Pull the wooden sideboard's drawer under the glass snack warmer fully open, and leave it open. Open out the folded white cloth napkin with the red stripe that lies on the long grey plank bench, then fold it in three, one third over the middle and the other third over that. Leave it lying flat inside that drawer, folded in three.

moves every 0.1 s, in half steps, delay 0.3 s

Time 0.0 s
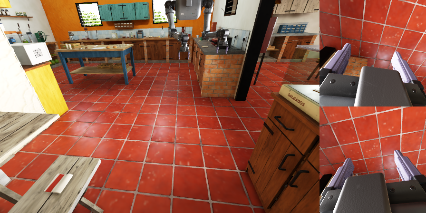C530 R567595676500600500401500513094e542532763 L682587697500600500401500513094e655542783

hold
B503499501
B511496502
B521492504
B532488506
B542485508
B549483509
B555481510
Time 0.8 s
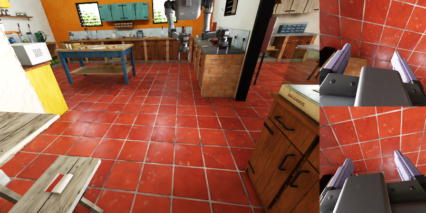C530 R564595668500600500401500512094e538532755 L679587690500600500401500512094e651542776

B559479511
B561478511
B561478511
B559479511
B556480511
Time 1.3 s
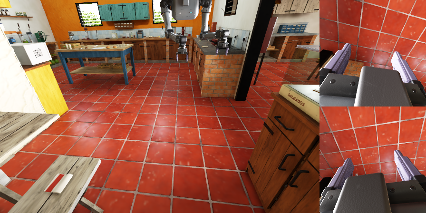C530 R555595638500600500400500508094e526532724 L669587664500600500400500508094e638542749

B550482510
B543485508
B535488506
B526491505
B515494503
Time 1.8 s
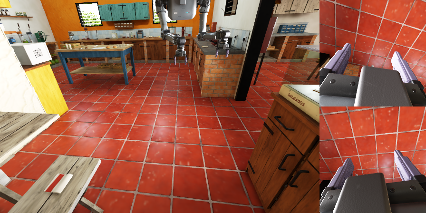C530 R547595608500600500400500504094e516532693 L660587639500600500400500505094e626542723

B506497501
B506497501
B515493503
B527487506
B537482508
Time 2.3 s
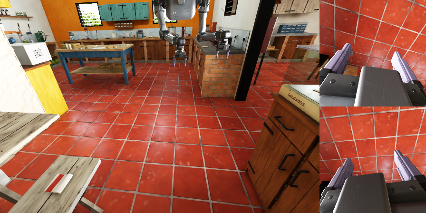C530 R545595601500600500400500503094e512532684 L658587633500600500400500503094e623542715

B544479509
B551476510
B556473511
B558472512
B559472512
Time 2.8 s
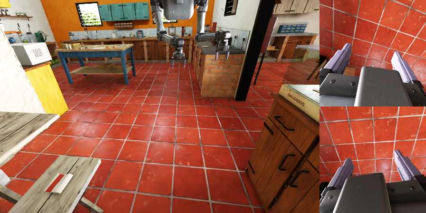C530 R539595580500600500400500500094e504532663 L651587615500600500400500501094e613542697

B558472512
B556473511
B551475510
B545478509
B537482508
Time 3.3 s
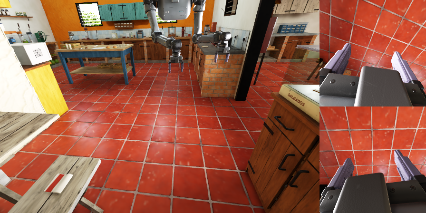C530 R530595547500600500400500495094e491532628 L639587587500600500400500496094e598542668

B529487506
B520491504
B509495502
B505497501
B510494502
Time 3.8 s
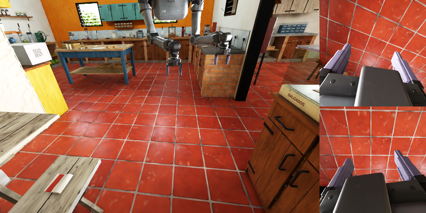C530 R525595527500600500400500493094e484532608 L634587570500600500400500493094e591542650

B520488504
B530482506
B539477508
B545473509
B550470510
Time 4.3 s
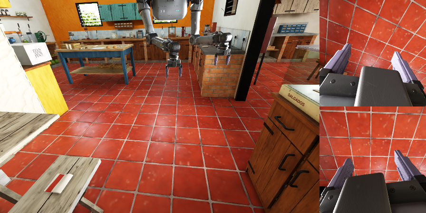C530 R522595519500600500400500492094e480532599 L631587563500600500400500492094e586542642

B554468511
B556466512
B556466512
B554468511
B551470510
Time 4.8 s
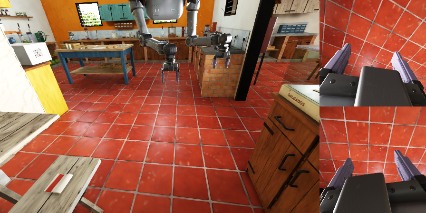C530 R514595490500600500401500488094e468532568 L620587538500600500401500488094e572542615

B545473510
B539477508
B531482506
B522487505
B512492503
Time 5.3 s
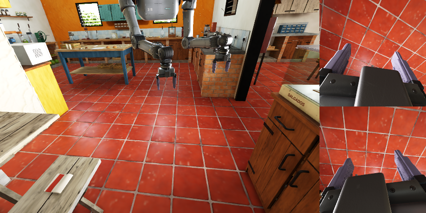C530 R506595461500600500401500484094e458532538 L610587514500600500401500484094e560542589

B505496501
B506495501
B514489503
B525481506
B534475508
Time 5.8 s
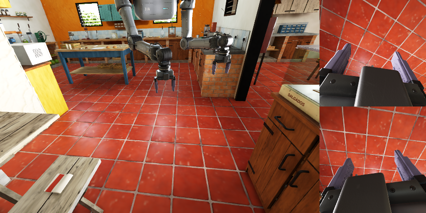C530 R505595454500600500402500483094e455532529 L608587508501600500401501483094e557542582

B540470509
B545465510
B549462511
B551461511
B552460512
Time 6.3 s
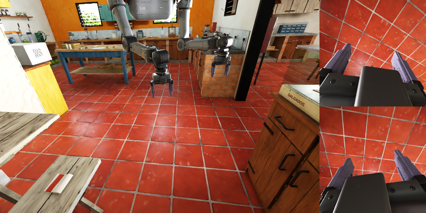C530 R497595430500600500402500479094e446532507 L599587488500600500402500480094e546542563

B551461512
B549463511
B544467510
B538471509
B532476507
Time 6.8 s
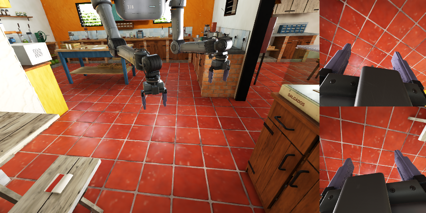C530 R488595399500600500403500475094e434532474 L587587461500600500403500476094e531542534

B524482505
B515488503
B506495502
hold
hold
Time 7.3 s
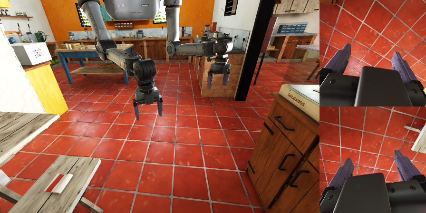C530 R484595383500600500404500473094e428532454 L582587447500600500404500474094e524542517

hold
hold
hold
hold
R500502500 L500502500
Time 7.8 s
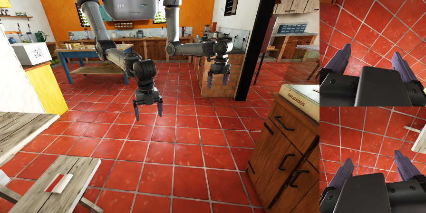C530 R484595384500600500404500473094e428532454 L582587448500600500404500473094e524542517

R500506500 L500506500
R500512500e500514500 L500512500e500512500
R500518500e500524500 L500518500e500524500
R500524500e500530500 L500524500e500530500
R500530500e500532500 L500530500e500532500
R500538500e500538500 L500538500e500538500
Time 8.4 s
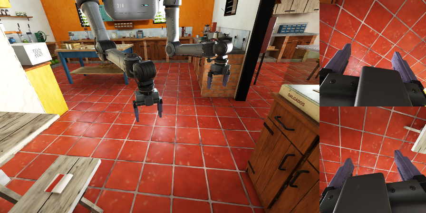C530 R484598384500600500404500473094e428534454 L582590448500600500404500473094e523545517

R500544500e500542500 L500544500e500542500
R500548500e500542500 L500548500e500542500
R500550500e500540500 L500550500e498542501
R500548500e500540500 L500548500e498540501
R500542500e500540500 L500542500e500540500
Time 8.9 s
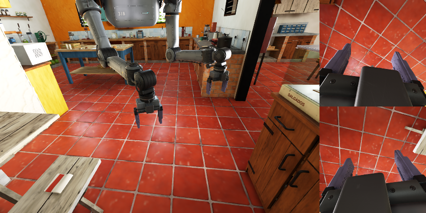C530 R484607384500600500404500473094e428545454 L582600448500600500404500473094e523555517

R500538500e500540500 L500538500e500540500
R500538500e500540500 L500538500e500540500
R500538500e500540500 L500538500e500540500
R500540500e500540500 L500540500e500540500
R500542500e500540500 L500542500e500540500
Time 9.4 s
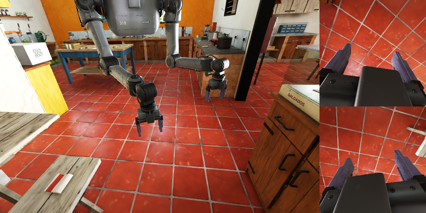C530 R484620384500600500404500473094e428556454 L582612448500600500404500473094e523566517

R500540500e500540500 L500540500e500540500
R500538500e500540500 L500538500e500540500
R500538500e500540500 L500538500e500540500
R500538500e500540500 L500538500e500540500
R500542500e500540500 L500542500e500540500
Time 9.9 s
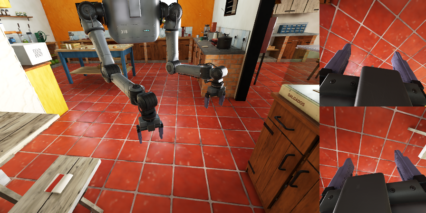C530 R484631384500600500404500473094e428567454 L582623448500600500404500473094e523578517

R500542500e500540500 L500542500e500540500
R500538500e500540500 L500540500e500540500
R500538500e500540500 L500538500e500540500
R500540500e500540500 L500538500e500540500
R500538500e500540500 L500538500e500540500
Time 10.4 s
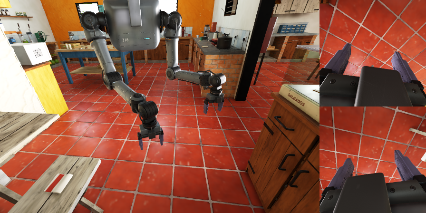C530 R484642384500600500404500473094e428578454 L582634448500600500404500473094e523589517

R500540500e500540500 L500542500e500540500
R500542500e500540500 L500542500e500540500
R500540500e500540500 L500538500e500540500
R500536500e500540500 L500536500e500540500
R500538500e500540500 L500540500e500540500
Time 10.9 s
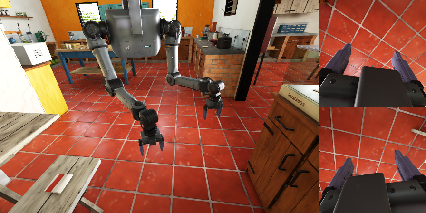C530 R484653384500600500404500473094e428589454 L582645448500600500404500473094e523600517

R500542500e500540500 L500542500e500540500
R500540500e500540500 L500540500e500540500
R500538500e500540500 L500538500e500540500
R500540500e500540500 L500538500e500540500
R500540500e500540500 L500538500e500540500
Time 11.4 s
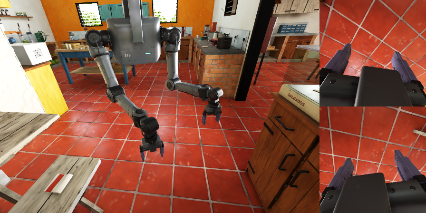C530 R484664384500600500404500473094e428600454 L582656448500600500404500473094e523611517

R500540500e500540500 L500540500e500540500
R500540500e500540500 L500542500e500540500
R500540500e500540500 L500540500e500540500
R500540500e500540500 L500538500e500540500
R500540500e500540500 L500540500e500540500
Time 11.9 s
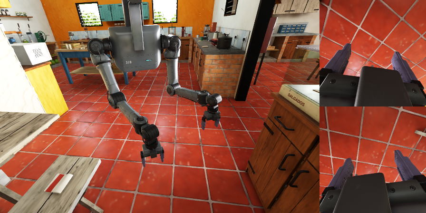C530 R484676384500600500404500473094e428611454 L582668448500600500404500473094e523622517

R500540500e500540500 L500540500e500540500
R500536500e500540500 L500538500e500540500
R500532500e500540500 L500532500e500540500
R500526500e500538500 L500524500e502536499
R500518500e500526500 L500518500e502526499
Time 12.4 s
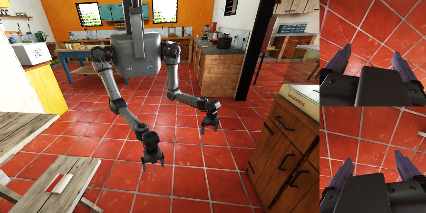C530 R484686384500600500404500473094e428622454 L582678448500600500404500473094e523633517

R500510500e500512500 L500512500e500512500
hold
hold
hold
R500502500
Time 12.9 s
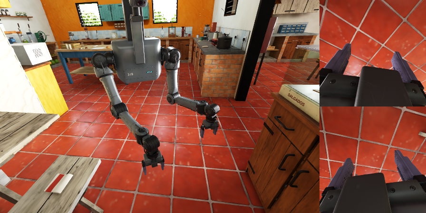C530 R484691384500600500404500473094e427628454 L582683448501600500404500474094e523639517

hold
L506496499501500497494
L537470493500506487500e541498511
L569442485501510475487e579494519
L585430482503512470500e593486516
L587428481503512470494e589482509
L583428483503512470500
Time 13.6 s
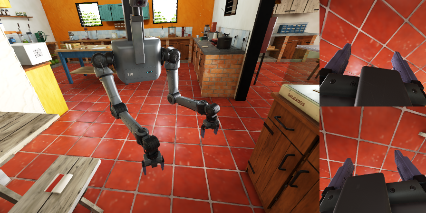C530 R484691384500600500404500473094e427628454 L587679447507600500403507476086e532638519

L580430482503512470494
L580430482503512470500
L583428483503512470494
L583426483501512470500
L582426481501512470494
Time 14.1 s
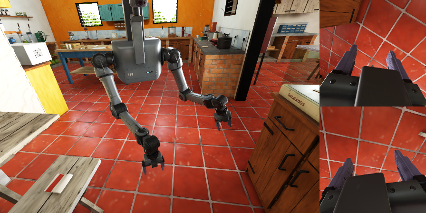C530 R484691384500600500404500473094e427628454 L610659442536593500407536488069e555631520

L580428482502512468500
L580426482502512468493
L582424481503512470500
L580426480503512470494
L580424480502512468500
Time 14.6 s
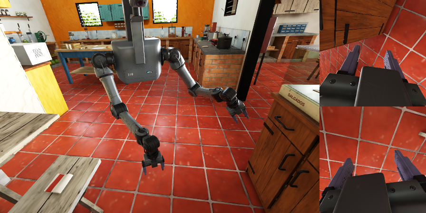C530 R484691384500600500404500473094e427628454 L635637436564577496423564500050e573620521

L574430483502512472500
L546456490501508484500
L513486495
hold
hold
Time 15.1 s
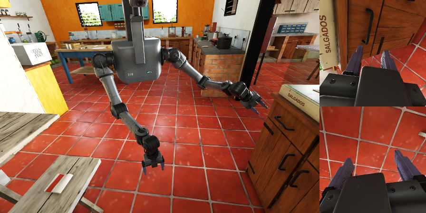C530 R484691384500600500404500473094e427628454 L654619432579560490441580508044e586608522

hold
L501500502499500498500
L517514498
L544540494
L564558490500500500497
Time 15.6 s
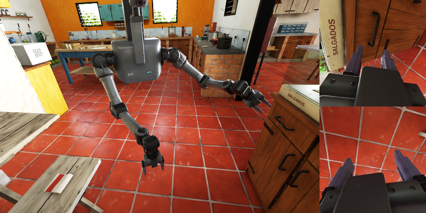C530 R484691384500600500404500473094e427628454 L654619431580559489442581508044e586608522

L570562492
L568560493500500500496
L563556493
L555548493
L546538493
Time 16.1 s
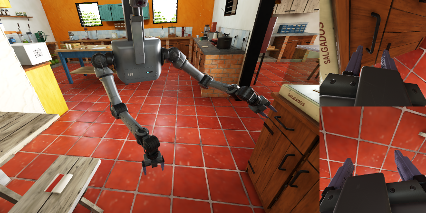C530 R484691384500600500404500473094e427628454 L668631430580559490442581508040e587606517

L539532494
L536528495
L528520497
hold
hold
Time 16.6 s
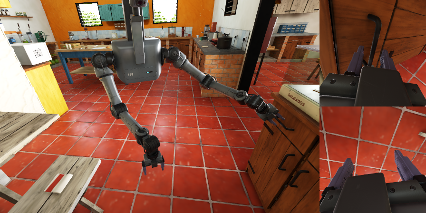C530 R484691384500600500404500473094e427628454 L682643428580559490442581508040e588604508

hold
hold
L500500500500500500460
hold
hold
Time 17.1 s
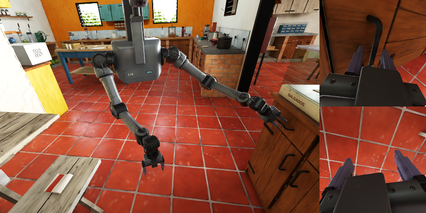C530 R484691384500600500404500473094e427628454 L684644427580559490442581508040e588604507

hold
hold
hold
hold
hold
hold
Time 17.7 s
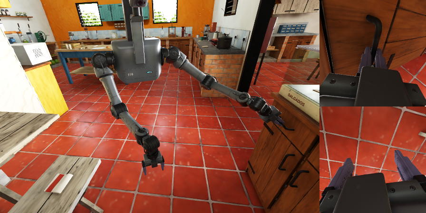C530 R484691384500600500404500473094e427628454 L684644428580559490442581508012e588604507

hold
L489500501
L470500504
L441500507
L413498510
L399498513
L399498513
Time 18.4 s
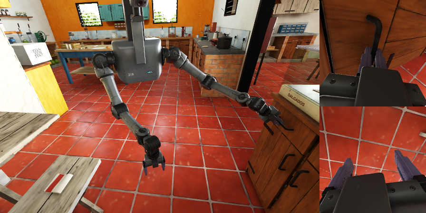C530 R486691383500600500404500473094e428628454 L681644428580558490442581508012e588606511

L401498512
L399498513
L396498512
L394498513
L396498512
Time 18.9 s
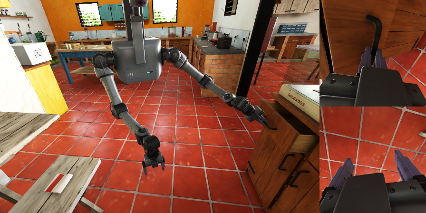C530 R485691383500600500404500473094e428628454 L657644431581558490442581508012e586608524

L401498512
L409498510
L419498507
L429498506
L436498506
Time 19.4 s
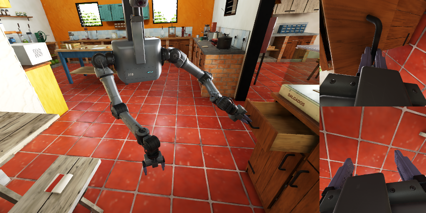C530 R485691384500600500404500473094e428628454 L632645435581558490442581508012e590602529

L448498504
hold
L478498500
hold
hold
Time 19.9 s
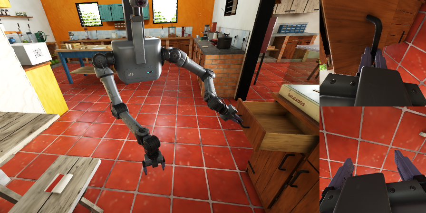C530 R485691384500600500404500473094e427628454 L624645436581558490442581508012e592599529

L478498500
L473498500
L470498502
L469498500
L469498500
L469498500
L469498500
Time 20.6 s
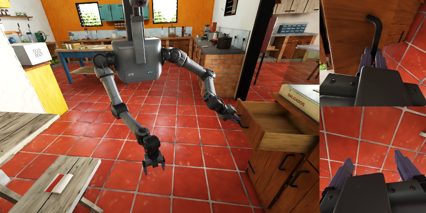C530 R485691384500600500404500473094e427628454 L622645436581558490442581508012e593598529

L467498501
L467498501
L469498500
L465498502
L459498503
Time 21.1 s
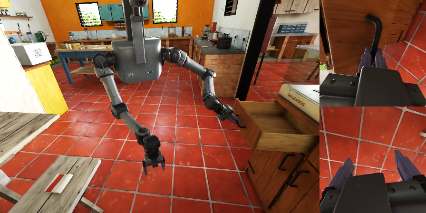C530 R485691384500600500404500473094e427628454 L620645436581558490442581508012e593597528

L489506501500500500500
hold
hold
hold
hold
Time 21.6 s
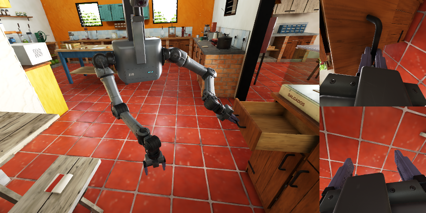C530 R484691384500600500404500473094e427628454 L620645436581557490443582508012e594596528

hold
L494502501500500500500
hold
hold
hold
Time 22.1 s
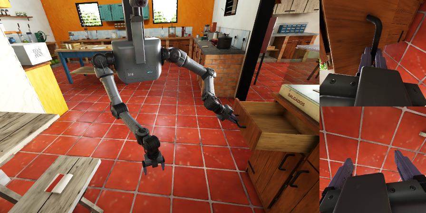C530 R485691384500600500404500473094e427628454 L620645437581557490443582508012e594596528

L498500501
hold
hold
hold
hold
L498502501500500500510
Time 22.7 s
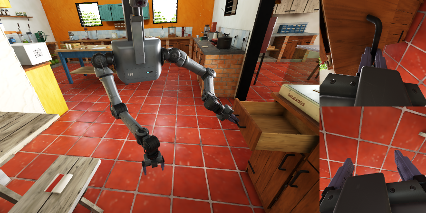C530 R484691384500600500404500473094e427628454 L620645437581557490443582508012e594596528

L498502501500500500509
hold
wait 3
L497498499500500500521
L491498500501500502500
L480494501499500503524
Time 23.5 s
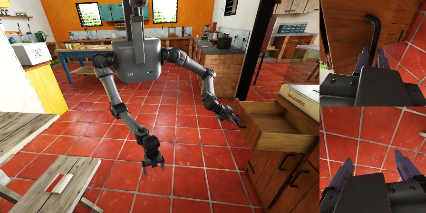C530 R484691384500600500404500473094e427628454 L619645437581557490443582508021e594596528

L469484505
L462478504501500502514
L459484498500502504500
L456502489497508513504
L456524480496514522500
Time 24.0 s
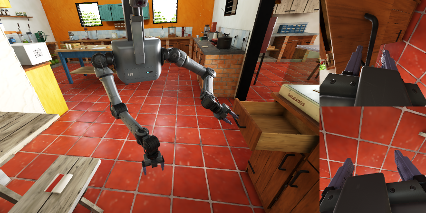C530 R484691384500600500404500473094e427628454 L613642437580559490442581508046e594596528

L456540475497518529504
L460546473495518530500
L461548472493518530504
L461548471495520530500
L459548472495520530504
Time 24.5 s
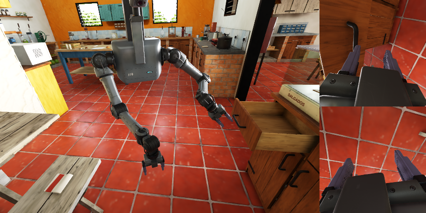C530 R484691384500600500404500473094e427628454 L601648432564573478427567514054e580613532

L459548472493518530500
L457548472495518530504
L457548472495518530500
L459546472493518530504
L457546472493520530500
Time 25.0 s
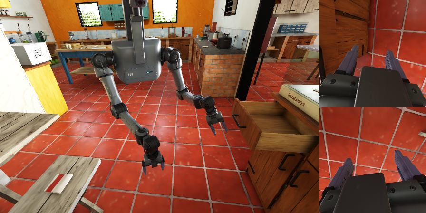C530 R484691384500600500404500473094e427628454 L590661424536587465414545525066e536637523

L462534479496516522500
L481516489498506510500
hold
hold
L501498502500500500500
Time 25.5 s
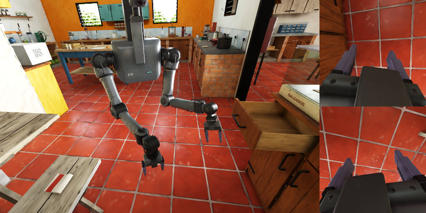C530 R484691383500600500404500473094e427628454 L581671418510590458411527536070e510636502

hold
hold
L500500500
hold
hold
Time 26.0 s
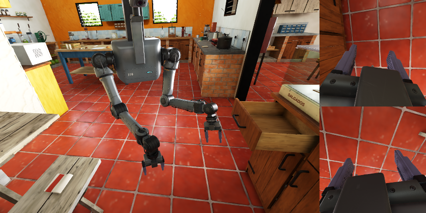C530 R484691384500600500404500473094e427628454 L581671418510590458411527536070e510636502

Le511502504
hold
Le513502503
hold
Le515502499
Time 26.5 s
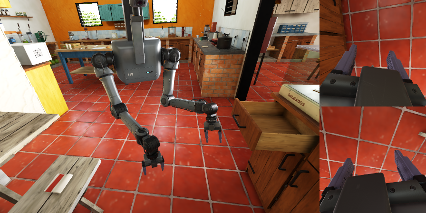C530 R484691384500600500404500473094e427628454 L581671418511590458411527536070e511637503

hold
hold
hold
hold
B499498497
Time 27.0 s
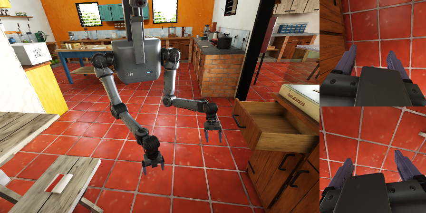C530 R484691384500600500404500473094e427628454 L581671418511590458411527536070e514637503

B497490484
B494480467
B491471452
B489466444
B490467446
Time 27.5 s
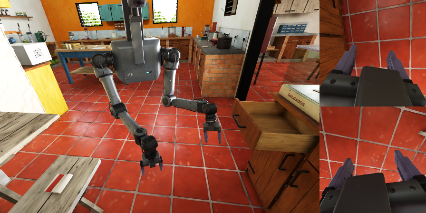C530 R471691383500600500402500479094e420628456 L570670411508590457413527542070e509637500

B492474457
B495484475
B498493488
B500490483
B499479466
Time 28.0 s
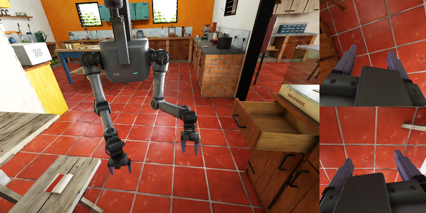C530 R433691384500600500400500495094e395628465 L535671396501590457421527555070e491637494

B498469451
B497464444
B497466447
B498473458
B499485476
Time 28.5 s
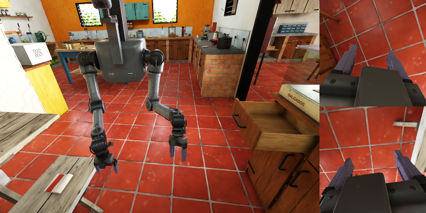C530 R404691385500600500400500509094e376628471 L507671383495590457429527565070e474637487

B500493488
B502490482
B503479465
B504469450
B505464444
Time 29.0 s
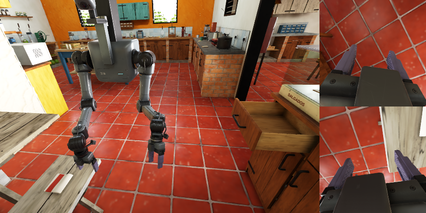C530 R382691390501600500402501520094e363628478 L483670376491590458437528573070e462637483

B505466447
B504475460
B502487479
hold
hold
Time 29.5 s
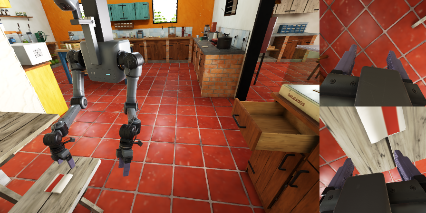C530 R338691401500600500407500538094e340628491 L436671369482590460451527583070e438637477

hold
hold
hold
hold
hold
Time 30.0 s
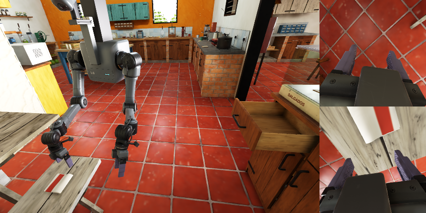C530 R341691401500600500407500537094e339628491 L438671369483590460451527583070e437637477

hold
hold
hold
R500506500 L500506500
R500520500e500518500 L500520500e500518500
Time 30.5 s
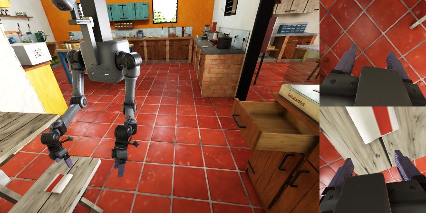C530 R340691401500600500407500538094e339628491 L438671369483590460451527583070e437637477

R500536500e500536500 L500536500e500536500
R501546502e500544500 L501546502e503544501
R500546500e500540500 L500546500e503542501
R500540500e500540500 L500540500e500540500
R500528500e501540502 L500528500e494538496
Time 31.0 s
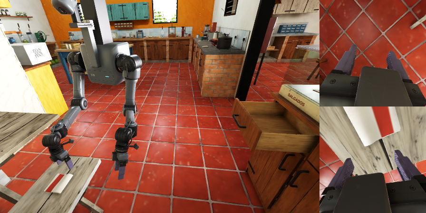C530 R340698401500600500407500538094e339634491 L438678369483590460451527583070e438643477

Re501524502 Le494522496
hold
hold
hold
hold
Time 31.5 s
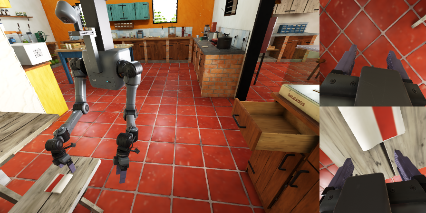C530 R340704401500600500407500537094e339642491 L438684369482590460451527583070e437651477

hold
R498504501498500501500
R496510502496500500500
R492518506490500498500
R488526513484500499500
R483532520480500501500
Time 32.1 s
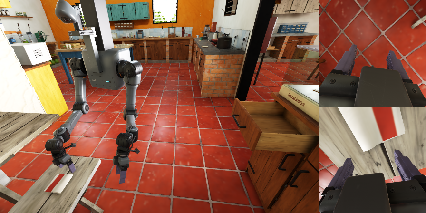C530 R340705401500600498407500538094e339642492 L438684369483590460451527583070e437650477

R480534523477498503500
R478532527470498504500e495528579
R477528534467496505500e498526593
R479520542465496506500e498522602
R480512548464496509500e494516608
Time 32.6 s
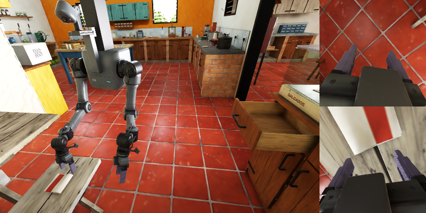C530 R335713406499598478407507536094e337649508 L438684369482590460451527583070e437650477

R480500555463494512500e495508615
R486488561463494512500e497500618
R491474563463492512500e497490618
R496460563464492514500e497482614
R499448561464492514500e495474610
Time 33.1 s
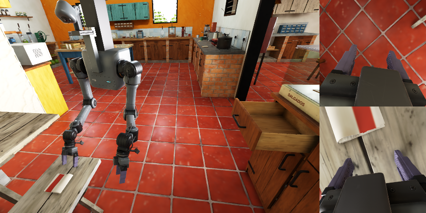C530 R330714422492582443404509527094e336652539 L438684369482590460451527583070e437650477

R505438558464492514500e494468604
R507432555466492513500e496464594
R510432551470494511500
R510434546473494509500
R510438538478496509500
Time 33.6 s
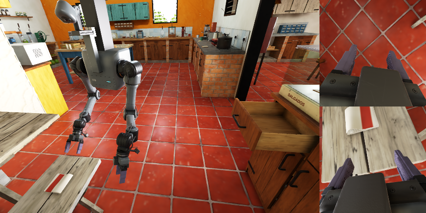C530 R331698438488558420402504517094e335645568 L438684369482590460451527583070e437650477

R508446529481496507500
R507458523485498505500
R505472515490498503500
R504486507
R500496500498500501500
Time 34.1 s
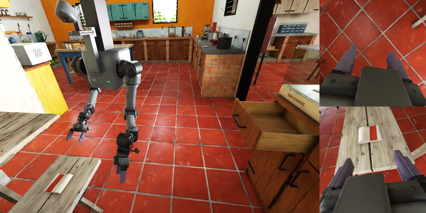C530 R333683447488542410401500513094e334636583 L438684369482590460451527583070e437650477

hold
hold
hold
R498500501500500500495 L458504510504488503500
R498500501500500500489 L416508520504478504500
L400510528505474506500
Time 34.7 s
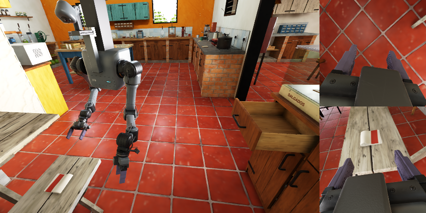C530 R334682448488541410401500513094e334635584 L438684369483590460451527583070e437650477

R501500502500500500484 L400510528505474506500
L401510525505474506500
R501500497500500500492 L400510524505474506500
L398510524506474508500
R498500501500500500495 L397510527506474508500
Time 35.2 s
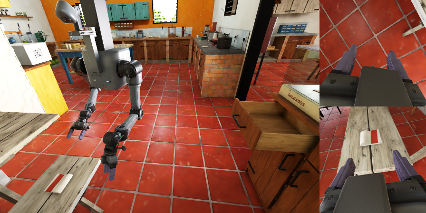C530 R333682448488541410401500513078e334635584 L413687376487591461432520570070e454652479

R498500501 L398510529507474505500
R500500500500500500494 L400510528507476505500
L399508526505476506500
R500500500500500500495 L398508529505474506500
L398510529506474508500
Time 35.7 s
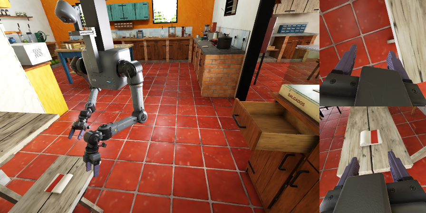C530 R333682448488541410401500513061e334635584 L388690383492593464416513553070e454650465

R498500501500500500494 L398510529506476508500
L400510528507474505500
R500500500500500500495 L400508528507474505500
L400508528505476506500
L408508526505476506500
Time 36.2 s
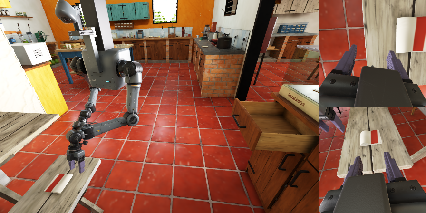C530 R333682448488541410401500513050e334635584 L358693391495595468404505529070e436645456

L444506517
L481502507501496502500
hold
hold
hold
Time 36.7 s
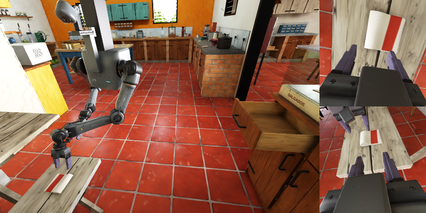C530 R333682448488541410401499513045e334635584 L339695396497596471401500513070e419639456

hold
hold
R498500501 L500500500
L500500500
hold
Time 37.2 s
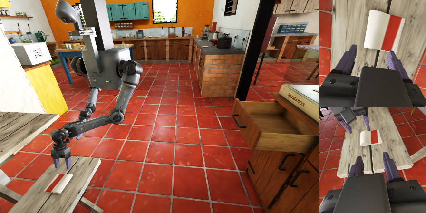C530 R333682448488541410401500513045e334635584 L340695396496595471401500513070e419639456

hold
hold
L497526477500502500500
L495552455500504500500
L494558456500504500500
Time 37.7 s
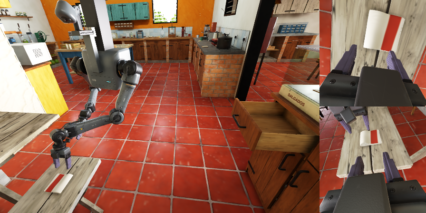C530 R333682448488541410401500513045e333635584 L339695396496595471401500513070e419639456

L494554465
L495552478e480482483
R500500500 L498546487e489484483
L500526496
L500508500501502502500
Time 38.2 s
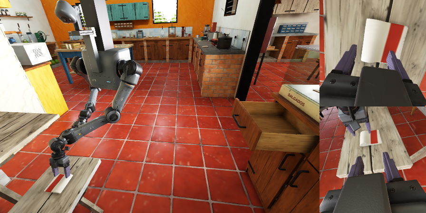C530 R333682448488541410401500513045e333635584 L338709387496596471401500515070e411634453

hold
L500500500500500500500
L500500500
hold
L500504500
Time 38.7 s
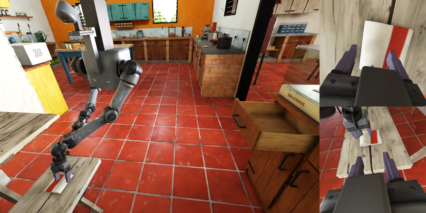C530 R333682448488541410401500513045e333635584 L338713386495596471401500516070e411633452

L500510500
L500512500
L500510500
L500498500
hold
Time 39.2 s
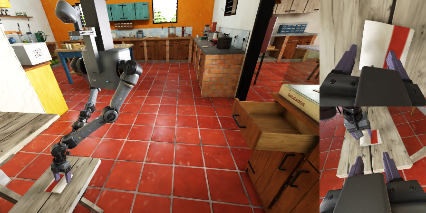C530 R333682448488541410401500513045e333635584 L338715386495596471401500516070e410632452

hold
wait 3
L502498499500500500491
L502496499500500500460
L500498500500500500460
L498500501500500500460
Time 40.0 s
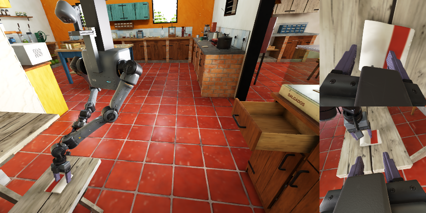C530 R333682448488541410401500513045e333635584 L338714386495596471401500516070e410633452

hold
L500498500500500500460
L500500500500500500460
L502500499500500500470
L500500500
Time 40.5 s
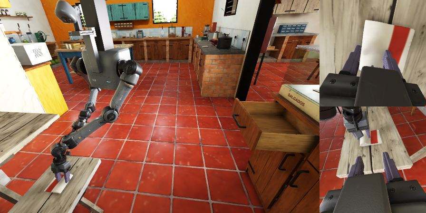C530 R333682448488541410401500513045e333635584 L338714386495596471401500516037e410633452

hold
hold
hold
hold
hold
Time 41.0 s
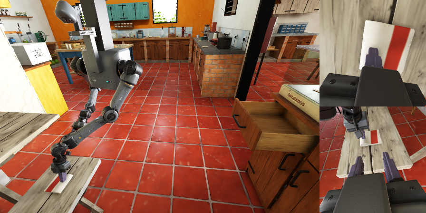C530 R333682448488541410401500513045e333635584 L338714386495596471401500516000e410633452

hold
L502500499
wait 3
L500498500500500500533
L500496500500500500540
L501498502500500500540
L501500502500500500540
L500500500500500500540
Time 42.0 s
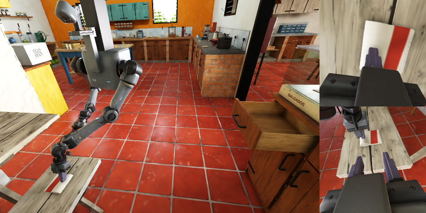C530 R333682448488541410401500513045e333635584 L338713386495596471401500516006e411633452

L500500500500500500540
hold
L500500500
hold
hold
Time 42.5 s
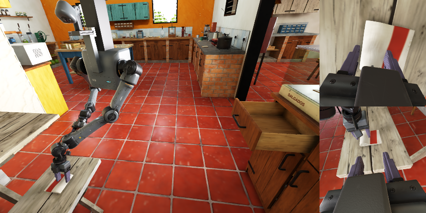C530 R333682448488541410401500513045e333635584 L339713386495596471401500516068e411633452

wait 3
L500502500
L500506500
L500510500
L500510500
L500508500
L500510500
L500510500
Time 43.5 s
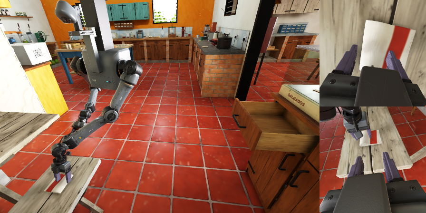C530 R333682448488541410401500513045e333635584 L339715386495596471401500516068e410633452

L499510498e502496490
L500510500e502496490
L503512501
L504514503
L501500502
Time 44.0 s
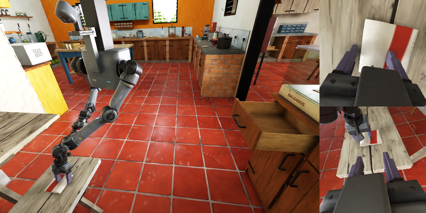C530 R333682448488541410401500513045e333635584 L338717386495595471401500516068e410632450

hold
hold
hold
L503502501
hold
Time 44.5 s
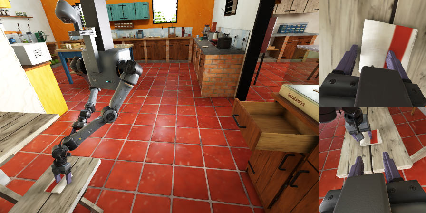C530 R333682448488541410401500513045e333635584 L338717386495596471401499516068e410631450

L503500501500500500489
hold
L503500501
hold
L501500502499500498460
L500500500500500500490
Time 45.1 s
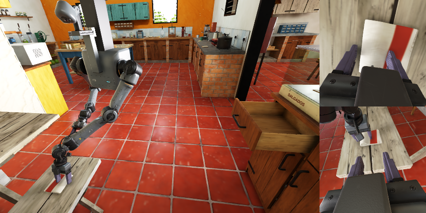C530 R333682448488541410401500513045e333635584 L338717386495596471401499516068e410632451

L500500500500500500490
L500500500500500500490
L500500500500500500490
L500500500500500500490
L500502500500500500493
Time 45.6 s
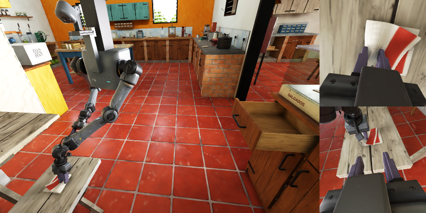C530 R333682448488541410401500513045e333635584 L339717386495595471401500516024e410632451

L500502500500500500493
L499500503500500500495
hold
L500500500
hold
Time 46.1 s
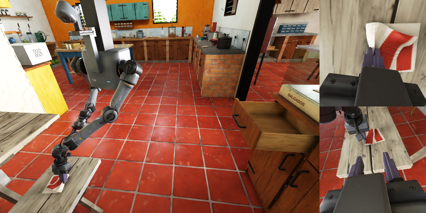C530 R333682448488541410401500513045e333635584 L339717386495595470401500516002e410632451

hold
L496476502
L494452505
L495444507
L495444507
L495442507
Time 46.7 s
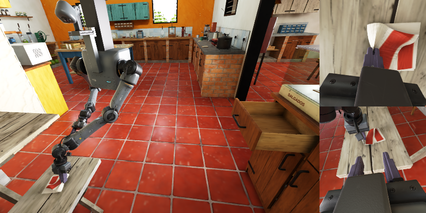C530 R333682448488541410401500513045e333635584 L338713386495595470401500516002e412634451

L496440506
L499438507500498500500
L501438506502496499500
L502436508502496499500
L502434508
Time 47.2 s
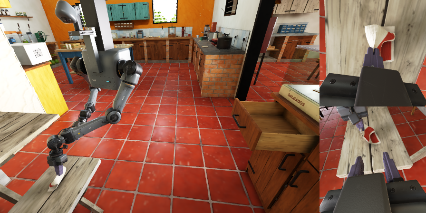C530 R333682448488541410401500513045e333635584 L337695389495595470401500515002e416636452

L508434507500498500500
L514434506
L517432507
L519430506
L519430506
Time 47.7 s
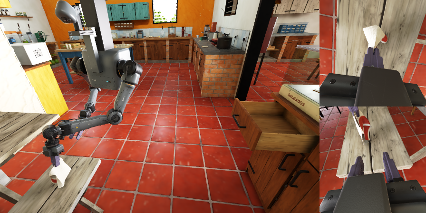C530 R333682448488541410401500513045e333635584 L338679391496596471401500513002e419636449

L518436504
L511462504
L504488503
hold
L500500500
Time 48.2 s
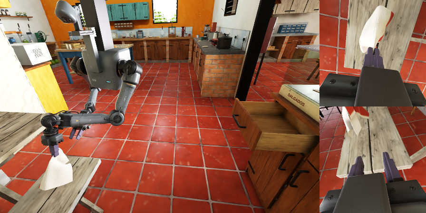C530 R333682448488541410401500513045e333635584 L343661392496596471401500513002e422636446

hold
hold
hold
hold
hold
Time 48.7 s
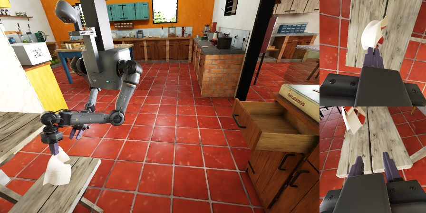C530 R333682448488541410401500513045e333635584 L343660393496596471401500513002e422636446

hold
hold
hold
hold
hold
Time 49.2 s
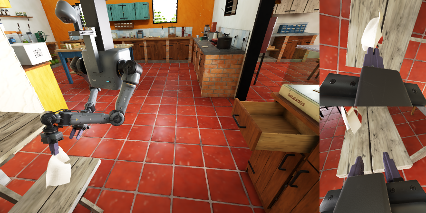C530 R333682448488541410401500513045e333635584 L343660393496596471401500513002e422636446

hold
hold
hold
hold
hold
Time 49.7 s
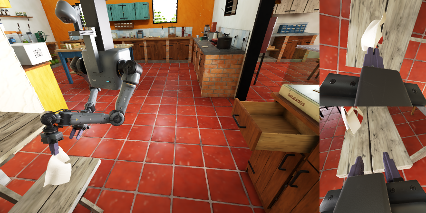C530 R333682448488541410401500513045e333635584 L343660393496596471401500513002e422636446

hold
hold
hold
hold
hold
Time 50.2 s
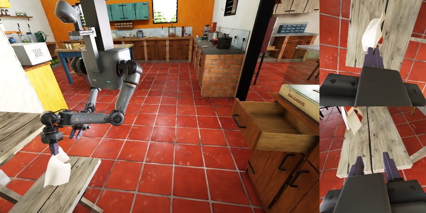C530 R333682448488541410401500513045e333635584 L343660393496596471401500513002e422636446

hold
hold
hold
hold
hold
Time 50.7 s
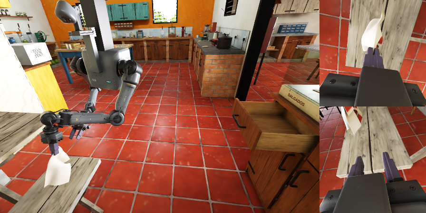C530 R333682448488541410401500513045e333635584 L343660393496596471401500513002e422636446

hold
hold
hold
hold
R511482468496500500500
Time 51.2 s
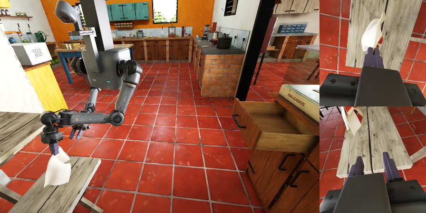C530 R333682448488541410401500513045e333635584 L343660393496596471401500513002e422636446

R523466435492500502500
R530460418492500502500
R530458418491500500500
R528458423491500500500
R524464432492500502500
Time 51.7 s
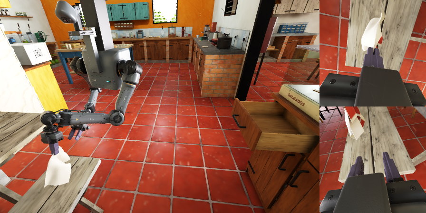C530 R337676437487537408401499513045e338641576 L343660393496596471401500513002e422636446

R515478459
R504492487
hold
R499500503
hold
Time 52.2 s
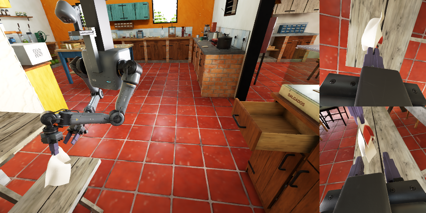C530 R342669422487532406401499514045e343646564 L343660392496596471401500513002e422636446

hold
hold
hold
hold
hold
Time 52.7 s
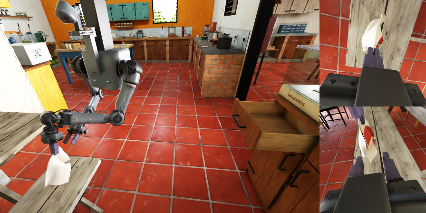C530 R342669422487532406401499513045e343646564 L343660393496596471401500513002e422636446

hold
hold
hold
hold
hold
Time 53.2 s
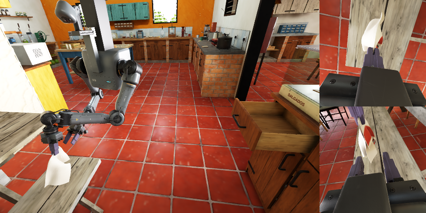C530 R342669422487532406401499513045e343646564 L343660393496596471401500513002e422636446

hold
hold
hold
hold
hold
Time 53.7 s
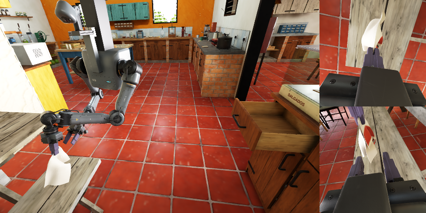C530 R342669422487532406401499513045e343646564 L343660393496596471401500513002e422636446

hold
hold
hold
hold
hold
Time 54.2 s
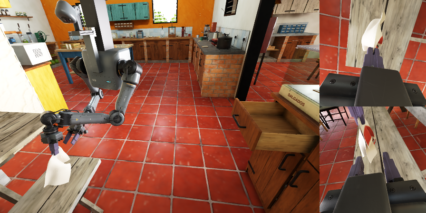C530 R342669422487532406401499513045e343646564 L343660393496596471401500513002e422636446

hold
hold
hold
hold
hold
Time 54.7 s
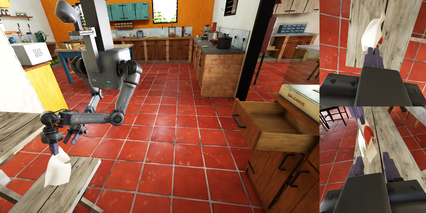C530 R342669422487532406401499513045e343646564 L343660393496596471401500513002e422636446

hold
R489518483497508499494
R480536465494516501487
R480538456492520502500
R483534457494518501500
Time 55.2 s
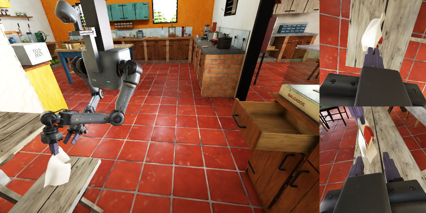C530 R341669422487531406401500514045e344647562 L343660393496596471401500513002e422636446

R486530460497512499500
R490522462500504500500
R496514466
R503508471
R512500480
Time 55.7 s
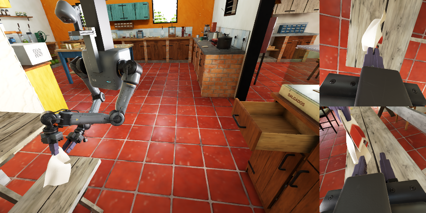C530 R337679410473527407404500528032e350650549 L343660393496596471401500513002e422636446

R519492488
R512482492
R503474492
R498470492
R497470490
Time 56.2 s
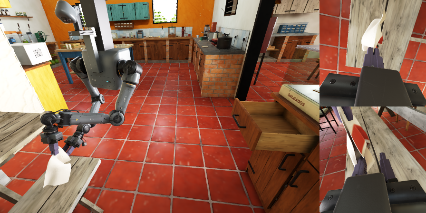C530 R339679405473527407404500528032e352651544 L343660393496596471401500513002e422636446

R498470487
R500476487
R500486491
R500494496
hold
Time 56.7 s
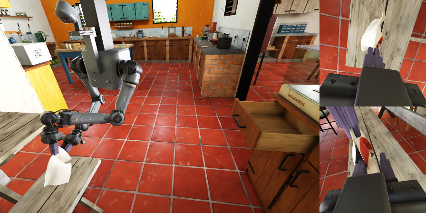C530 R339670401473527407404500528032e352651542 L343660393496596471401500513002e422636446

hold
hold
hold
hold
R503502501
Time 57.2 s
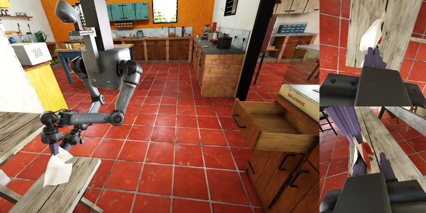C530 R339670401473527407404500528032e352651541 L343660393496596471401500513002e422636446

hold
hold
hold
hold
hold
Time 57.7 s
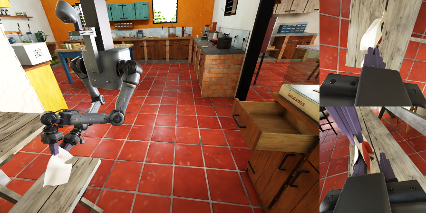C530 R339670401473527407404500528032e353651541 L343660393496596471401500513002e422636446

hold
hold
hold
hold
hold
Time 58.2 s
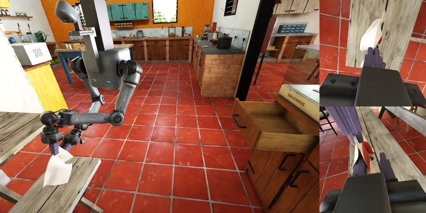C530 R339670401473527407404500528032e353651541 L343660393496596471401500513002e422636446

hold
hold
R504500498500500500487
R506500499500500500468
R508498498
R509500500
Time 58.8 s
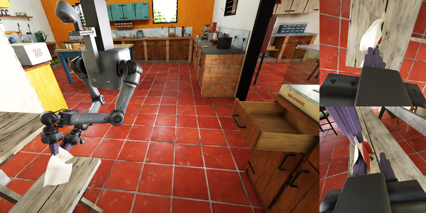C530 R339670401473527407404500528032e353651541 L343660393496596471401500513002e422636446

hold
hold
hold
hold
hold
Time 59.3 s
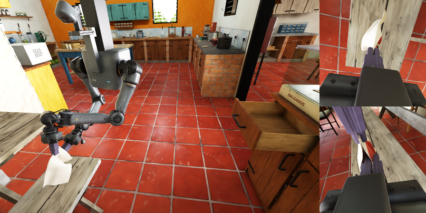C530 R341670401473527407404500528002e354651541 L343660393496596471401500513002e422636446

R500500500
hold
hold
hold
hold
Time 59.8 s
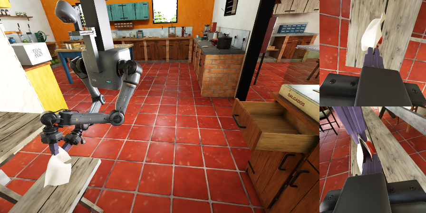C530 R341670401473527407404500528002e354651541 L343660393496596471401500513002e422636446

hold
hold
hold
hold
hold
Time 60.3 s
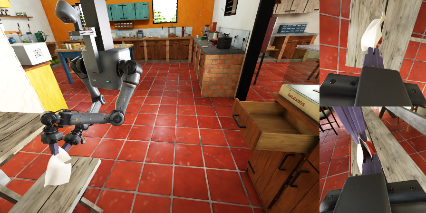C530 R341670401473527407404500528002e354651541 L343660393496596471401500513002e422636446

hold
hold
hold
hold
L500500500500500500523
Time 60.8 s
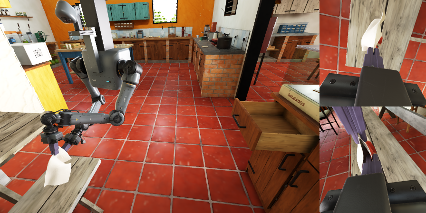C530 R341670401473527407404500528002e354651541 L343660393496596471401500513002e422636446

hold
hold
hold
hold
hold
L500500500500500500506
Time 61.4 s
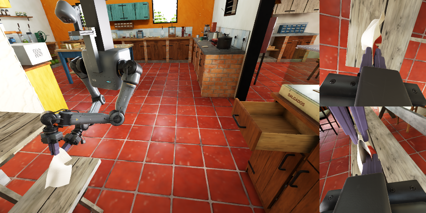C530 R341670401473527407404500528002e354651541 L343660393496596471401500513023e422636446

L508498498
L522496495500500500506
R503494496504494512500 L535498489492504502500
R505482493511484530500 L545502482479510504506
R504476491516478541500 L552504478471514505500
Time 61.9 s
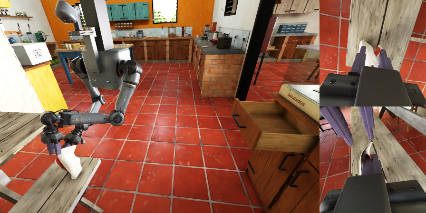C530 R341670401473527407404500528002e354651541 L344660392496596471401500513037e424636446

R504476489518474545500 L554504477470516506506
R504476489516474546500 L554504479470516506500
R504476489516474546500 L553504485468516507500
R504476491518476545500 L554504491469516509500
R504476491517476543500 L553504498470516511500
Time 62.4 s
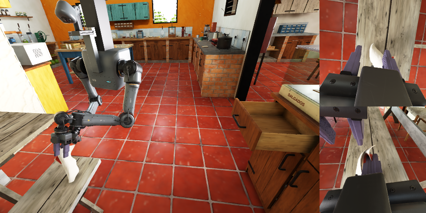C530 R342665399481531407406467509002e343652538 L357660387487587452403499524049e447641444

R504476491517476543500 L550506506472516512500
R504478491516474546500 L549506513473516513500
R502476490516474546500 L546506520473516513500
R502476490518476545500 L547508519473516513500
R502476490518476545500 L544508520473516513500
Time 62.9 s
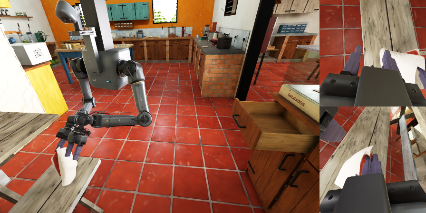C530 R343658396488539409429432480002e331652531 L372662387471568433408499539049e478633438

R503476492517474543500 L535506525472516512503
R504478491517474543500 L523502529480508510500
R509476487516476546500 L513500529491496509505
R514474479515476544500 L497498526499486507500
R520474474516474537500 L485496528504480507504
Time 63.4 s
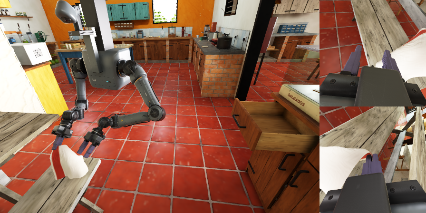C530 R344651394490551414475415453002e320649520 L384663394453545424415499553049e493623436

R529472469514474533500 L474496533508476507500e421570544
R537472468514474533500 L471496535510476506500e412576565
R540472464514474533500 L467496537510476506500e409584604
R544470462514474531500 L468494534510476506505e406584646
R544470462514474531500 L472496534509476504500e402566661
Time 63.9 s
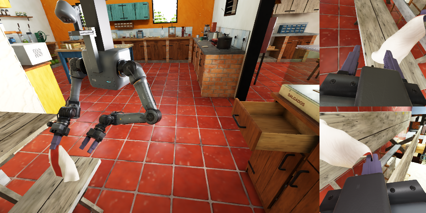C530 R350645387490558419514420441002e314642502 L381662401462544419408492539055e477638446

R543472465514474533500 L475498535509476504500e398538650
R531478473510480524500 L483496524506482504500e423516604
L493498508503492501500e464504545
R503498496501498502500
hold
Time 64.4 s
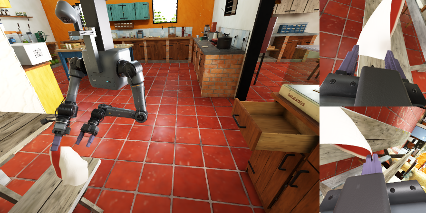C530 R361637377490565425551439440002e320636485 L373661411477550416403485517060e453652483

hold
hold
hold
hold
hold
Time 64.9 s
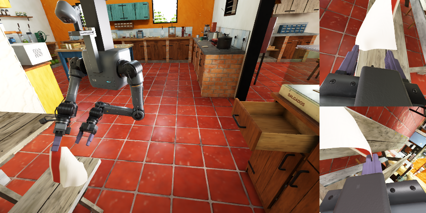C530 R362636376490566426553440440002e320636485 L373661411479550416402485515060e452653484

hold
hold
hold
hold
hold
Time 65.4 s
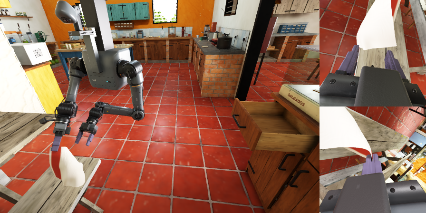C530 R362636376490566426553440440002e320636485 L372661411479550416402485516060e452653484

hold
hold
hold
hold
hold
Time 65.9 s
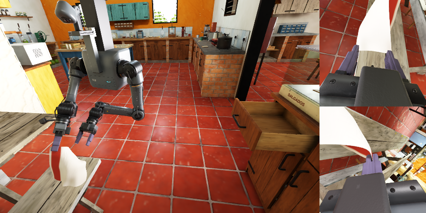C530 R362636376490566426553440440002e320636485 L372661411479550416402485516060e452653484

hold
hold
hold
hold
hold
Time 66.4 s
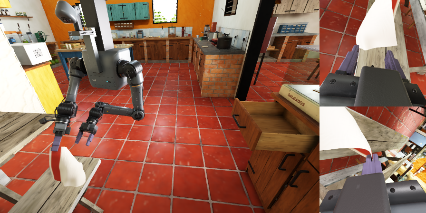C530 R362636376490566426553440440002e320636485 L372661411479550416402485516060e452653484

hold
hold
hold
hold
hold
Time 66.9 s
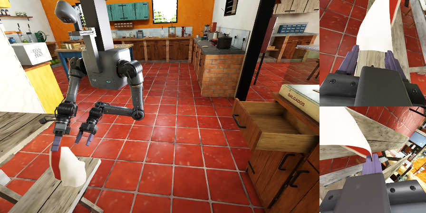C530 R362636376490566426553440440002e320636485 L372661411479550416402485516060e452653484

hold
hold
hold
hold
hold
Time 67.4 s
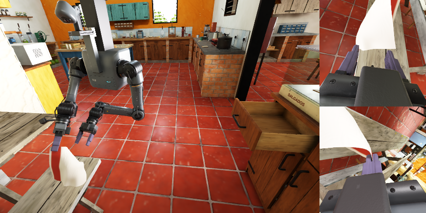C530 R362636376490566426553440440002e320636485 L372661411479550416402485516060e452653484

hold
hold
hold
hold
hold
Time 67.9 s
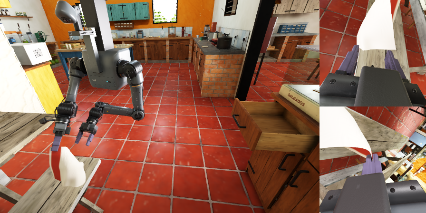C530 R362636376490566426553440440002e320636485 L372661411479550416402485516060e452653484

hold
hold
hold
hold
hold
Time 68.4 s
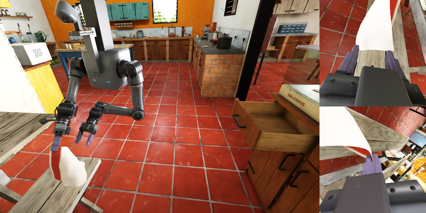C530 R362636376490566426553440440002e320636485 L372661411479550416402485516060e452653484

hold
hold
R500500500500502500500
R502500499500516500500 L500498500502496504500e493498513
R501500497500530500500 L502498499501492506500e485498523
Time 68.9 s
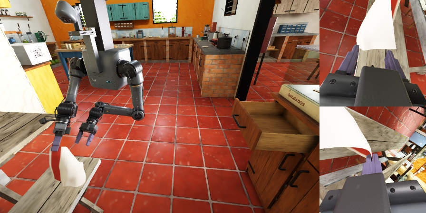C530 R362636376490566426553440440002e320636485 L372661411479550416402485516060e452653484

R496500497500536500500 L504498498501490506500
R497500499500536500500 L504498500500490504500e482500527
R500500500500536500500 L504498500500490504500e480498532
R501500502502536499500 L504498503503490505500
R500500500502538499500 L503498501501490506500e482496527
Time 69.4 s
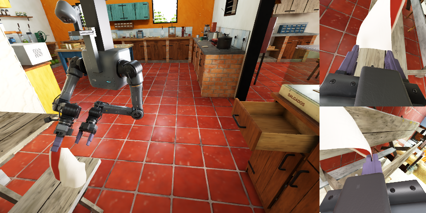C530 R362636376472565430536440429002e315623473 L373660411482550415402481509060e449652489

R502498499500538500500 L504498498501490506500
R503498501500536500500 L504498500501492506500e482496527
R502500504502534499500 L504498500502492504500
R501500502502520499500 L504500503501494502500
Le497496508
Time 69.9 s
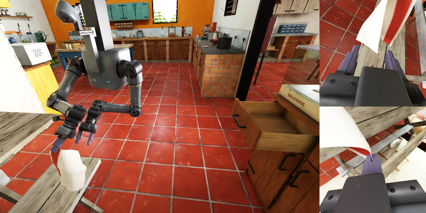C530 R362636376448566446507440421002e322611462 L374660411488551415403475499060e444651496

R498500501500502500500
hold
hold
hold
hold
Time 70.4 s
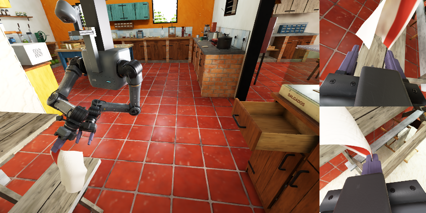C530 R362636376444566449502440420002e325609460 L374659411489551414403474497060e443651498

hold
hold
hold
hold
hold
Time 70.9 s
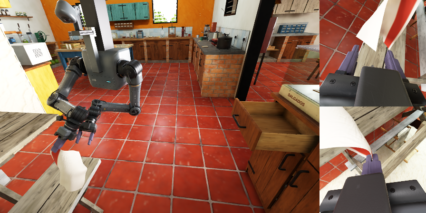C530 R362636376444566449502440420002e325609460 L374659411489551414403474497060e443651498

hold
hold
hold
hold
hold
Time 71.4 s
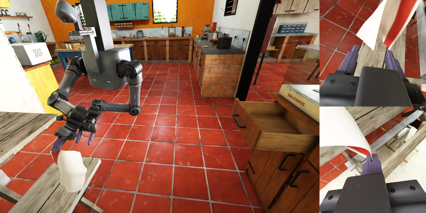C530 R362636376444566449502440420002e325609460 L374659411489551414403474497060e443651498

hold
hold
hold
hold
hold
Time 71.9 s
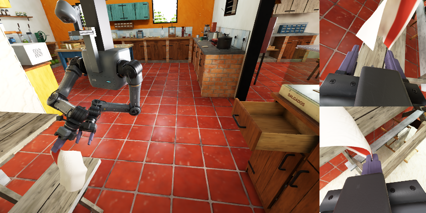C530 R362636376444566449502440420002e325609460 L374659411489551414403474497060e443651498

hold
hold
L495510480514502502500e475498499
L492518462525502501500e458498479
L489520456523502502500e462498465
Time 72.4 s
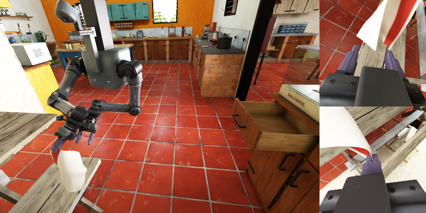C530 R362636376444566449502440420002e325609460 L374659411489551414403474497060e443651498

L489524456518502500500e476498465
L494528461511502499500e489498474
L497528468e496500491
L498518483e498500501
Le499500503
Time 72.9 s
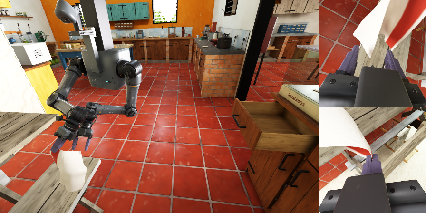C530 R362636376444566449502440420002e325609460 L372666400488565425403475494060e435650491

L500500500
hold
L502500499
hold
hold
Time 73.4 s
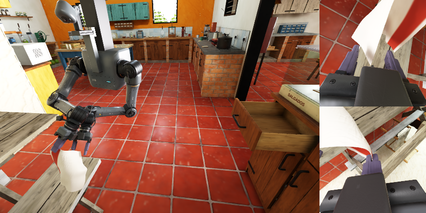C530 R362636376444566449502440420002e325609460 L372668398487565425403475494060e434650492

hold
L500500500500500500460
L500500500500500500460
L500500500500500500460
L500500500500500500460
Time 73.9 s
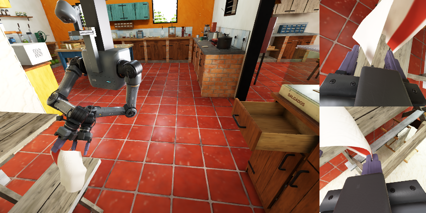C530 R362636376444566449502440420002e325609460 L372668398487565425403475494060e434650491

L500500500500500500460
hold
hold
hold
hold
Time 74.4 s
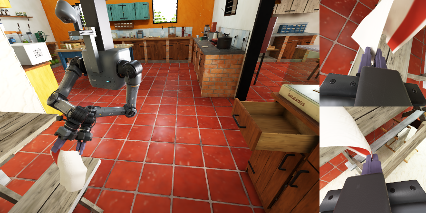C530 R362636376444566449502440420002e325609460 L372668398487565425403475494002e434650491

hold
hold
hold
hold
hold
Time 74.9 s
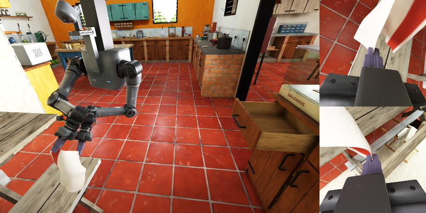C530 R362636376444566449502440420002e325609460 L372668398487565425403475494002e435650491

hold
hold
hold
hold
hold
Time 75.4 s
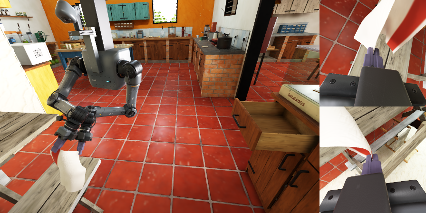C530 R362636376444566449502440420002e325609460 L372668398487565425403475494002e435650491

hold
hold
R484506495502498495500 L498496487500516487500
R466514490502496490500 L497494472500532473500
R457516486500496487500 L496494466502536468500
R460514487500496487500 L495494469502538468500
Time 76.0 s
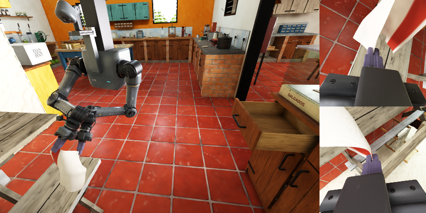C530 R360637376447568449501441419002e324610461 L372668396486566426402482502002e435650490

R459514489501496488500 L496494470502538468500
R462514490503494487500 L500494469501538466500
R462514490503494487500 L500494469499538467500
R461516488501496488500 L497494468500538469500
R461516488501496488500 L497494468502536468500
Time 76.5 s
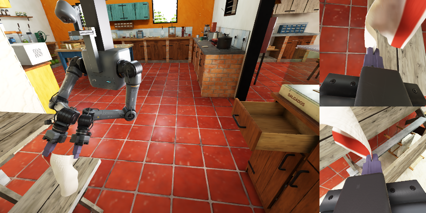C530 R349641373457574448498442419002e319619468 L371666388483571432406509533002e436650477

R462516490500496487500 L497492468502536468500
R462518492500496487500 L495490467501538466500
R462520492503496487500 L493490468501538466500
R464522491503494487500 L492488466502538468500
R464524491502494486500 L491486464502538468500
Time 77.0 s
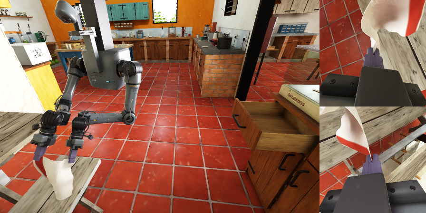C530 R337646370469579447494443418002e321628476 L369664378483578439434537566002e437647461

R465524493500496487500 L491486464502538468500
R463522494500496487500 L491486464500538469500
R464524496502496486500 L489486465500538469500
R464524496503496487500 L489486465500536469500
R465524493503496487500 L491484464502536468500
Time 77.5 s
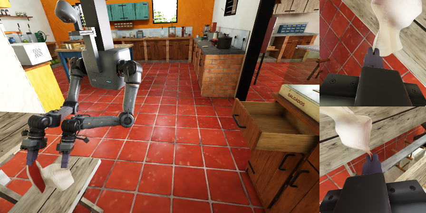C530 R328652368481583447492445417002e328634481 L367661369487582445471550582002e437640446

R467522492503496487500e532498493 L492486466501536470500
R480514496501498493500 L495492478500522482500
hold
R500502504500500500500
R501500502 L500500504500500500500
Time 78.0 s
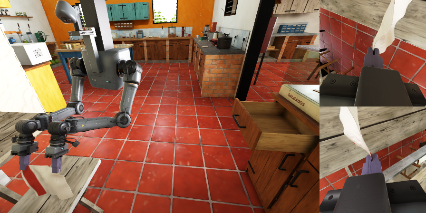C530 R320657366493585448489448416002e336635481 L365658360493585448510552585002e434635438

hold
hold
hold
L500500500
hold
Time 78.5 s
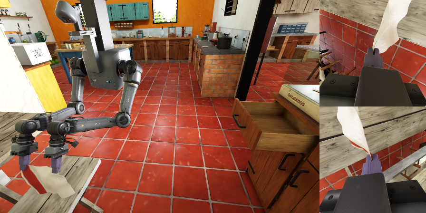C530 R320657366493585448489447416002e336635481 L365658361493585448511552585002e434635438

hold
hold
hold
hold
hold
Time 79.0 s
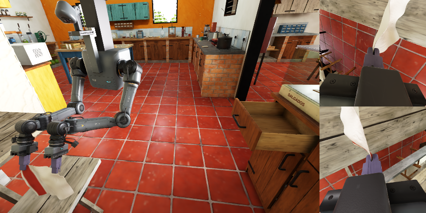C530 R320657366493585448489448416002e336635481 L365658361493585448511552585002e434635438

hold
hold
hold
hold
hold
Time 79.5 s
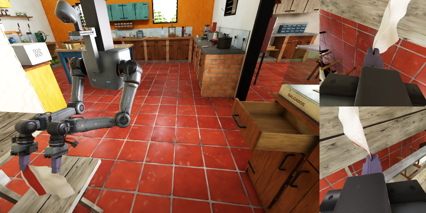C530 R320657366493585448489448416002e336635481 L365658361493585448511552585002e434635438

hold
hold
hold
hold
hold
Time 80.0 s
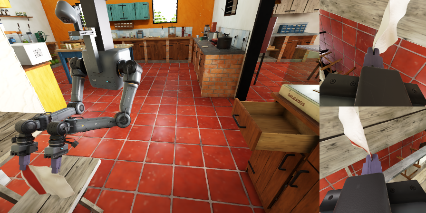C530 R320657366493585448489448416002e336635481 L365658361493585448511552585002e434635438

hold
L506500499
L511500499
L513500498
L513500498
hold
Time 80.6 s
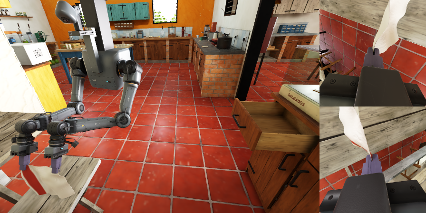C530 R320657366493585448489448416002e336635481 L366657361493585448511552585002e435635438

hold
hold
hold
hold
hold
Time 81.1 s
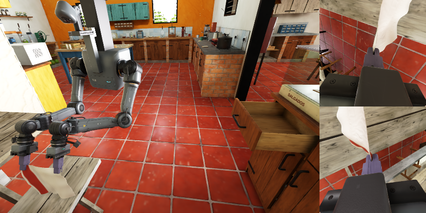C530 R320657366493585448489448416002e336635481 L368657361493585448511552585002e436636438

hold
hold
hold
hold
hold
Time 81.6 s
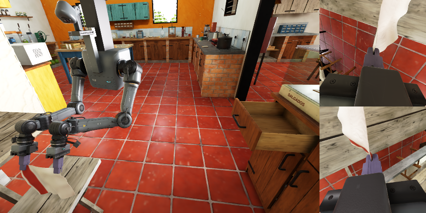C530 R320657366493585448489448416002e336635481 L368657360493585448511552585002e436636438

hold
hold
hold
hold
hold
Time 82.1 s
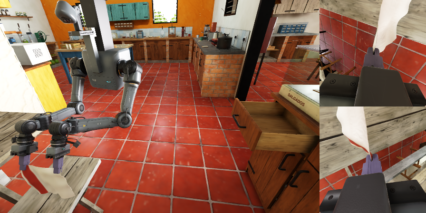C530 R320657366493585448489448416002e336635481 L368657361493585448511552585002e436636438

hold
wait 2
R498518514500500504500 L500520509500500504500
R497534530501500511500 L499540521502500508500
R499540547500500509500 L500548536499500507500
R503534555497500504500 L499542543496500506500
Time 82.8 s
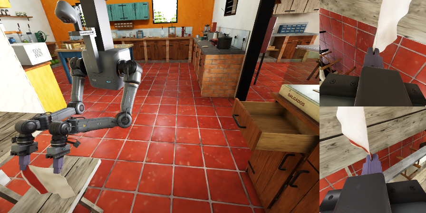C530 R320659367492585448490447416002e336636482 L368659361492585448510552585002e436637440

R505530558494500501500 L503534550496500504500
R506530557492500502500 L506528555494500501500
R507536559492500502500 L507532559491500500500e538514521
R507542559491500500500 L507538559491500500500e534514528
R506546560489500501500 L505544563491500500500e536514527
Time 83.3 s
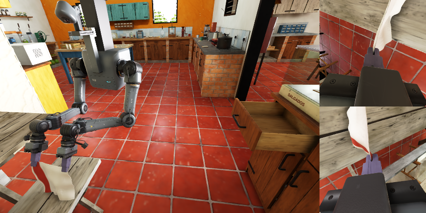C530 R321668382488582445493444418002e334646499 L368669373488583446507555583002e442644450

R506548562489500501500 L506548562489500501500
R506550562487498502500e534516586 L508550561489500501500
R506552562487498500500 L507550563487500500500
R506554564486500498500 L506550566487498500500
R503552563486500498500 L505552567487498500500
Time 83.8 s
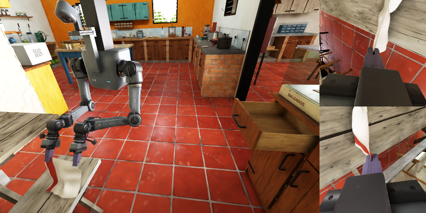C530 R323681398487576437494436424002e340652522 L370682390487577438506563577002e451647458

R501552564488500499500 L502550566487500497500
R501552564487500497500 L500548567487500496500e496514554
R501550560486500498500 L501546564486500498500e490516574
R502548557486500498500 L503548563486500498500e490512588
R503546550486500498500 L504544556486500498500e490506586
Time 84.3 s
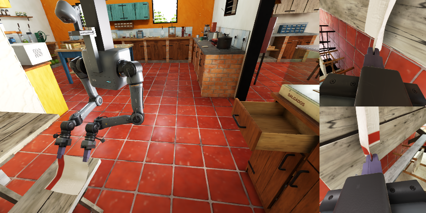C530 R324695416488568428493427432002e347651545 L372695408488569429507572569002e453651469

R502542544485500501500 L502542548484500499500e489502580
R501540542485500501500 L503540541482500500500e489500566
R502538539485500501500 L503538541485500501500e486498556
R505534536491500500500 L504534538491500500500e486496547
R505530531497500499500 L504530534496500500500e489496532
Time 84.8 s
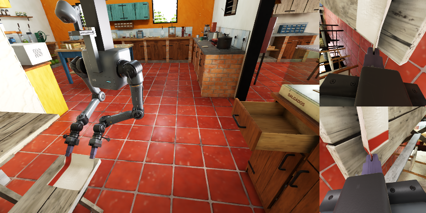C530 R324708431489556418493417444002e348648559 L372708424489557418507582556002e451652490

R501526524 L505526527
R502524521500500500510 L503522523500500500510
R502516517 L502518517
R502512513500500500530 L502512513500500500530
R501506506 L501508506
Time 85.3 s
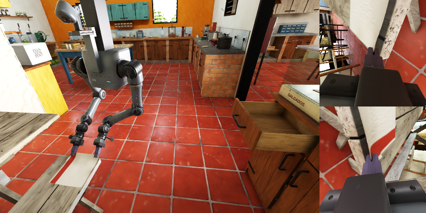C530 R325715438489554417493416446002e348646564 L373715432489554417507584554002e448651499

R501502502 L500504500
hold
hold
hold
hold
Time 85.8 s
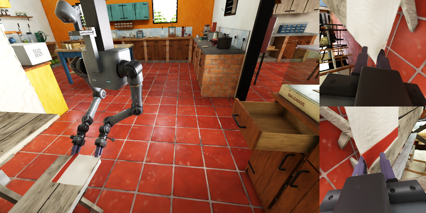C530 R326717440489554417493416446032e348646565 L373717434489554417507584554032e448651500

hold
hold
R499500503500500500468 L500500504500500500468
R500500504 L502500508
hold
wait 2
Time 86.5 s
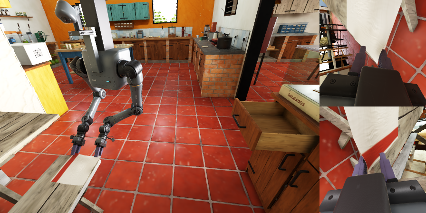C530 R326717440489554417493416446032e348645565 L373717435489554417507584554032e448651500

hold
hold
hold
hold
L500504504502500499500
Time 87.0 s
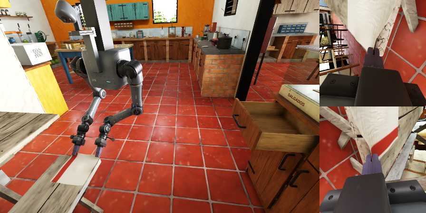C530 R326717440489554417493416447002e348645565 L374717435489553416507585553002e448651500

hold
hold
hold
R499502503
R500502504
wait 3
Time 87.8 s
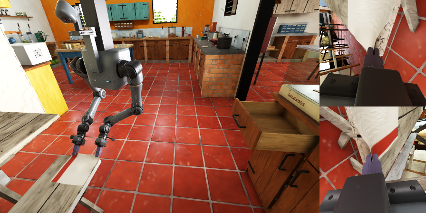C530 R326717440489554416493416447002e348645565 L373717435489553416507585553002e448651500

R499490498515500499500 L502494499517500498500
R497478495530500496500 L502482495531500495500
R499470489534500496500 L500472491536500495500
R497472486534500496500e504510473 L499472489534500496500
R496476484536500495500e502514459 L499476485534500496500
R497482481535500494500 L499482480534500496500
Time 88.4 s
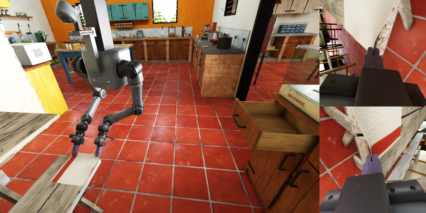C530 R325713440490568427491426433002e348646564 L374713434491568427509573567002e450651500

R496486475533500495500 L496486475534500496500
R495488471534500496500 L495488471533500495500
R495490471536500495500 L495488471534500496500
R495492473536500495500 L495492473536500495500
R498498479536500495500 L495498478536500495500
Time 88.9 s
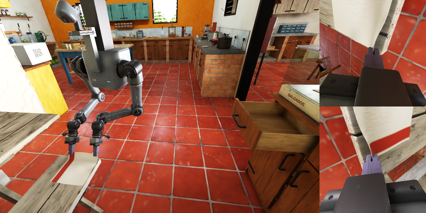C530 R325709435493586449489449415002e345650549 L373709429493586449511551585002e445652494

R499504480536500495500 L497502481534500496500e469494430
R497506481536500495500 L498506483534500496500e483494426
R498508483534500496500 L499508480534500496500e485490434
R501512484534500496500 L498512483536500495500e477488454
R500516487533500495510 L498516487534500496510
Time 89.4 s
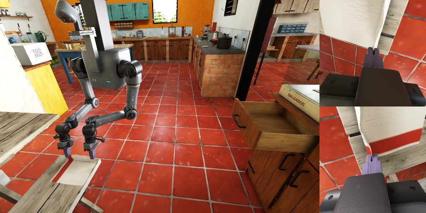C530 R323708428497598480487480403002e338652527 L372708423497598479513521597002e435650478

R496514488525500496500 L497514490526500498500
R498508492517500498500 L499510494517500498500
R501504497 L499506498e496498497
L502502499e513506507
L504502503500500500500e519508511
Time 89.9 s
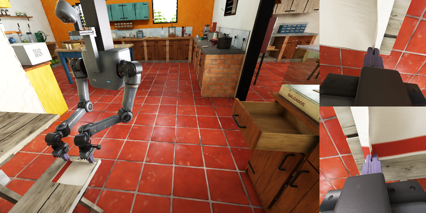C530 R323711424501600509487509401007e335649509 L372711418501600509513491599010e428647470

Le517508512
Le515506512
L499498498
R499500498500500500518 L501498497500500500518e510504511
R499502494 L499502494e508504507
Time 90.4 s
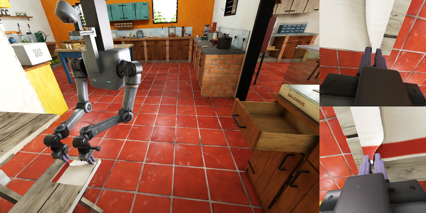C530 R323711424501600510487510401012e335649508 L372712418502599510513490599012e432649472

R501504488497500499500 L499504489496500502500e501500502
R502510477489500501500 L495510478488500504500e498500501
R503518471484500504500 L493518472484500504500e501500502
R504524478487500502500 L496524479489500501500
R504520487494500501503 L500520487494500501503
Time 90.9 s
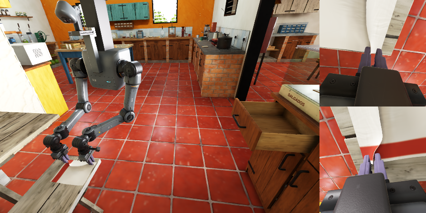C530 R323712422501600508487508401024e335648507 L371712416501600508513492599027e433649473

R501494488 L499494489
R500464491498500501503 L498466492498500501503
R498446492 L497446490
R499448494 L498446492
R500468496 L501468497
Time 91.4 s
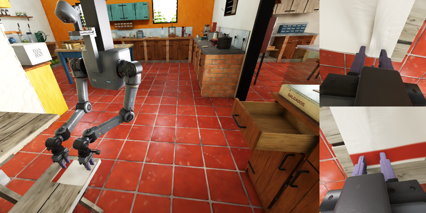C530 R324714417500600500487500401036e335648506 L371714412500600500513500599036e433649473

R499490498 L502490499
R499500503
hold
R500498504497500499500 L496500500500494500508
R503492519483500502500 L480502496500466500500
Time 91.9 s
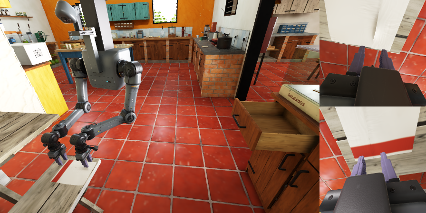C530 R324705416499600500487500401036e335648506 L371705410500600500513500599036e435649470

R503488532472500503500 L470504495502446499500
R500492527481500503500 L479504502502462499500
R498496510
Le512504505
L504498491499500498508
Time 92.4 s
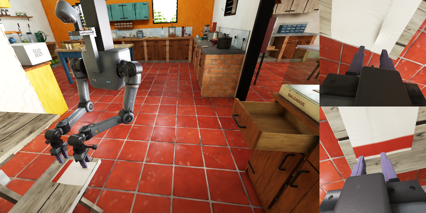C530 R324703421498599487487487402036e337651518 L366706410500600500487500599044e430647468

R503496510489500501500 L494502496500480500500
R501488533475500504500 L472504498500452500500e478492496
R499488538477500503500 L470504502500452500500e481492494
R501494520487500502500 Le493498499
hold
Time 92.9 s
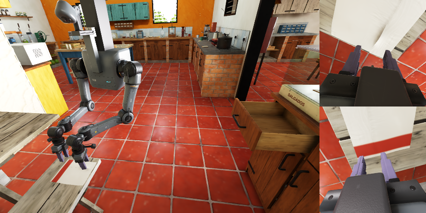C530 R325702421497598480487480403036e337652526 L365706408500600500474500597052e429647468

Le508504503
R502498499497500499500 L497500495500492500507
R502498521485500501500e521498546 L480504501500466500500
R501496538475500504500e527496576 L470504502500446500500e476490492
R501496529481500503500e517496556 L479504502500462500500e490496494
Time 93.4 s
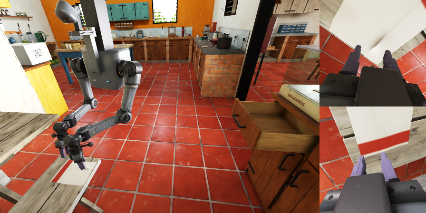C530 R325701425496596471487471405036e339652531 L362706408500600500458500591052e429647467

Re505498520 Le504502498
hold
R501500493
hold
Le507500496
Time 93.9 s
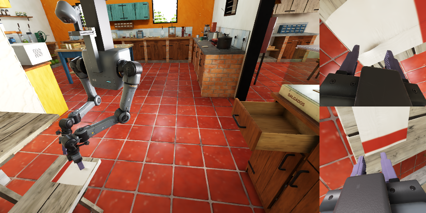C530 R325700430495591459488459410036e343652542 L358707408500600500435500576059e427646466

R499502507498500501500 L495500503500492500508
R505508515486500503500 L486500494500466500500
R507512528477500503500 L474502493500448500500e479490486
R502510526 L478502500501462502500e487492487
R501504511496500500500 Le497496490
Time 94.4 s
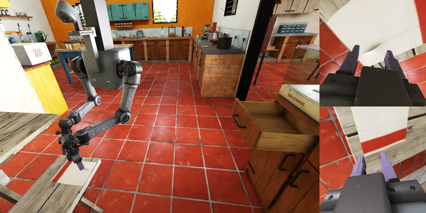C530 R325700431494590457488457411036e343651546 L357707408500600500431500572059e426645465

L500500496500498500500
L503500492500500500507
R502504508492500502500 L490502498500482500500e493496490
R505514531479500504500e518484554 L473504500500452500500e481488485
R504516534481500503500e520482553 L473504500500452500500e479488486
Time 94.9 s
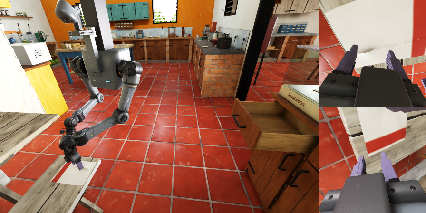C530 R326702434493586449489449415036e346650551 L354707407500600500416500555073e424644462

R502506517491500500500 L487502502500476500500e490492489
Le499496489
hold
R501504502496500502500 L498500496500494500506e497494486
R504512525486500503500 L485508501500472500500e489488483
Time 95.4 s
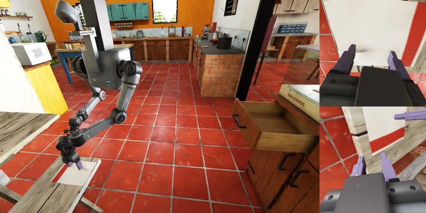C530 R327704439492579440489439421036e348647560 L349708407500600500405500530074e421641459

R507518541475500504500 L478518500500460500500
R507520546470500504500 L481530503501474502500
R508520543469500505500 L490536503
R509518540469500505500 L495540498500500500500
R508514534472500503500 L496536497
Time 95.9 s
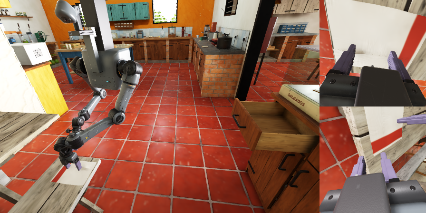C530 R328707444490571430491429430036e349643570 L346711406500600500401500511080e418639455

R503508519485500501500 L497518499
L498504501
hold
hold
hold
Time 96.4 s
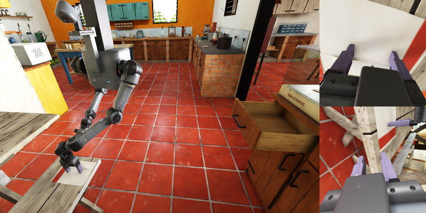C530 R329710452489554417493416447036e349639577 L345719406500600500400500510080e416637453

hold
hold
R500498500
hold
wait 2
L500504500500512500500
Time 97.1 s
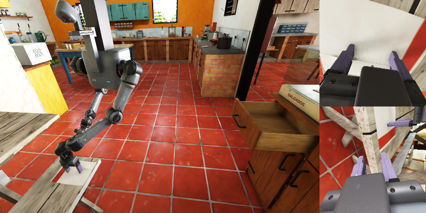C530 R330710452489554417493416446036e350639577 L345719406500600500400500510080e416637453

L500504500500530500500
L500502500500550500500
L503502501500568500500
L503502501500582500500
L503504501500590500500
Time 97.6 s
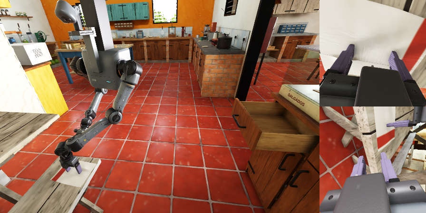C530 R330710452489554417493416446036e349639577 L345719406500600500405500530080e416636452

L501504502500592500500
L501504502502592499500
L503504501502592499500
L503502501500592500500
L503502501500592500500
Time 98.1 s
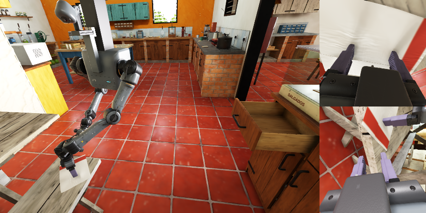C530 R329710452489554417493416446036e349639577 L345719406500600500457500590080e415631444

L501504502500594500500
L501502502500594500500
L503502501500592500500
L503504501500592500500
L501504502500592500500
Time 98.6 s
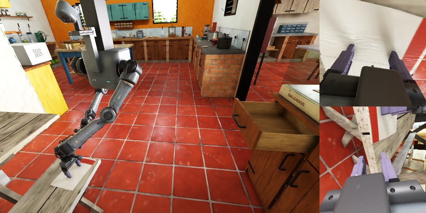C530 R329710452489554417493416446036e349639577 L345719406500600500550500587080e412624438

L501502502500592500500
L501502502500588500500
L501504502500584500500
L498502501500572500500
L499502503500556500500
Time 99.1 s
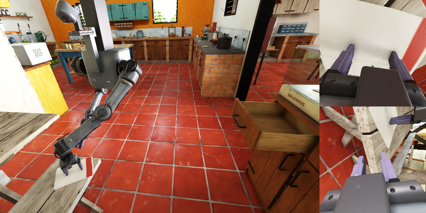C530 R330710452489554417493416446036e350639577 L345719406500600500598500520080e408618435

L499502503500536500500
L501502502500516500500
L501502502
hold
hold
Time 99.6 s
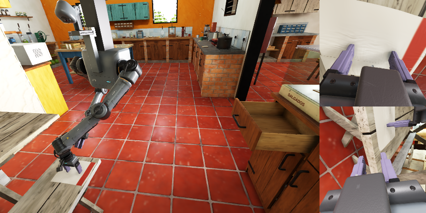C530 R330710452489554417493416446036e349639577 L345719406500600500599500483080e406616435

L501504506500498500500
L502504513500494500500
L505504527500492500500
L505504542500492500500
L507504550
L506504551
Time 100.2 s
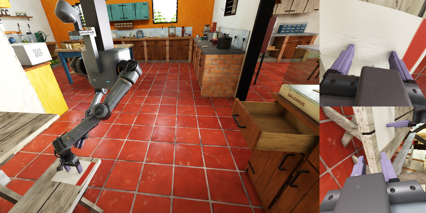C530 R329710452489554417493416446036e349639577 L345719408500600500599500486080e408618434

L505504545
L504504534
L504504521
L502504513
L501504506
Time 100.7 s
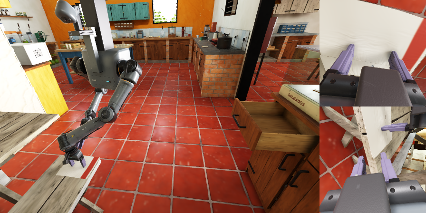C530 R329710452489554417493416446036e349639577 L347719419500600499599500487080e415624435

hold
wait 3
R501500502500500500503 L502500504
L504478504500496500500
R501500502500500500504 L510452506497492504494
L516454510490474507493
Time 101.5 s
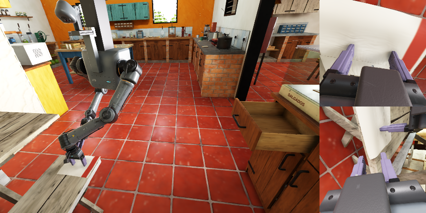C530 R329710452489554417493416446036e349639577 L347719420500600500599500487080e416625435

L523470515483454511487
L525480523480444514500
R501502502500500500503 L527482527480442514484
L527482527479442513500
L528482524478444513494
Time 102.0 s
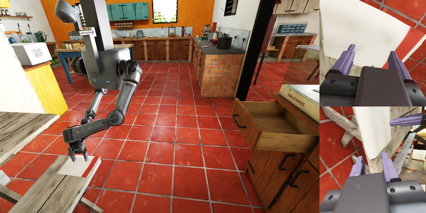C530 R330710452489554417493416447040e349639577 L352709424494599488598508516067e430632435

L527484522479446515500
R501500502500500500504 L530486523479446515500
L527494527476450519500
L523504533471458526500
L522512531468464530500
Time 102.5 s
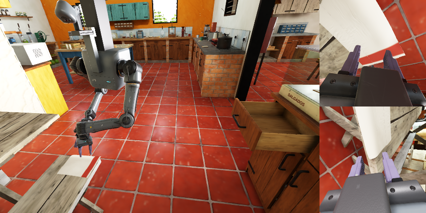C530 R330710452489554416493416447047e349639577 L359704431493593465575528560054e443641445

R500500496500500500503 L523518529468468530497
L523520533468470530497
L524522539467468532497
L528522542465466533500
L531520540464466531500
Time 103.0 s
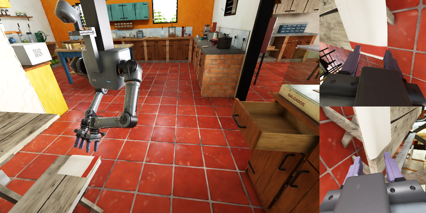C530 R330710452489554416493416447050e349639577 L366707439487576436539563567054e442632432

L521512528473476522500
R500500500500500500503 L508504512
hold
hold
hold
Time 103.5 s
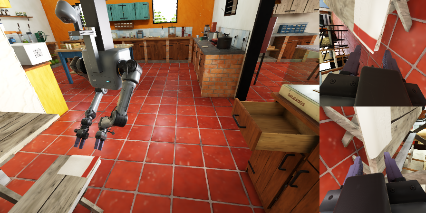C530 R330710453489554417493416446050e349639577 L372711447489554416507584553051e428633438

hold
hold
hold
hold
hold
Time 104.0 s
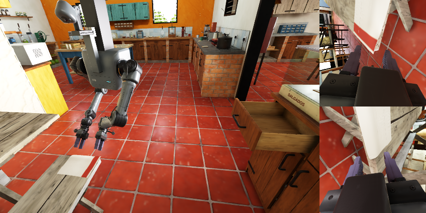C530 R330710452489554417493416446052e349639577 L372711447489554416507584553051e429633438

L500500500501500502500
hold
hold
R498514487 L498514487500500500503
R497528477e503518470 L496528475
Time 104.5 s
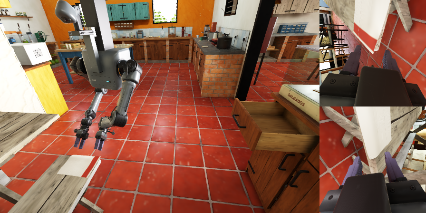C530 R330710452489554417493416446053e349639577 L372711447489554417507584554051e429633437

R496530470 L495530469
R498526470 L496524470
R497518472 L498516474
R496508475 L497506477
R497500477 L497500477
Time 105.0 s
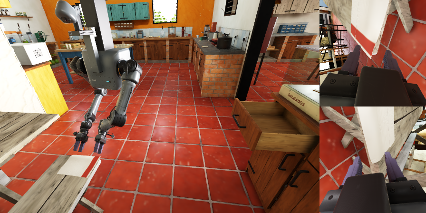C530 R329716446489554416493416447053e349643570 L371717441489554417507584554054e427632437

R497498477 L497498477500500500497
R497500486 L499498485500500500497
L500500496500500500497
hold
L500500504500500500497
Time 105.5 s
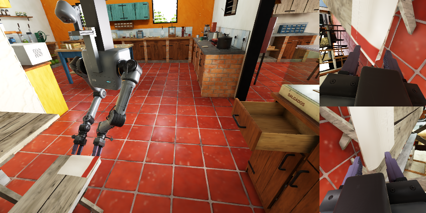C530 R328717440489554416493416447053e348645565 L370717435489554417507584554054e427630435

hold
hold
hold
hold
hold
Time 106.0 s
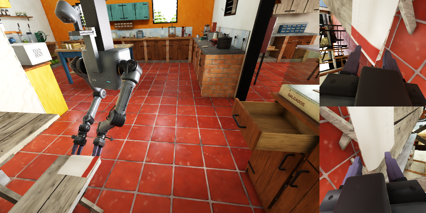C530 R328717440489554417493416447053e348645565 L370717435489554417507584554051e427630435

R500500500500500500460 L500500500500500500460
R502498499500500500460 L500500500500500500460
R502498499500500500460 L499500498500500500460
R500500500500500500460
R498502501500500500466 L500500500500500500460
L500500500500500500467
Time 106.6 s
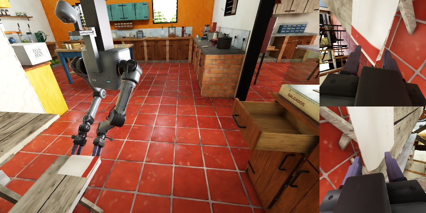C530 R328717440489554417493416447042e348645565 L370718435489554417507584554051e427630435

R500500500
hold
hold
hold
hold
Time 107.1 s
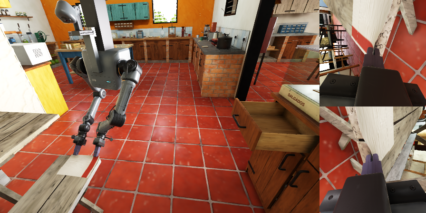C530 R328716440489553416493415448002e348645566 L370717434489553416506585553002e427630435

hold
R500494500519500497500 L503494501518500495500
R497478495533500495500 L504478494533500495500
R497466481536500495500 L504466480538500495500
R496462470534500496500 L500462469534502496500
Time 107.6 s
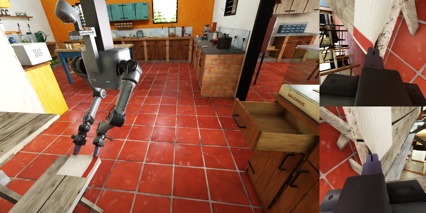C530 R328716440489557418493418444002e348645565 L370716435490557418507582556002e429630434

R493460463534500496500e503518443 L497462463532502497500
R493464463534500496500 L494464461532500497500
R494472461534502496500 L495472460533500495500
R495482460534502496500 L495480458531500495500
R493488459536500495500 L494486456532500497500e502550580
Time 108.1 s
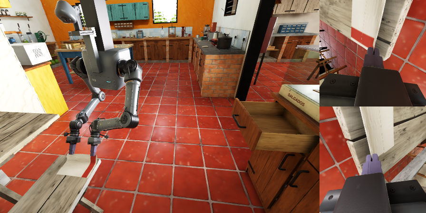C530 R327706432492580441490440421002e348649553 L369706427492581442510559580002e452633432

R493490459536500495500 L494490454534498496500e469548585
R493496459534500496500 L498498456533498495500
R493506463534500496500 L500508460533498495500
R495512467536500495500 L502512463533498495500
R495514467536500495500 L501514466535498494500
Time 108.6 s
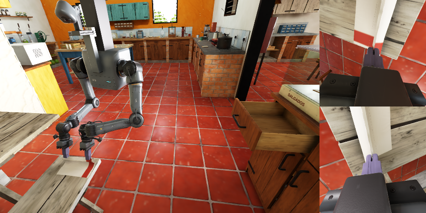C530 R325702421496595469488469406002e340652528 L368703416495595470513530594002e451646453

R494518470532500497500 L500520469533500495500e423486503
R494524474530500498500 L497526472529500495500e444480481
R495532480528500497500 L498530479526500494500
R495534482525500496513 L501530479524498495513
R496524484517500498500 L500518478517498498500
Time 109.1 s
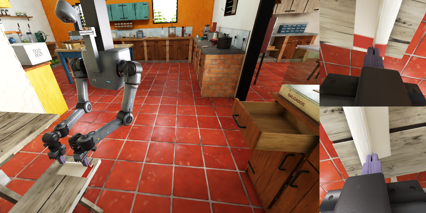C530 R324707412500600500487500401002e335647502 L367708408499600501514499599002e430644457

R497510486509500500528 L499504480508498498528
R497494490500500500500 L500488482497498499500
R499476489492500502538 L498472483489500501523
R498458487481500503500 L500458482482500500500
R498448483477500503500 L497446481479500502500
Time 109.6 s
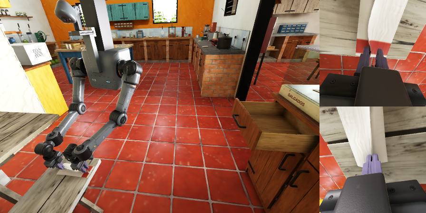C530 R323710408502599513487513402013e334640489 L367711403501599513513487598030e425638449

R499466489486500503500 L498462487485500501500
R500488496 L499486494
hold
L501500497498500501500
hold
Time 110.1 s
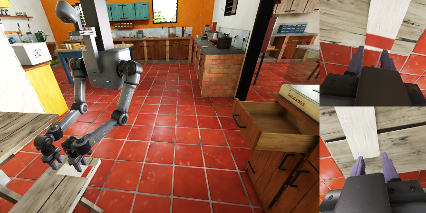C530 R323701405500600500487500401040e334643494 L366702400500600501513499599040e425641453

hold
hold
hold
L497500499
L497500499
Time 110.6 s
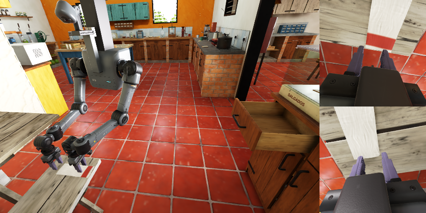C530 R323701405500600500487500401040e334643494 L366702399500600500513500599040e426641453

R500500500
hold
hold
R502498526485500501500 L487504505500470500507
R503496555472500503497 L474510511500438500514
R505498576470500504500 L469514522502428499500
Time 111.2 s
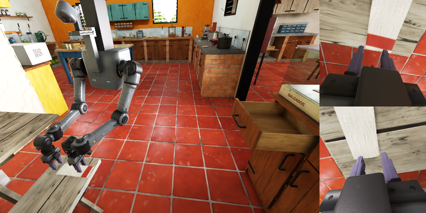C530 R323701405500600500487500401040e334643494 L366702399500600500513500599040e426641452

R505498576470500504500 L468514525502430499520
R504496565469500505500 L469510514500430500500
R505494558469500505500 L471508508498428501507
R506500557469500505500e540498614 L470508511498428501500
R508510556468500503500e552490608 L468510516500430500507
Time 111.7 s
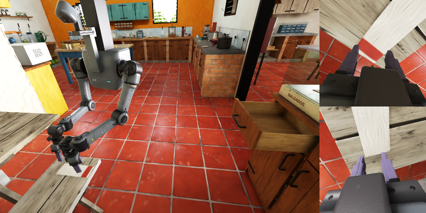C530 R324700422496596473487473405037e338652526 L358705403500600501452500588060e424642456

R511518553466500504500e550482600 L469512518500430500500
R508522547467500505500e542476593 L470512515500430500506
R506522544467500505500 L472514512500436500500
R508522543466500504500 L475518508500444500500
R509522545466500504500 L481526507500466500500e488490490
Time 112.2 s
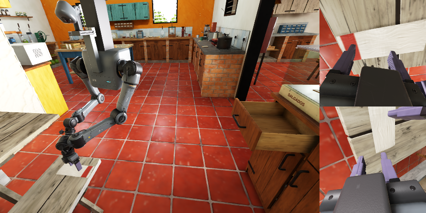C530 R326703436492583445489445417037e350649554 L350708407500600500407500537080e421641458

R510522546466500504500 L488534504498490501500
R512520546464500505500 L495538498
R510518542467500505500 L496536500
R506510526481500503500 L496522500
R499502507494500501500
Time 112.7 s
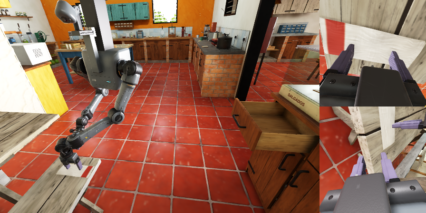C530 R329709449489561422492421439037e353640573 L345716409500600500401500511080e418639456

R498500496
hold
hold
hold
hold
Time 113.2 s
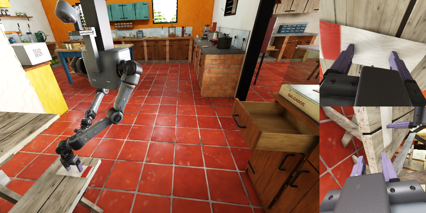C530 R330710452489554417493416446037e353639576 L344718408500600500401500511081e417638455

L501504502500504500500
L501502502500518500500
L501502502502538499500
L501502502502558499500
L501502502500574500500
L503504501500586500500
L503504501500590500500
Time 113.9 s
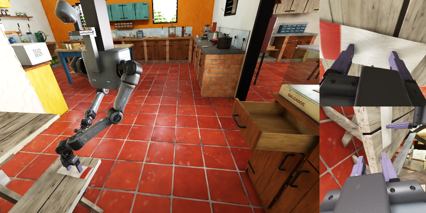C530 R330710452489554417493416446037e353639576 L344718408500600500405500530080e417637453

L501502502502592499500
L502504504502592499500
L504504503500592500500
L504504503500592500500
L504504503502592499500
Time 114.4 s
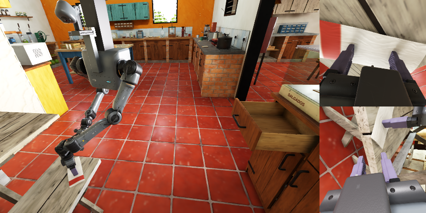C530 R330710452489554417493416446037e353639576 L344718408500600500464500593080e416633446

L504502503500592500500
L502502504500592500500
L501504502499592498500
L501504502499592498500
L503502501500592500500
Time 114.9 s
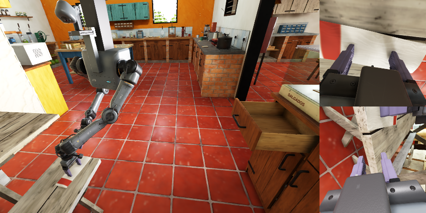C530 R330710452489554417493416446037e353639576 L344718408499600500539500592080e413626439

L503502501500592500500
L503504501500588500500
L501504502500582500500
L501504502500566500500
L501502502498548501500
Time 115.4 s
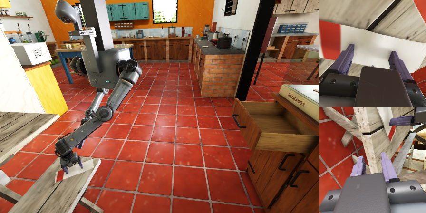C530 R330710452489554417493416446037e353639576 L344718408500600500595500531080e409620435

L501502502498526501500
L503502501500510500500
hold
hold
L501502502
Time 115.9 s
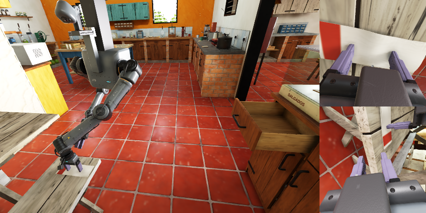C530 R330710452489554417493416446037e353639576 L344718408500600500599500486080e408618434

L501502506
L503504514500498500500
L505504527
L505504540500498500500
L506504551500496500500
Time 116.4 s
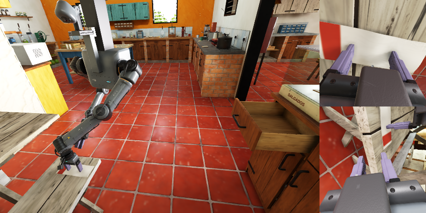C530 R330710452489554417493416446037e353639576 L345718409500600500599500486080e409619434

L506504557
L507504559
L507504559
L507504555
L507504550
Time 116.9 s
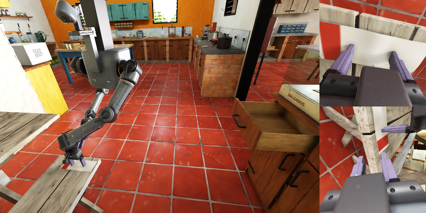C530 R330710452489554417493416446037e353639576 L346718422500600500599500488080e416625436

L505504538
L504504525
hold
L502504508
hold
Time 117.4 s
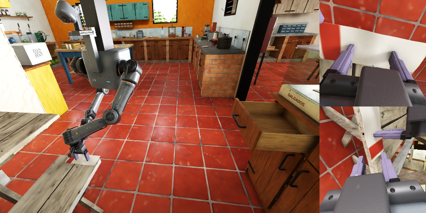C530 R330710452489554417493416446037e353639576 L348718432500600500599500488080e419629438

hold
hold
L506476504498494501497
R501500502500500500503 L513450503496484504490
L519454502488466511500
R502500499500500500504 L525470501479448513483
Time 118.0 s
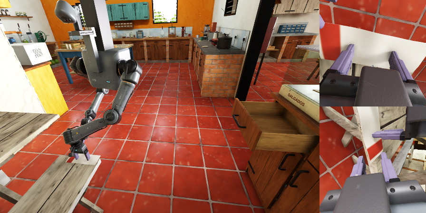C530 R330710452489554417493416446037e353639576 L348715433499600499600500491080e421630438

L528478502478438513500
R499500503500500500505 L527480504477436516487
L527480504477438516500e549536540
L528480502477438516495e550536546
L528486506474440520500e553520520
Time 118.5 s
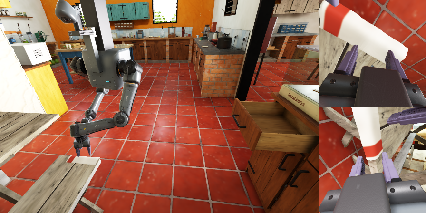C530 R330710452489554417493416446042e353639576 L355707433493598480593514534055e435638442

R500500500500500500503 L529494512472446521500e546496481
L522504518470458524500e525470443
R499500498 L516512523470468529500e496452426
L518518527468470530500e468452436
L522522534465466533500e443462462
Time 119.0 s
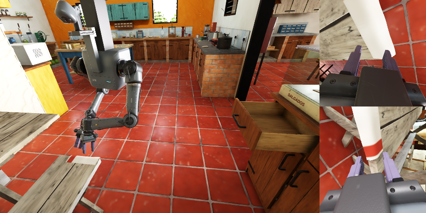C530 R330710452489554417493416446045e353639577 L362705436491588452559543568050e447640442

R499500503500500500503 L528524542463464537497e428480494
L531524543460462536500e426500526
L525518537466468531500e442514540
L514508520482482518500
R501500497
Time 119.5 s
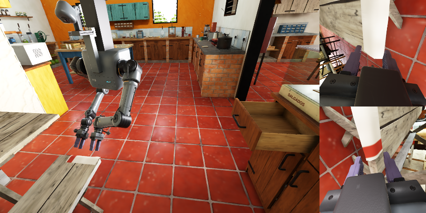C530 R330710452489554417493416446048e353639577 L368710445487561422518579559047e432632435

hold
L501502497
hold
hold
hold
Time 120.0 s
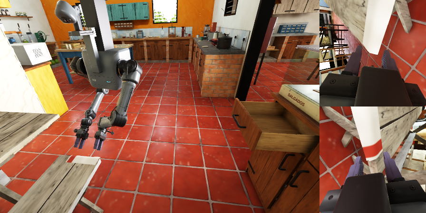C530 R330710452489554417493416446048e353639577 L370711447489554417506584554047e428633438

hold
hold
hold
L501500502
hold
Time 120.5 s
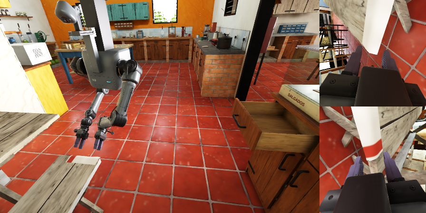C530 R330710452489554417493416446048e353639577 L370711447489554417507584554047e428633438

hold
hold
R500518491500500500507 L499518489500500500508
R499538480500500500513 L497536481500500500515
R498544474 L496542475
R498538474500500500510 L496538475
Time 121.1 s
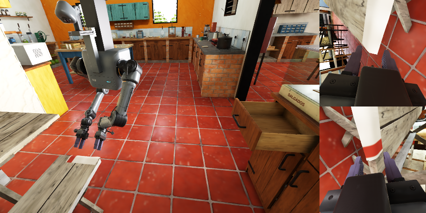C530 R330713451489554417493416446048e353640575 L370714446489554417507584554047e428633439

R498526474 L495526473
R497514472e501512470 L497512472
R496506470e503512471 L496504470
R496502466 L496500466
R495500467 L496500466
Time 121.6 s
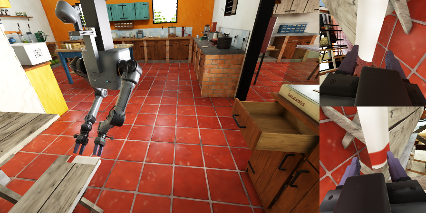C530 R329720444489554417493416446062e351644566 L369721440489554417507584554062e425633439

R496498470 L496498470
R499492485 L497492486
R500486500 L501486502
R501484511 L503484510
R502484513 L501484511
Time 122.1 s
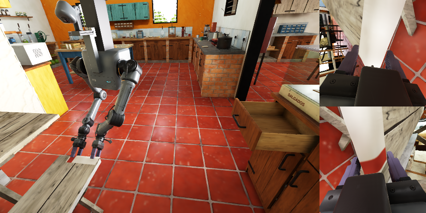C530 R328720436489554417493416446062e351647560 L368720432489554417507584554062e425630436

R501480506 L501482506
R498480501 L501480502
R500488500
hold
L498500501
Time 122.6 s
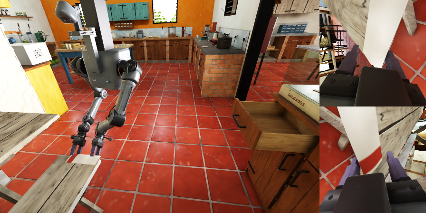C530 R328715438489554417493416446062e351646564 L369715434489554417507584554062e427630434

hold
hold
hold
R500500500500500500481 L502500499500500500480
L501502502
R500502500
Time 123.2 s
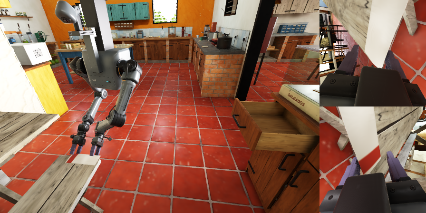C530 R328714438489554417493416446062e352645564 L368715434489554417507584554062e427630434

hold
R500500500
hold
R501502502500500500481 L500500500500500500482
L501502502
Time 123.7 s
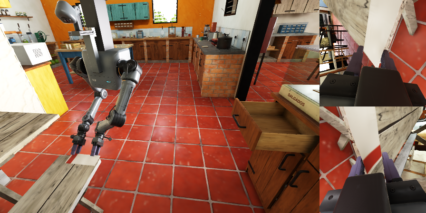C530 R328715439489554417493416446043e351645564 L369715434489554417507584554042e427630434

R499504503500500500471 L502504504500500500472
R499506503 L500506504
R499506503 L499506503
R501504502 L499506503
R501504502 L501504502
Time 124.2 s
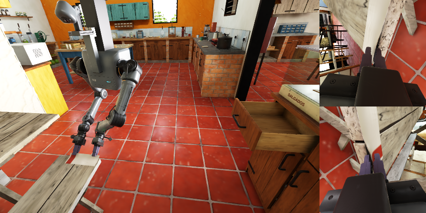C530 R328716439489554417493416446002e351645564 L369716435489554417507584554003e427630434

hold
hold
hold
hold
hold
R500502504
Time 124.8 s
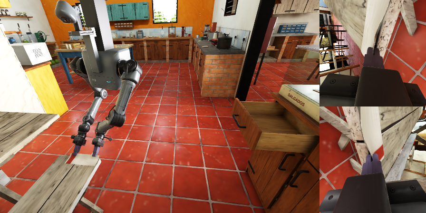C530 R328716439489554417493416447002e351645564 L369717435489554416507584553003e427630435

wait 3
R501480497 L503480496
R503458492 L504458491
R506446486e514494506 L506448486
R506444481e516496501 L508446480
R504442473504500500500e512500492 L507442474504500498500
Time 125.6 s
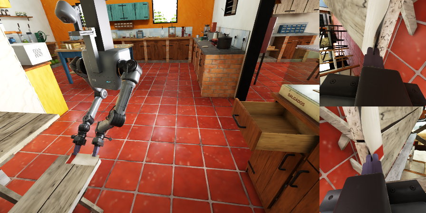C530 R328712439489554417493416446002e352645565 L369712434489555417507584554003e429629432

R504438469511500499500e509506482 L506440468508500498500
R505436462513500498500e511508472 L505438462511500499500
R506436459511500499500e512510465 L506436459513500498500
R507436461513500498500 L509436460513500498500
R509436464514500497500 L509436464513500498500
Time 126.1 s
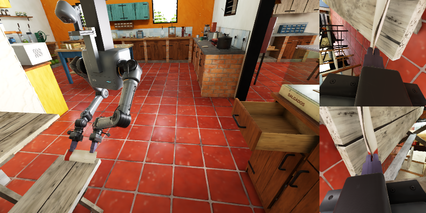C530 R330697433489559420493419442002e355645562 L370698428489558420508581558003e442625424

R506434463513500498500 L507434465513500498500
R505440466513500498500e501514444 L507440465511500499500
R503464479e501508462 L504464478506500499500
R501488493e500502487 L503488492
hold
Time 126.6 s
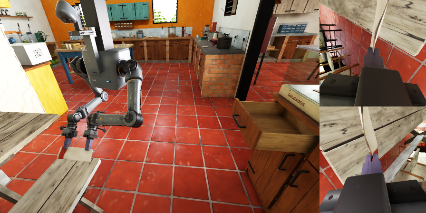C530 R332679422491568427491426433002e356649549 L372680418491568428509573568003e460627427

hold
hold
hold
R501500497
R499500498 L502502499
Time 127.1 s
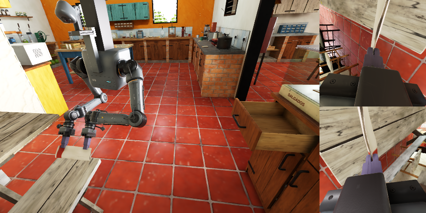C530 R332676421491569428491428431002e356649548 L372677416491570429509572569003e461628427

L502502499
R499500498
hold
hold
hold
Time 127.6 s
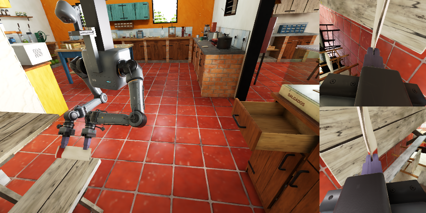C530 R332676420491569428491428431002e356649547 L373677415491570429509572569003e461628427

hold
R498498501 L500498500
R498492501e499494498 L500492500e500498504
R498484501e499484498 L500484500e500488504
R500476500e499476498 L500478500e501476502
R500470500e497468499 L502470499e501468502
R500462500e497462499 L502462499e501462502
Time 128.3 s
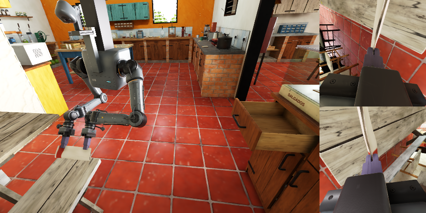C530 R332675420491569428491428431002e356648547 L373676415491570429509572569003e462627428

R500456500e498460496 L500456500e502460504
R498450501e496460497 L500450500e503464505
R498452501e496460497 L500452500e503464505
R500460500e498460496 L502458499e501460502
R500460500e498460496 L502458499e503460501
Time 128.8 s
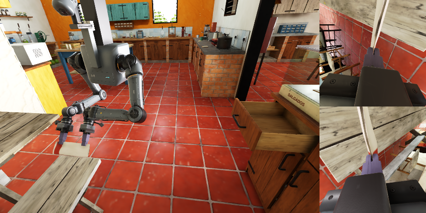C530 R332665420491569428491428431002e356638547 L373665415491570429509572569003e462617428

R499460498e499460498 L502462499e500460500
R498460501e499460498 L500462500e500460500
R498462501e499460498 L500462500e500460500
R498462501e499460498 L500460500e501462502
R500462500e499460498 L501462502e501462502
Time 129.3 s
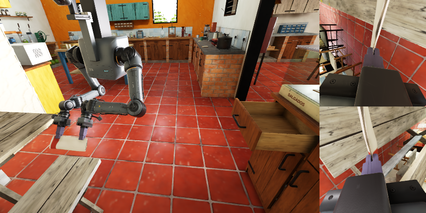C530 R332653420491569428491428431002e356627547 L373654415491570429509572569003e462606428

R500462500e499460498 L500462500e501462502
R498460501e497462499 L502460499e501462502
R498460501e497462499 L500460500e501462502
R500460500e499462498 L500462500e501462502
R500462500e499462498 L502462499e501462502
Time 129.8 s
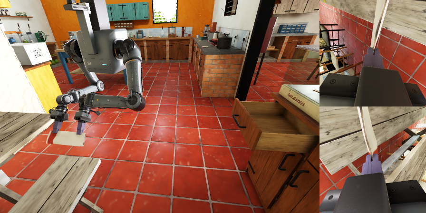C530 R332642420491569428491428431002e356616547 L373643415491570429509572569003e462595428

R500462500e499460498 L502462499e501462502
R498464501e499460498 L500464500e500460500
R498460501e499460498 L500460500e501462502
R498460501e499460498 L500460500e501462502
R500460500e499460498 L503460501e501462502
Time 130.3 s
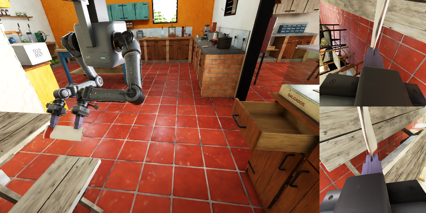C530 R332631420491569428491428431002e356605547 L373632415491570429509572569003e462584428

R500464500e499460498 L502462499e500460500
R500462500e499460498 L500462500e500460500
R498458501e498460496 L500460500e501462502
R498460501e499462498 L500460500e501462502
R498464501e499462498 L500462500e501462502
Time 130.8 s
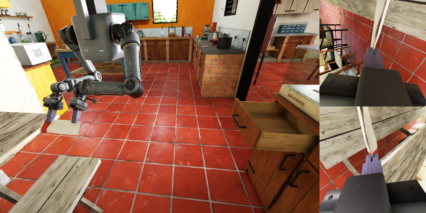C530 R332620420491569428491428431002e356594547 L373621415491570429509572569003e462573428

R500464500e499462498 L502464499e501462502
R500460500e498462496 L502462499e501462502
R500462500e498462496 L500462500e501462502
R498462501e497462499 L500462500e501462502
R498466501e499462498 L501466502e500460500
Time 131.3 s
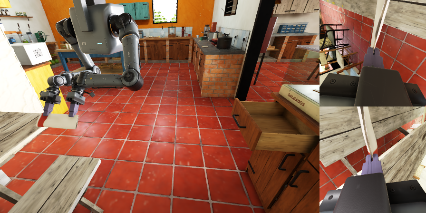C530 R332610420491569428491428431002e356583547 L373610415491570429509572569003e462562428

R498472501e502460499 L501472502e499458498
R500480500e502468499 L502480499e499466498
R500486500e499482498 L501486497e500482500
R498494501e499496498 L500494500
R498498501e499500498
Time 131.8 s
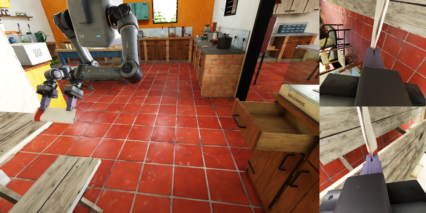C530 R332600420491569428491428431002e356573547 L373601415491570429509572569003e461552427

Re499500498
hold
hold
hold
B500501502
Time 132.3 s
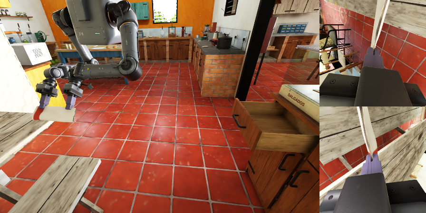C530 R332599420491569428491428431002e356572547 L373600415491570429509572569003e461551427

B499509512
B496523528
B493537545
B492546557
R504500500501502502500 B491549560
R498500501 B492545556
B494536544
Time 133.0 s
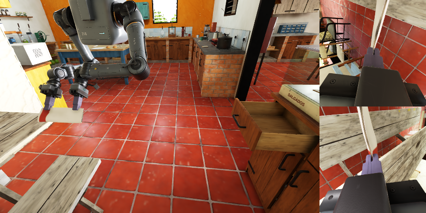C530 R354599411498569428498428431002e367572539 L394600411498570428502572570003e487551433

B496522528
B499510513
B501510513
B503522528
B504537546
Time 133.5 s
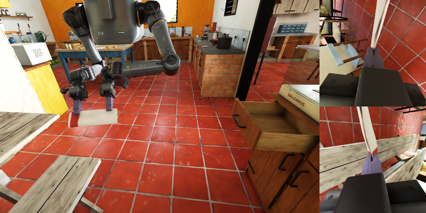C530 R393600402509569429509428431002e381572530 L433600408510570429491572569003e515551443

B504547557
B504550560
B504546556
B503536544
B502522528
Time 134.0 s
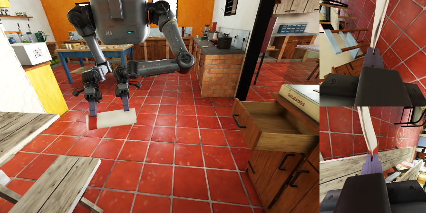C530 R426599394520569431519428433002e399572518 L465600406520570431481572567003e545551455

B501510513
B504510513
L496500500500498500500 B509521528
B513535546
B515544557
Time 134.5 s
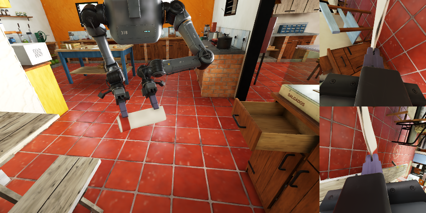C530 R454599392528570434528428436002e411572512 L492600409528570434473572564003e563551465

B516547560
B515543555
B513534544
B508521528
B504509513
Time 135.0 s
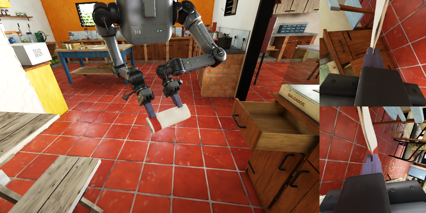C530 R504599390541569441540428443002e435572499 L537600414542570442460572557003e593551483

B506509514
B514519529
B523531546
B528540557
B529542559
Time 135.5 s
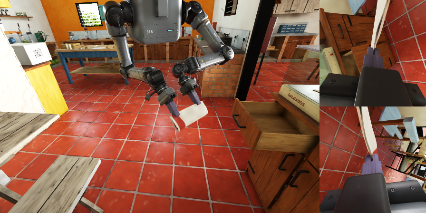C530 R519600391545570444545428447002e446572493 L551600418546570445455572553003e606552492

B526538554
B520529542
B511516525
B506507512
B510508516
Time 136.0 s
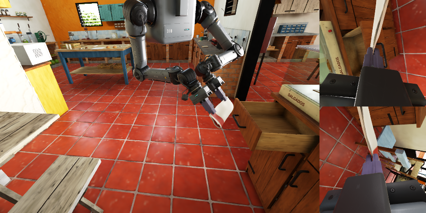C530 R570599396556569455554428457002e475572481 L595600428556570455446572543003e631551512

B521516532
B531525549
B537531559
B538532560
R496502502501500502500 B533528552
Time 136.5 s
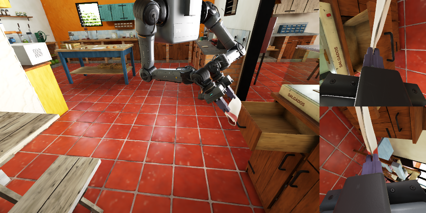C530 R589600399560569460558428462002e489572474 L611600434560570461441572538003e641551521

B525521538
R495500498 B513511520
hold
hold
hold
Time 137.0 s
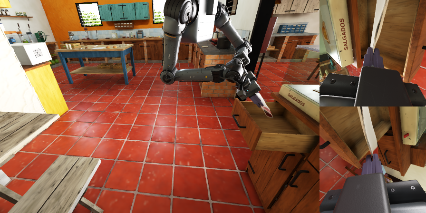C530 R632599410566570472564428473002e515572465 L647600449567570473436572526003e657551538

hold
hold
hold
hold
hold
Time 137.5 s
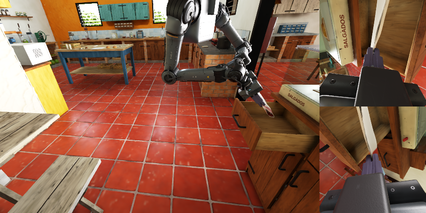C530 R631599410566570473565428473002e515572465 L646600449567570473436572526003e656551538

R506502499 L504502500
R531510500500496500500 L530510501500494500500
R558518500500492500500 L557520503500490500500
R574520501500490500500 L572522504500490500500
R574522501500490500500e563504484 L570524505500488500500
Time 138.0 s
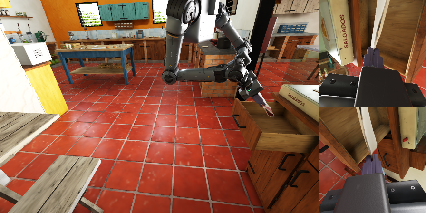C530 R634600410566570473565429474002e517573464 L648601449567570474435572525003e657551538

R572522500500490500500e563500486 L567524504500488500500
R570522501500490500500e560498477 L565526505500488500500
R571524498500488500500e550500457 L562532502501490502500
R566528498498490501500e547500452 L555540502501492502500
R551542494499494503500 L539552498500496504500
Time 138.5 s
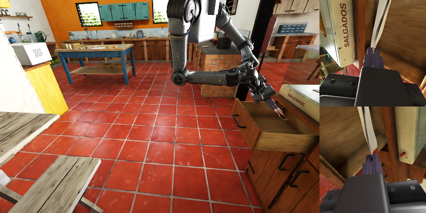C530 R652606411568570479567428479002e534574459 L665607449569569481433572519003e661547539

R538556496500496504500 L530562496501498506500
R530566496501498506500 L524566495501500506500
R526568494502500508500 L525562492501500506500
R529562492503500505500e538490465 L528556493502500508500
R534556492501500506500e540486460 L532550493502500508500
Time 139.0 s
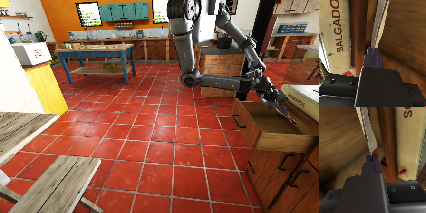C530 R667617410568571484570430484002e545573449 L678620449568572485430570516003e662545535

R531552491501500506500 L528546493501502506500
R529548495502500508500e546480470 L518544495502502508500
R507546501505500513500e533484468 L498544501503500514500
R485544501505500520500 L478544505504500521500
R470544504505500522500 L465542506505500522500
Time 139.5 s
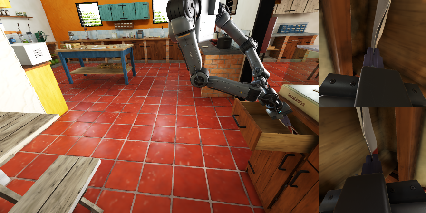C530 R675633408564576485574435482002e558568440 L685635447563576486426565518003e660546530

R466542508505500522500 L466538508505500522500
R465534511505500522500 L468530507504500521500
R466526508504500521500 L468524507505500518500
R466522508505500518500 L468518507505500518500
R466518508504500516500 L469516509504500516500
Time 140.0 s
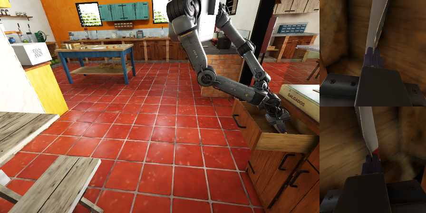C530 R669646409547588489585452480002e561566437 L678647449547588489414548520003e655552530

R466516508504500516500 L468514507504500516500e492506497
R468514507504500516500 L468514507504500516500
R479510504503500510500 L481508503
L494504501500500504500
hold
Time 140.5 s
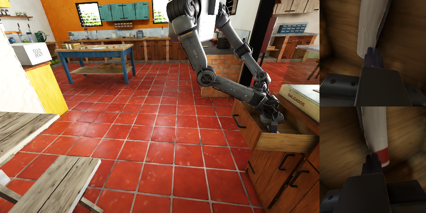C530 R661651411534594492591465478002e560567437 L670651451534594492409535521003e651555529

hold
L501500502
hold
hold
R497500499
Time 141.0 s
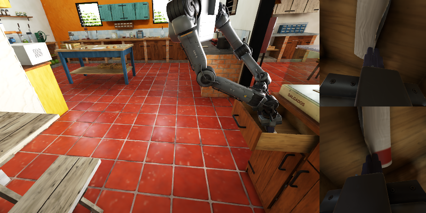C530 R659651411532595492592468478002e560567437 L669651451531595492408532521003e651555529

hold
hold
hold
R496496502500500500518 L497496499500500500518
R494488501500500500524 L494488501500500500524
R492474502 L492474502
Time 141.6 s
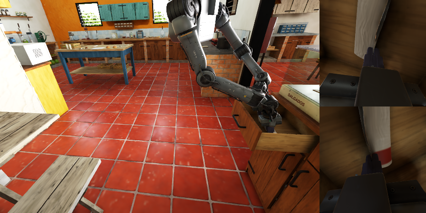C530 R659651411532595492592467478002e560567437 L669651451531595492408532521003e651555530

R495460503500498500528 L495460503500500500528
R496448502 L496450502
R496442500499500498518 L494442501501500497522
R489430501497502490500e460514518 L490430503499500489500
R484422504495500482506 L486422503495500482506
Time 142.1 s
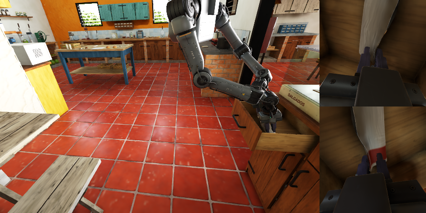C530 R657643412532594493592467479031e554569438 L667643451531595492408532521030e652555533

R481418507495500478500 L480418505495500478500
R480414505495500478506 L479414506495500478507
R479412504495500478500 L479412502495500478500
R482416505495500478500 L482418505495498478500
R487450502 L488450504497498486500
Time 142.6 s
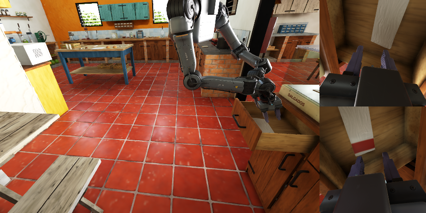C530 R653621413546588489586452480049e540574443 L663621452546588488414547520050e649558538

hold
R506498499499500498500
L502500499
hold
hold
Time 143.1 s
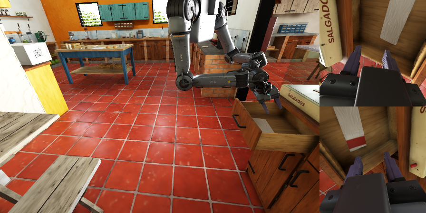C530 R651610413555582487580443481049e534575444 L661610453555583487420556519050e640564539

R500500500
hold
L497500499
hold
hold
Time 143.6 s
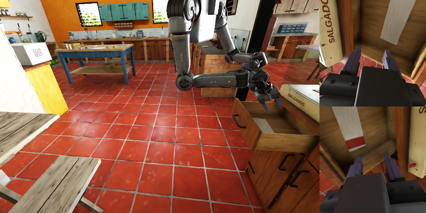C530 R651610413555582487580443481049e533575444 L660610453555583487420556519050e640564539

hold
hold
hold
hold
hold
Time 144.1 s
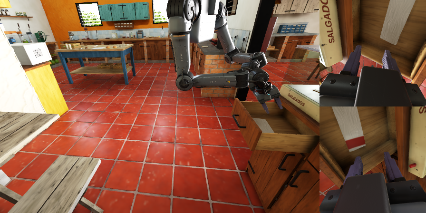C530 R651610413555582487580443481049e533575444 L660610453555583487420556519050e640564539

hold
hold
hold
hold
hold
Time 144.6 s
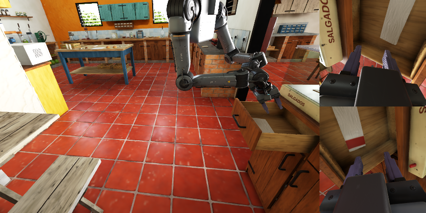C530 R651610413555582487580443481049e533575444 L660610453555583487420556519050e640564539

done
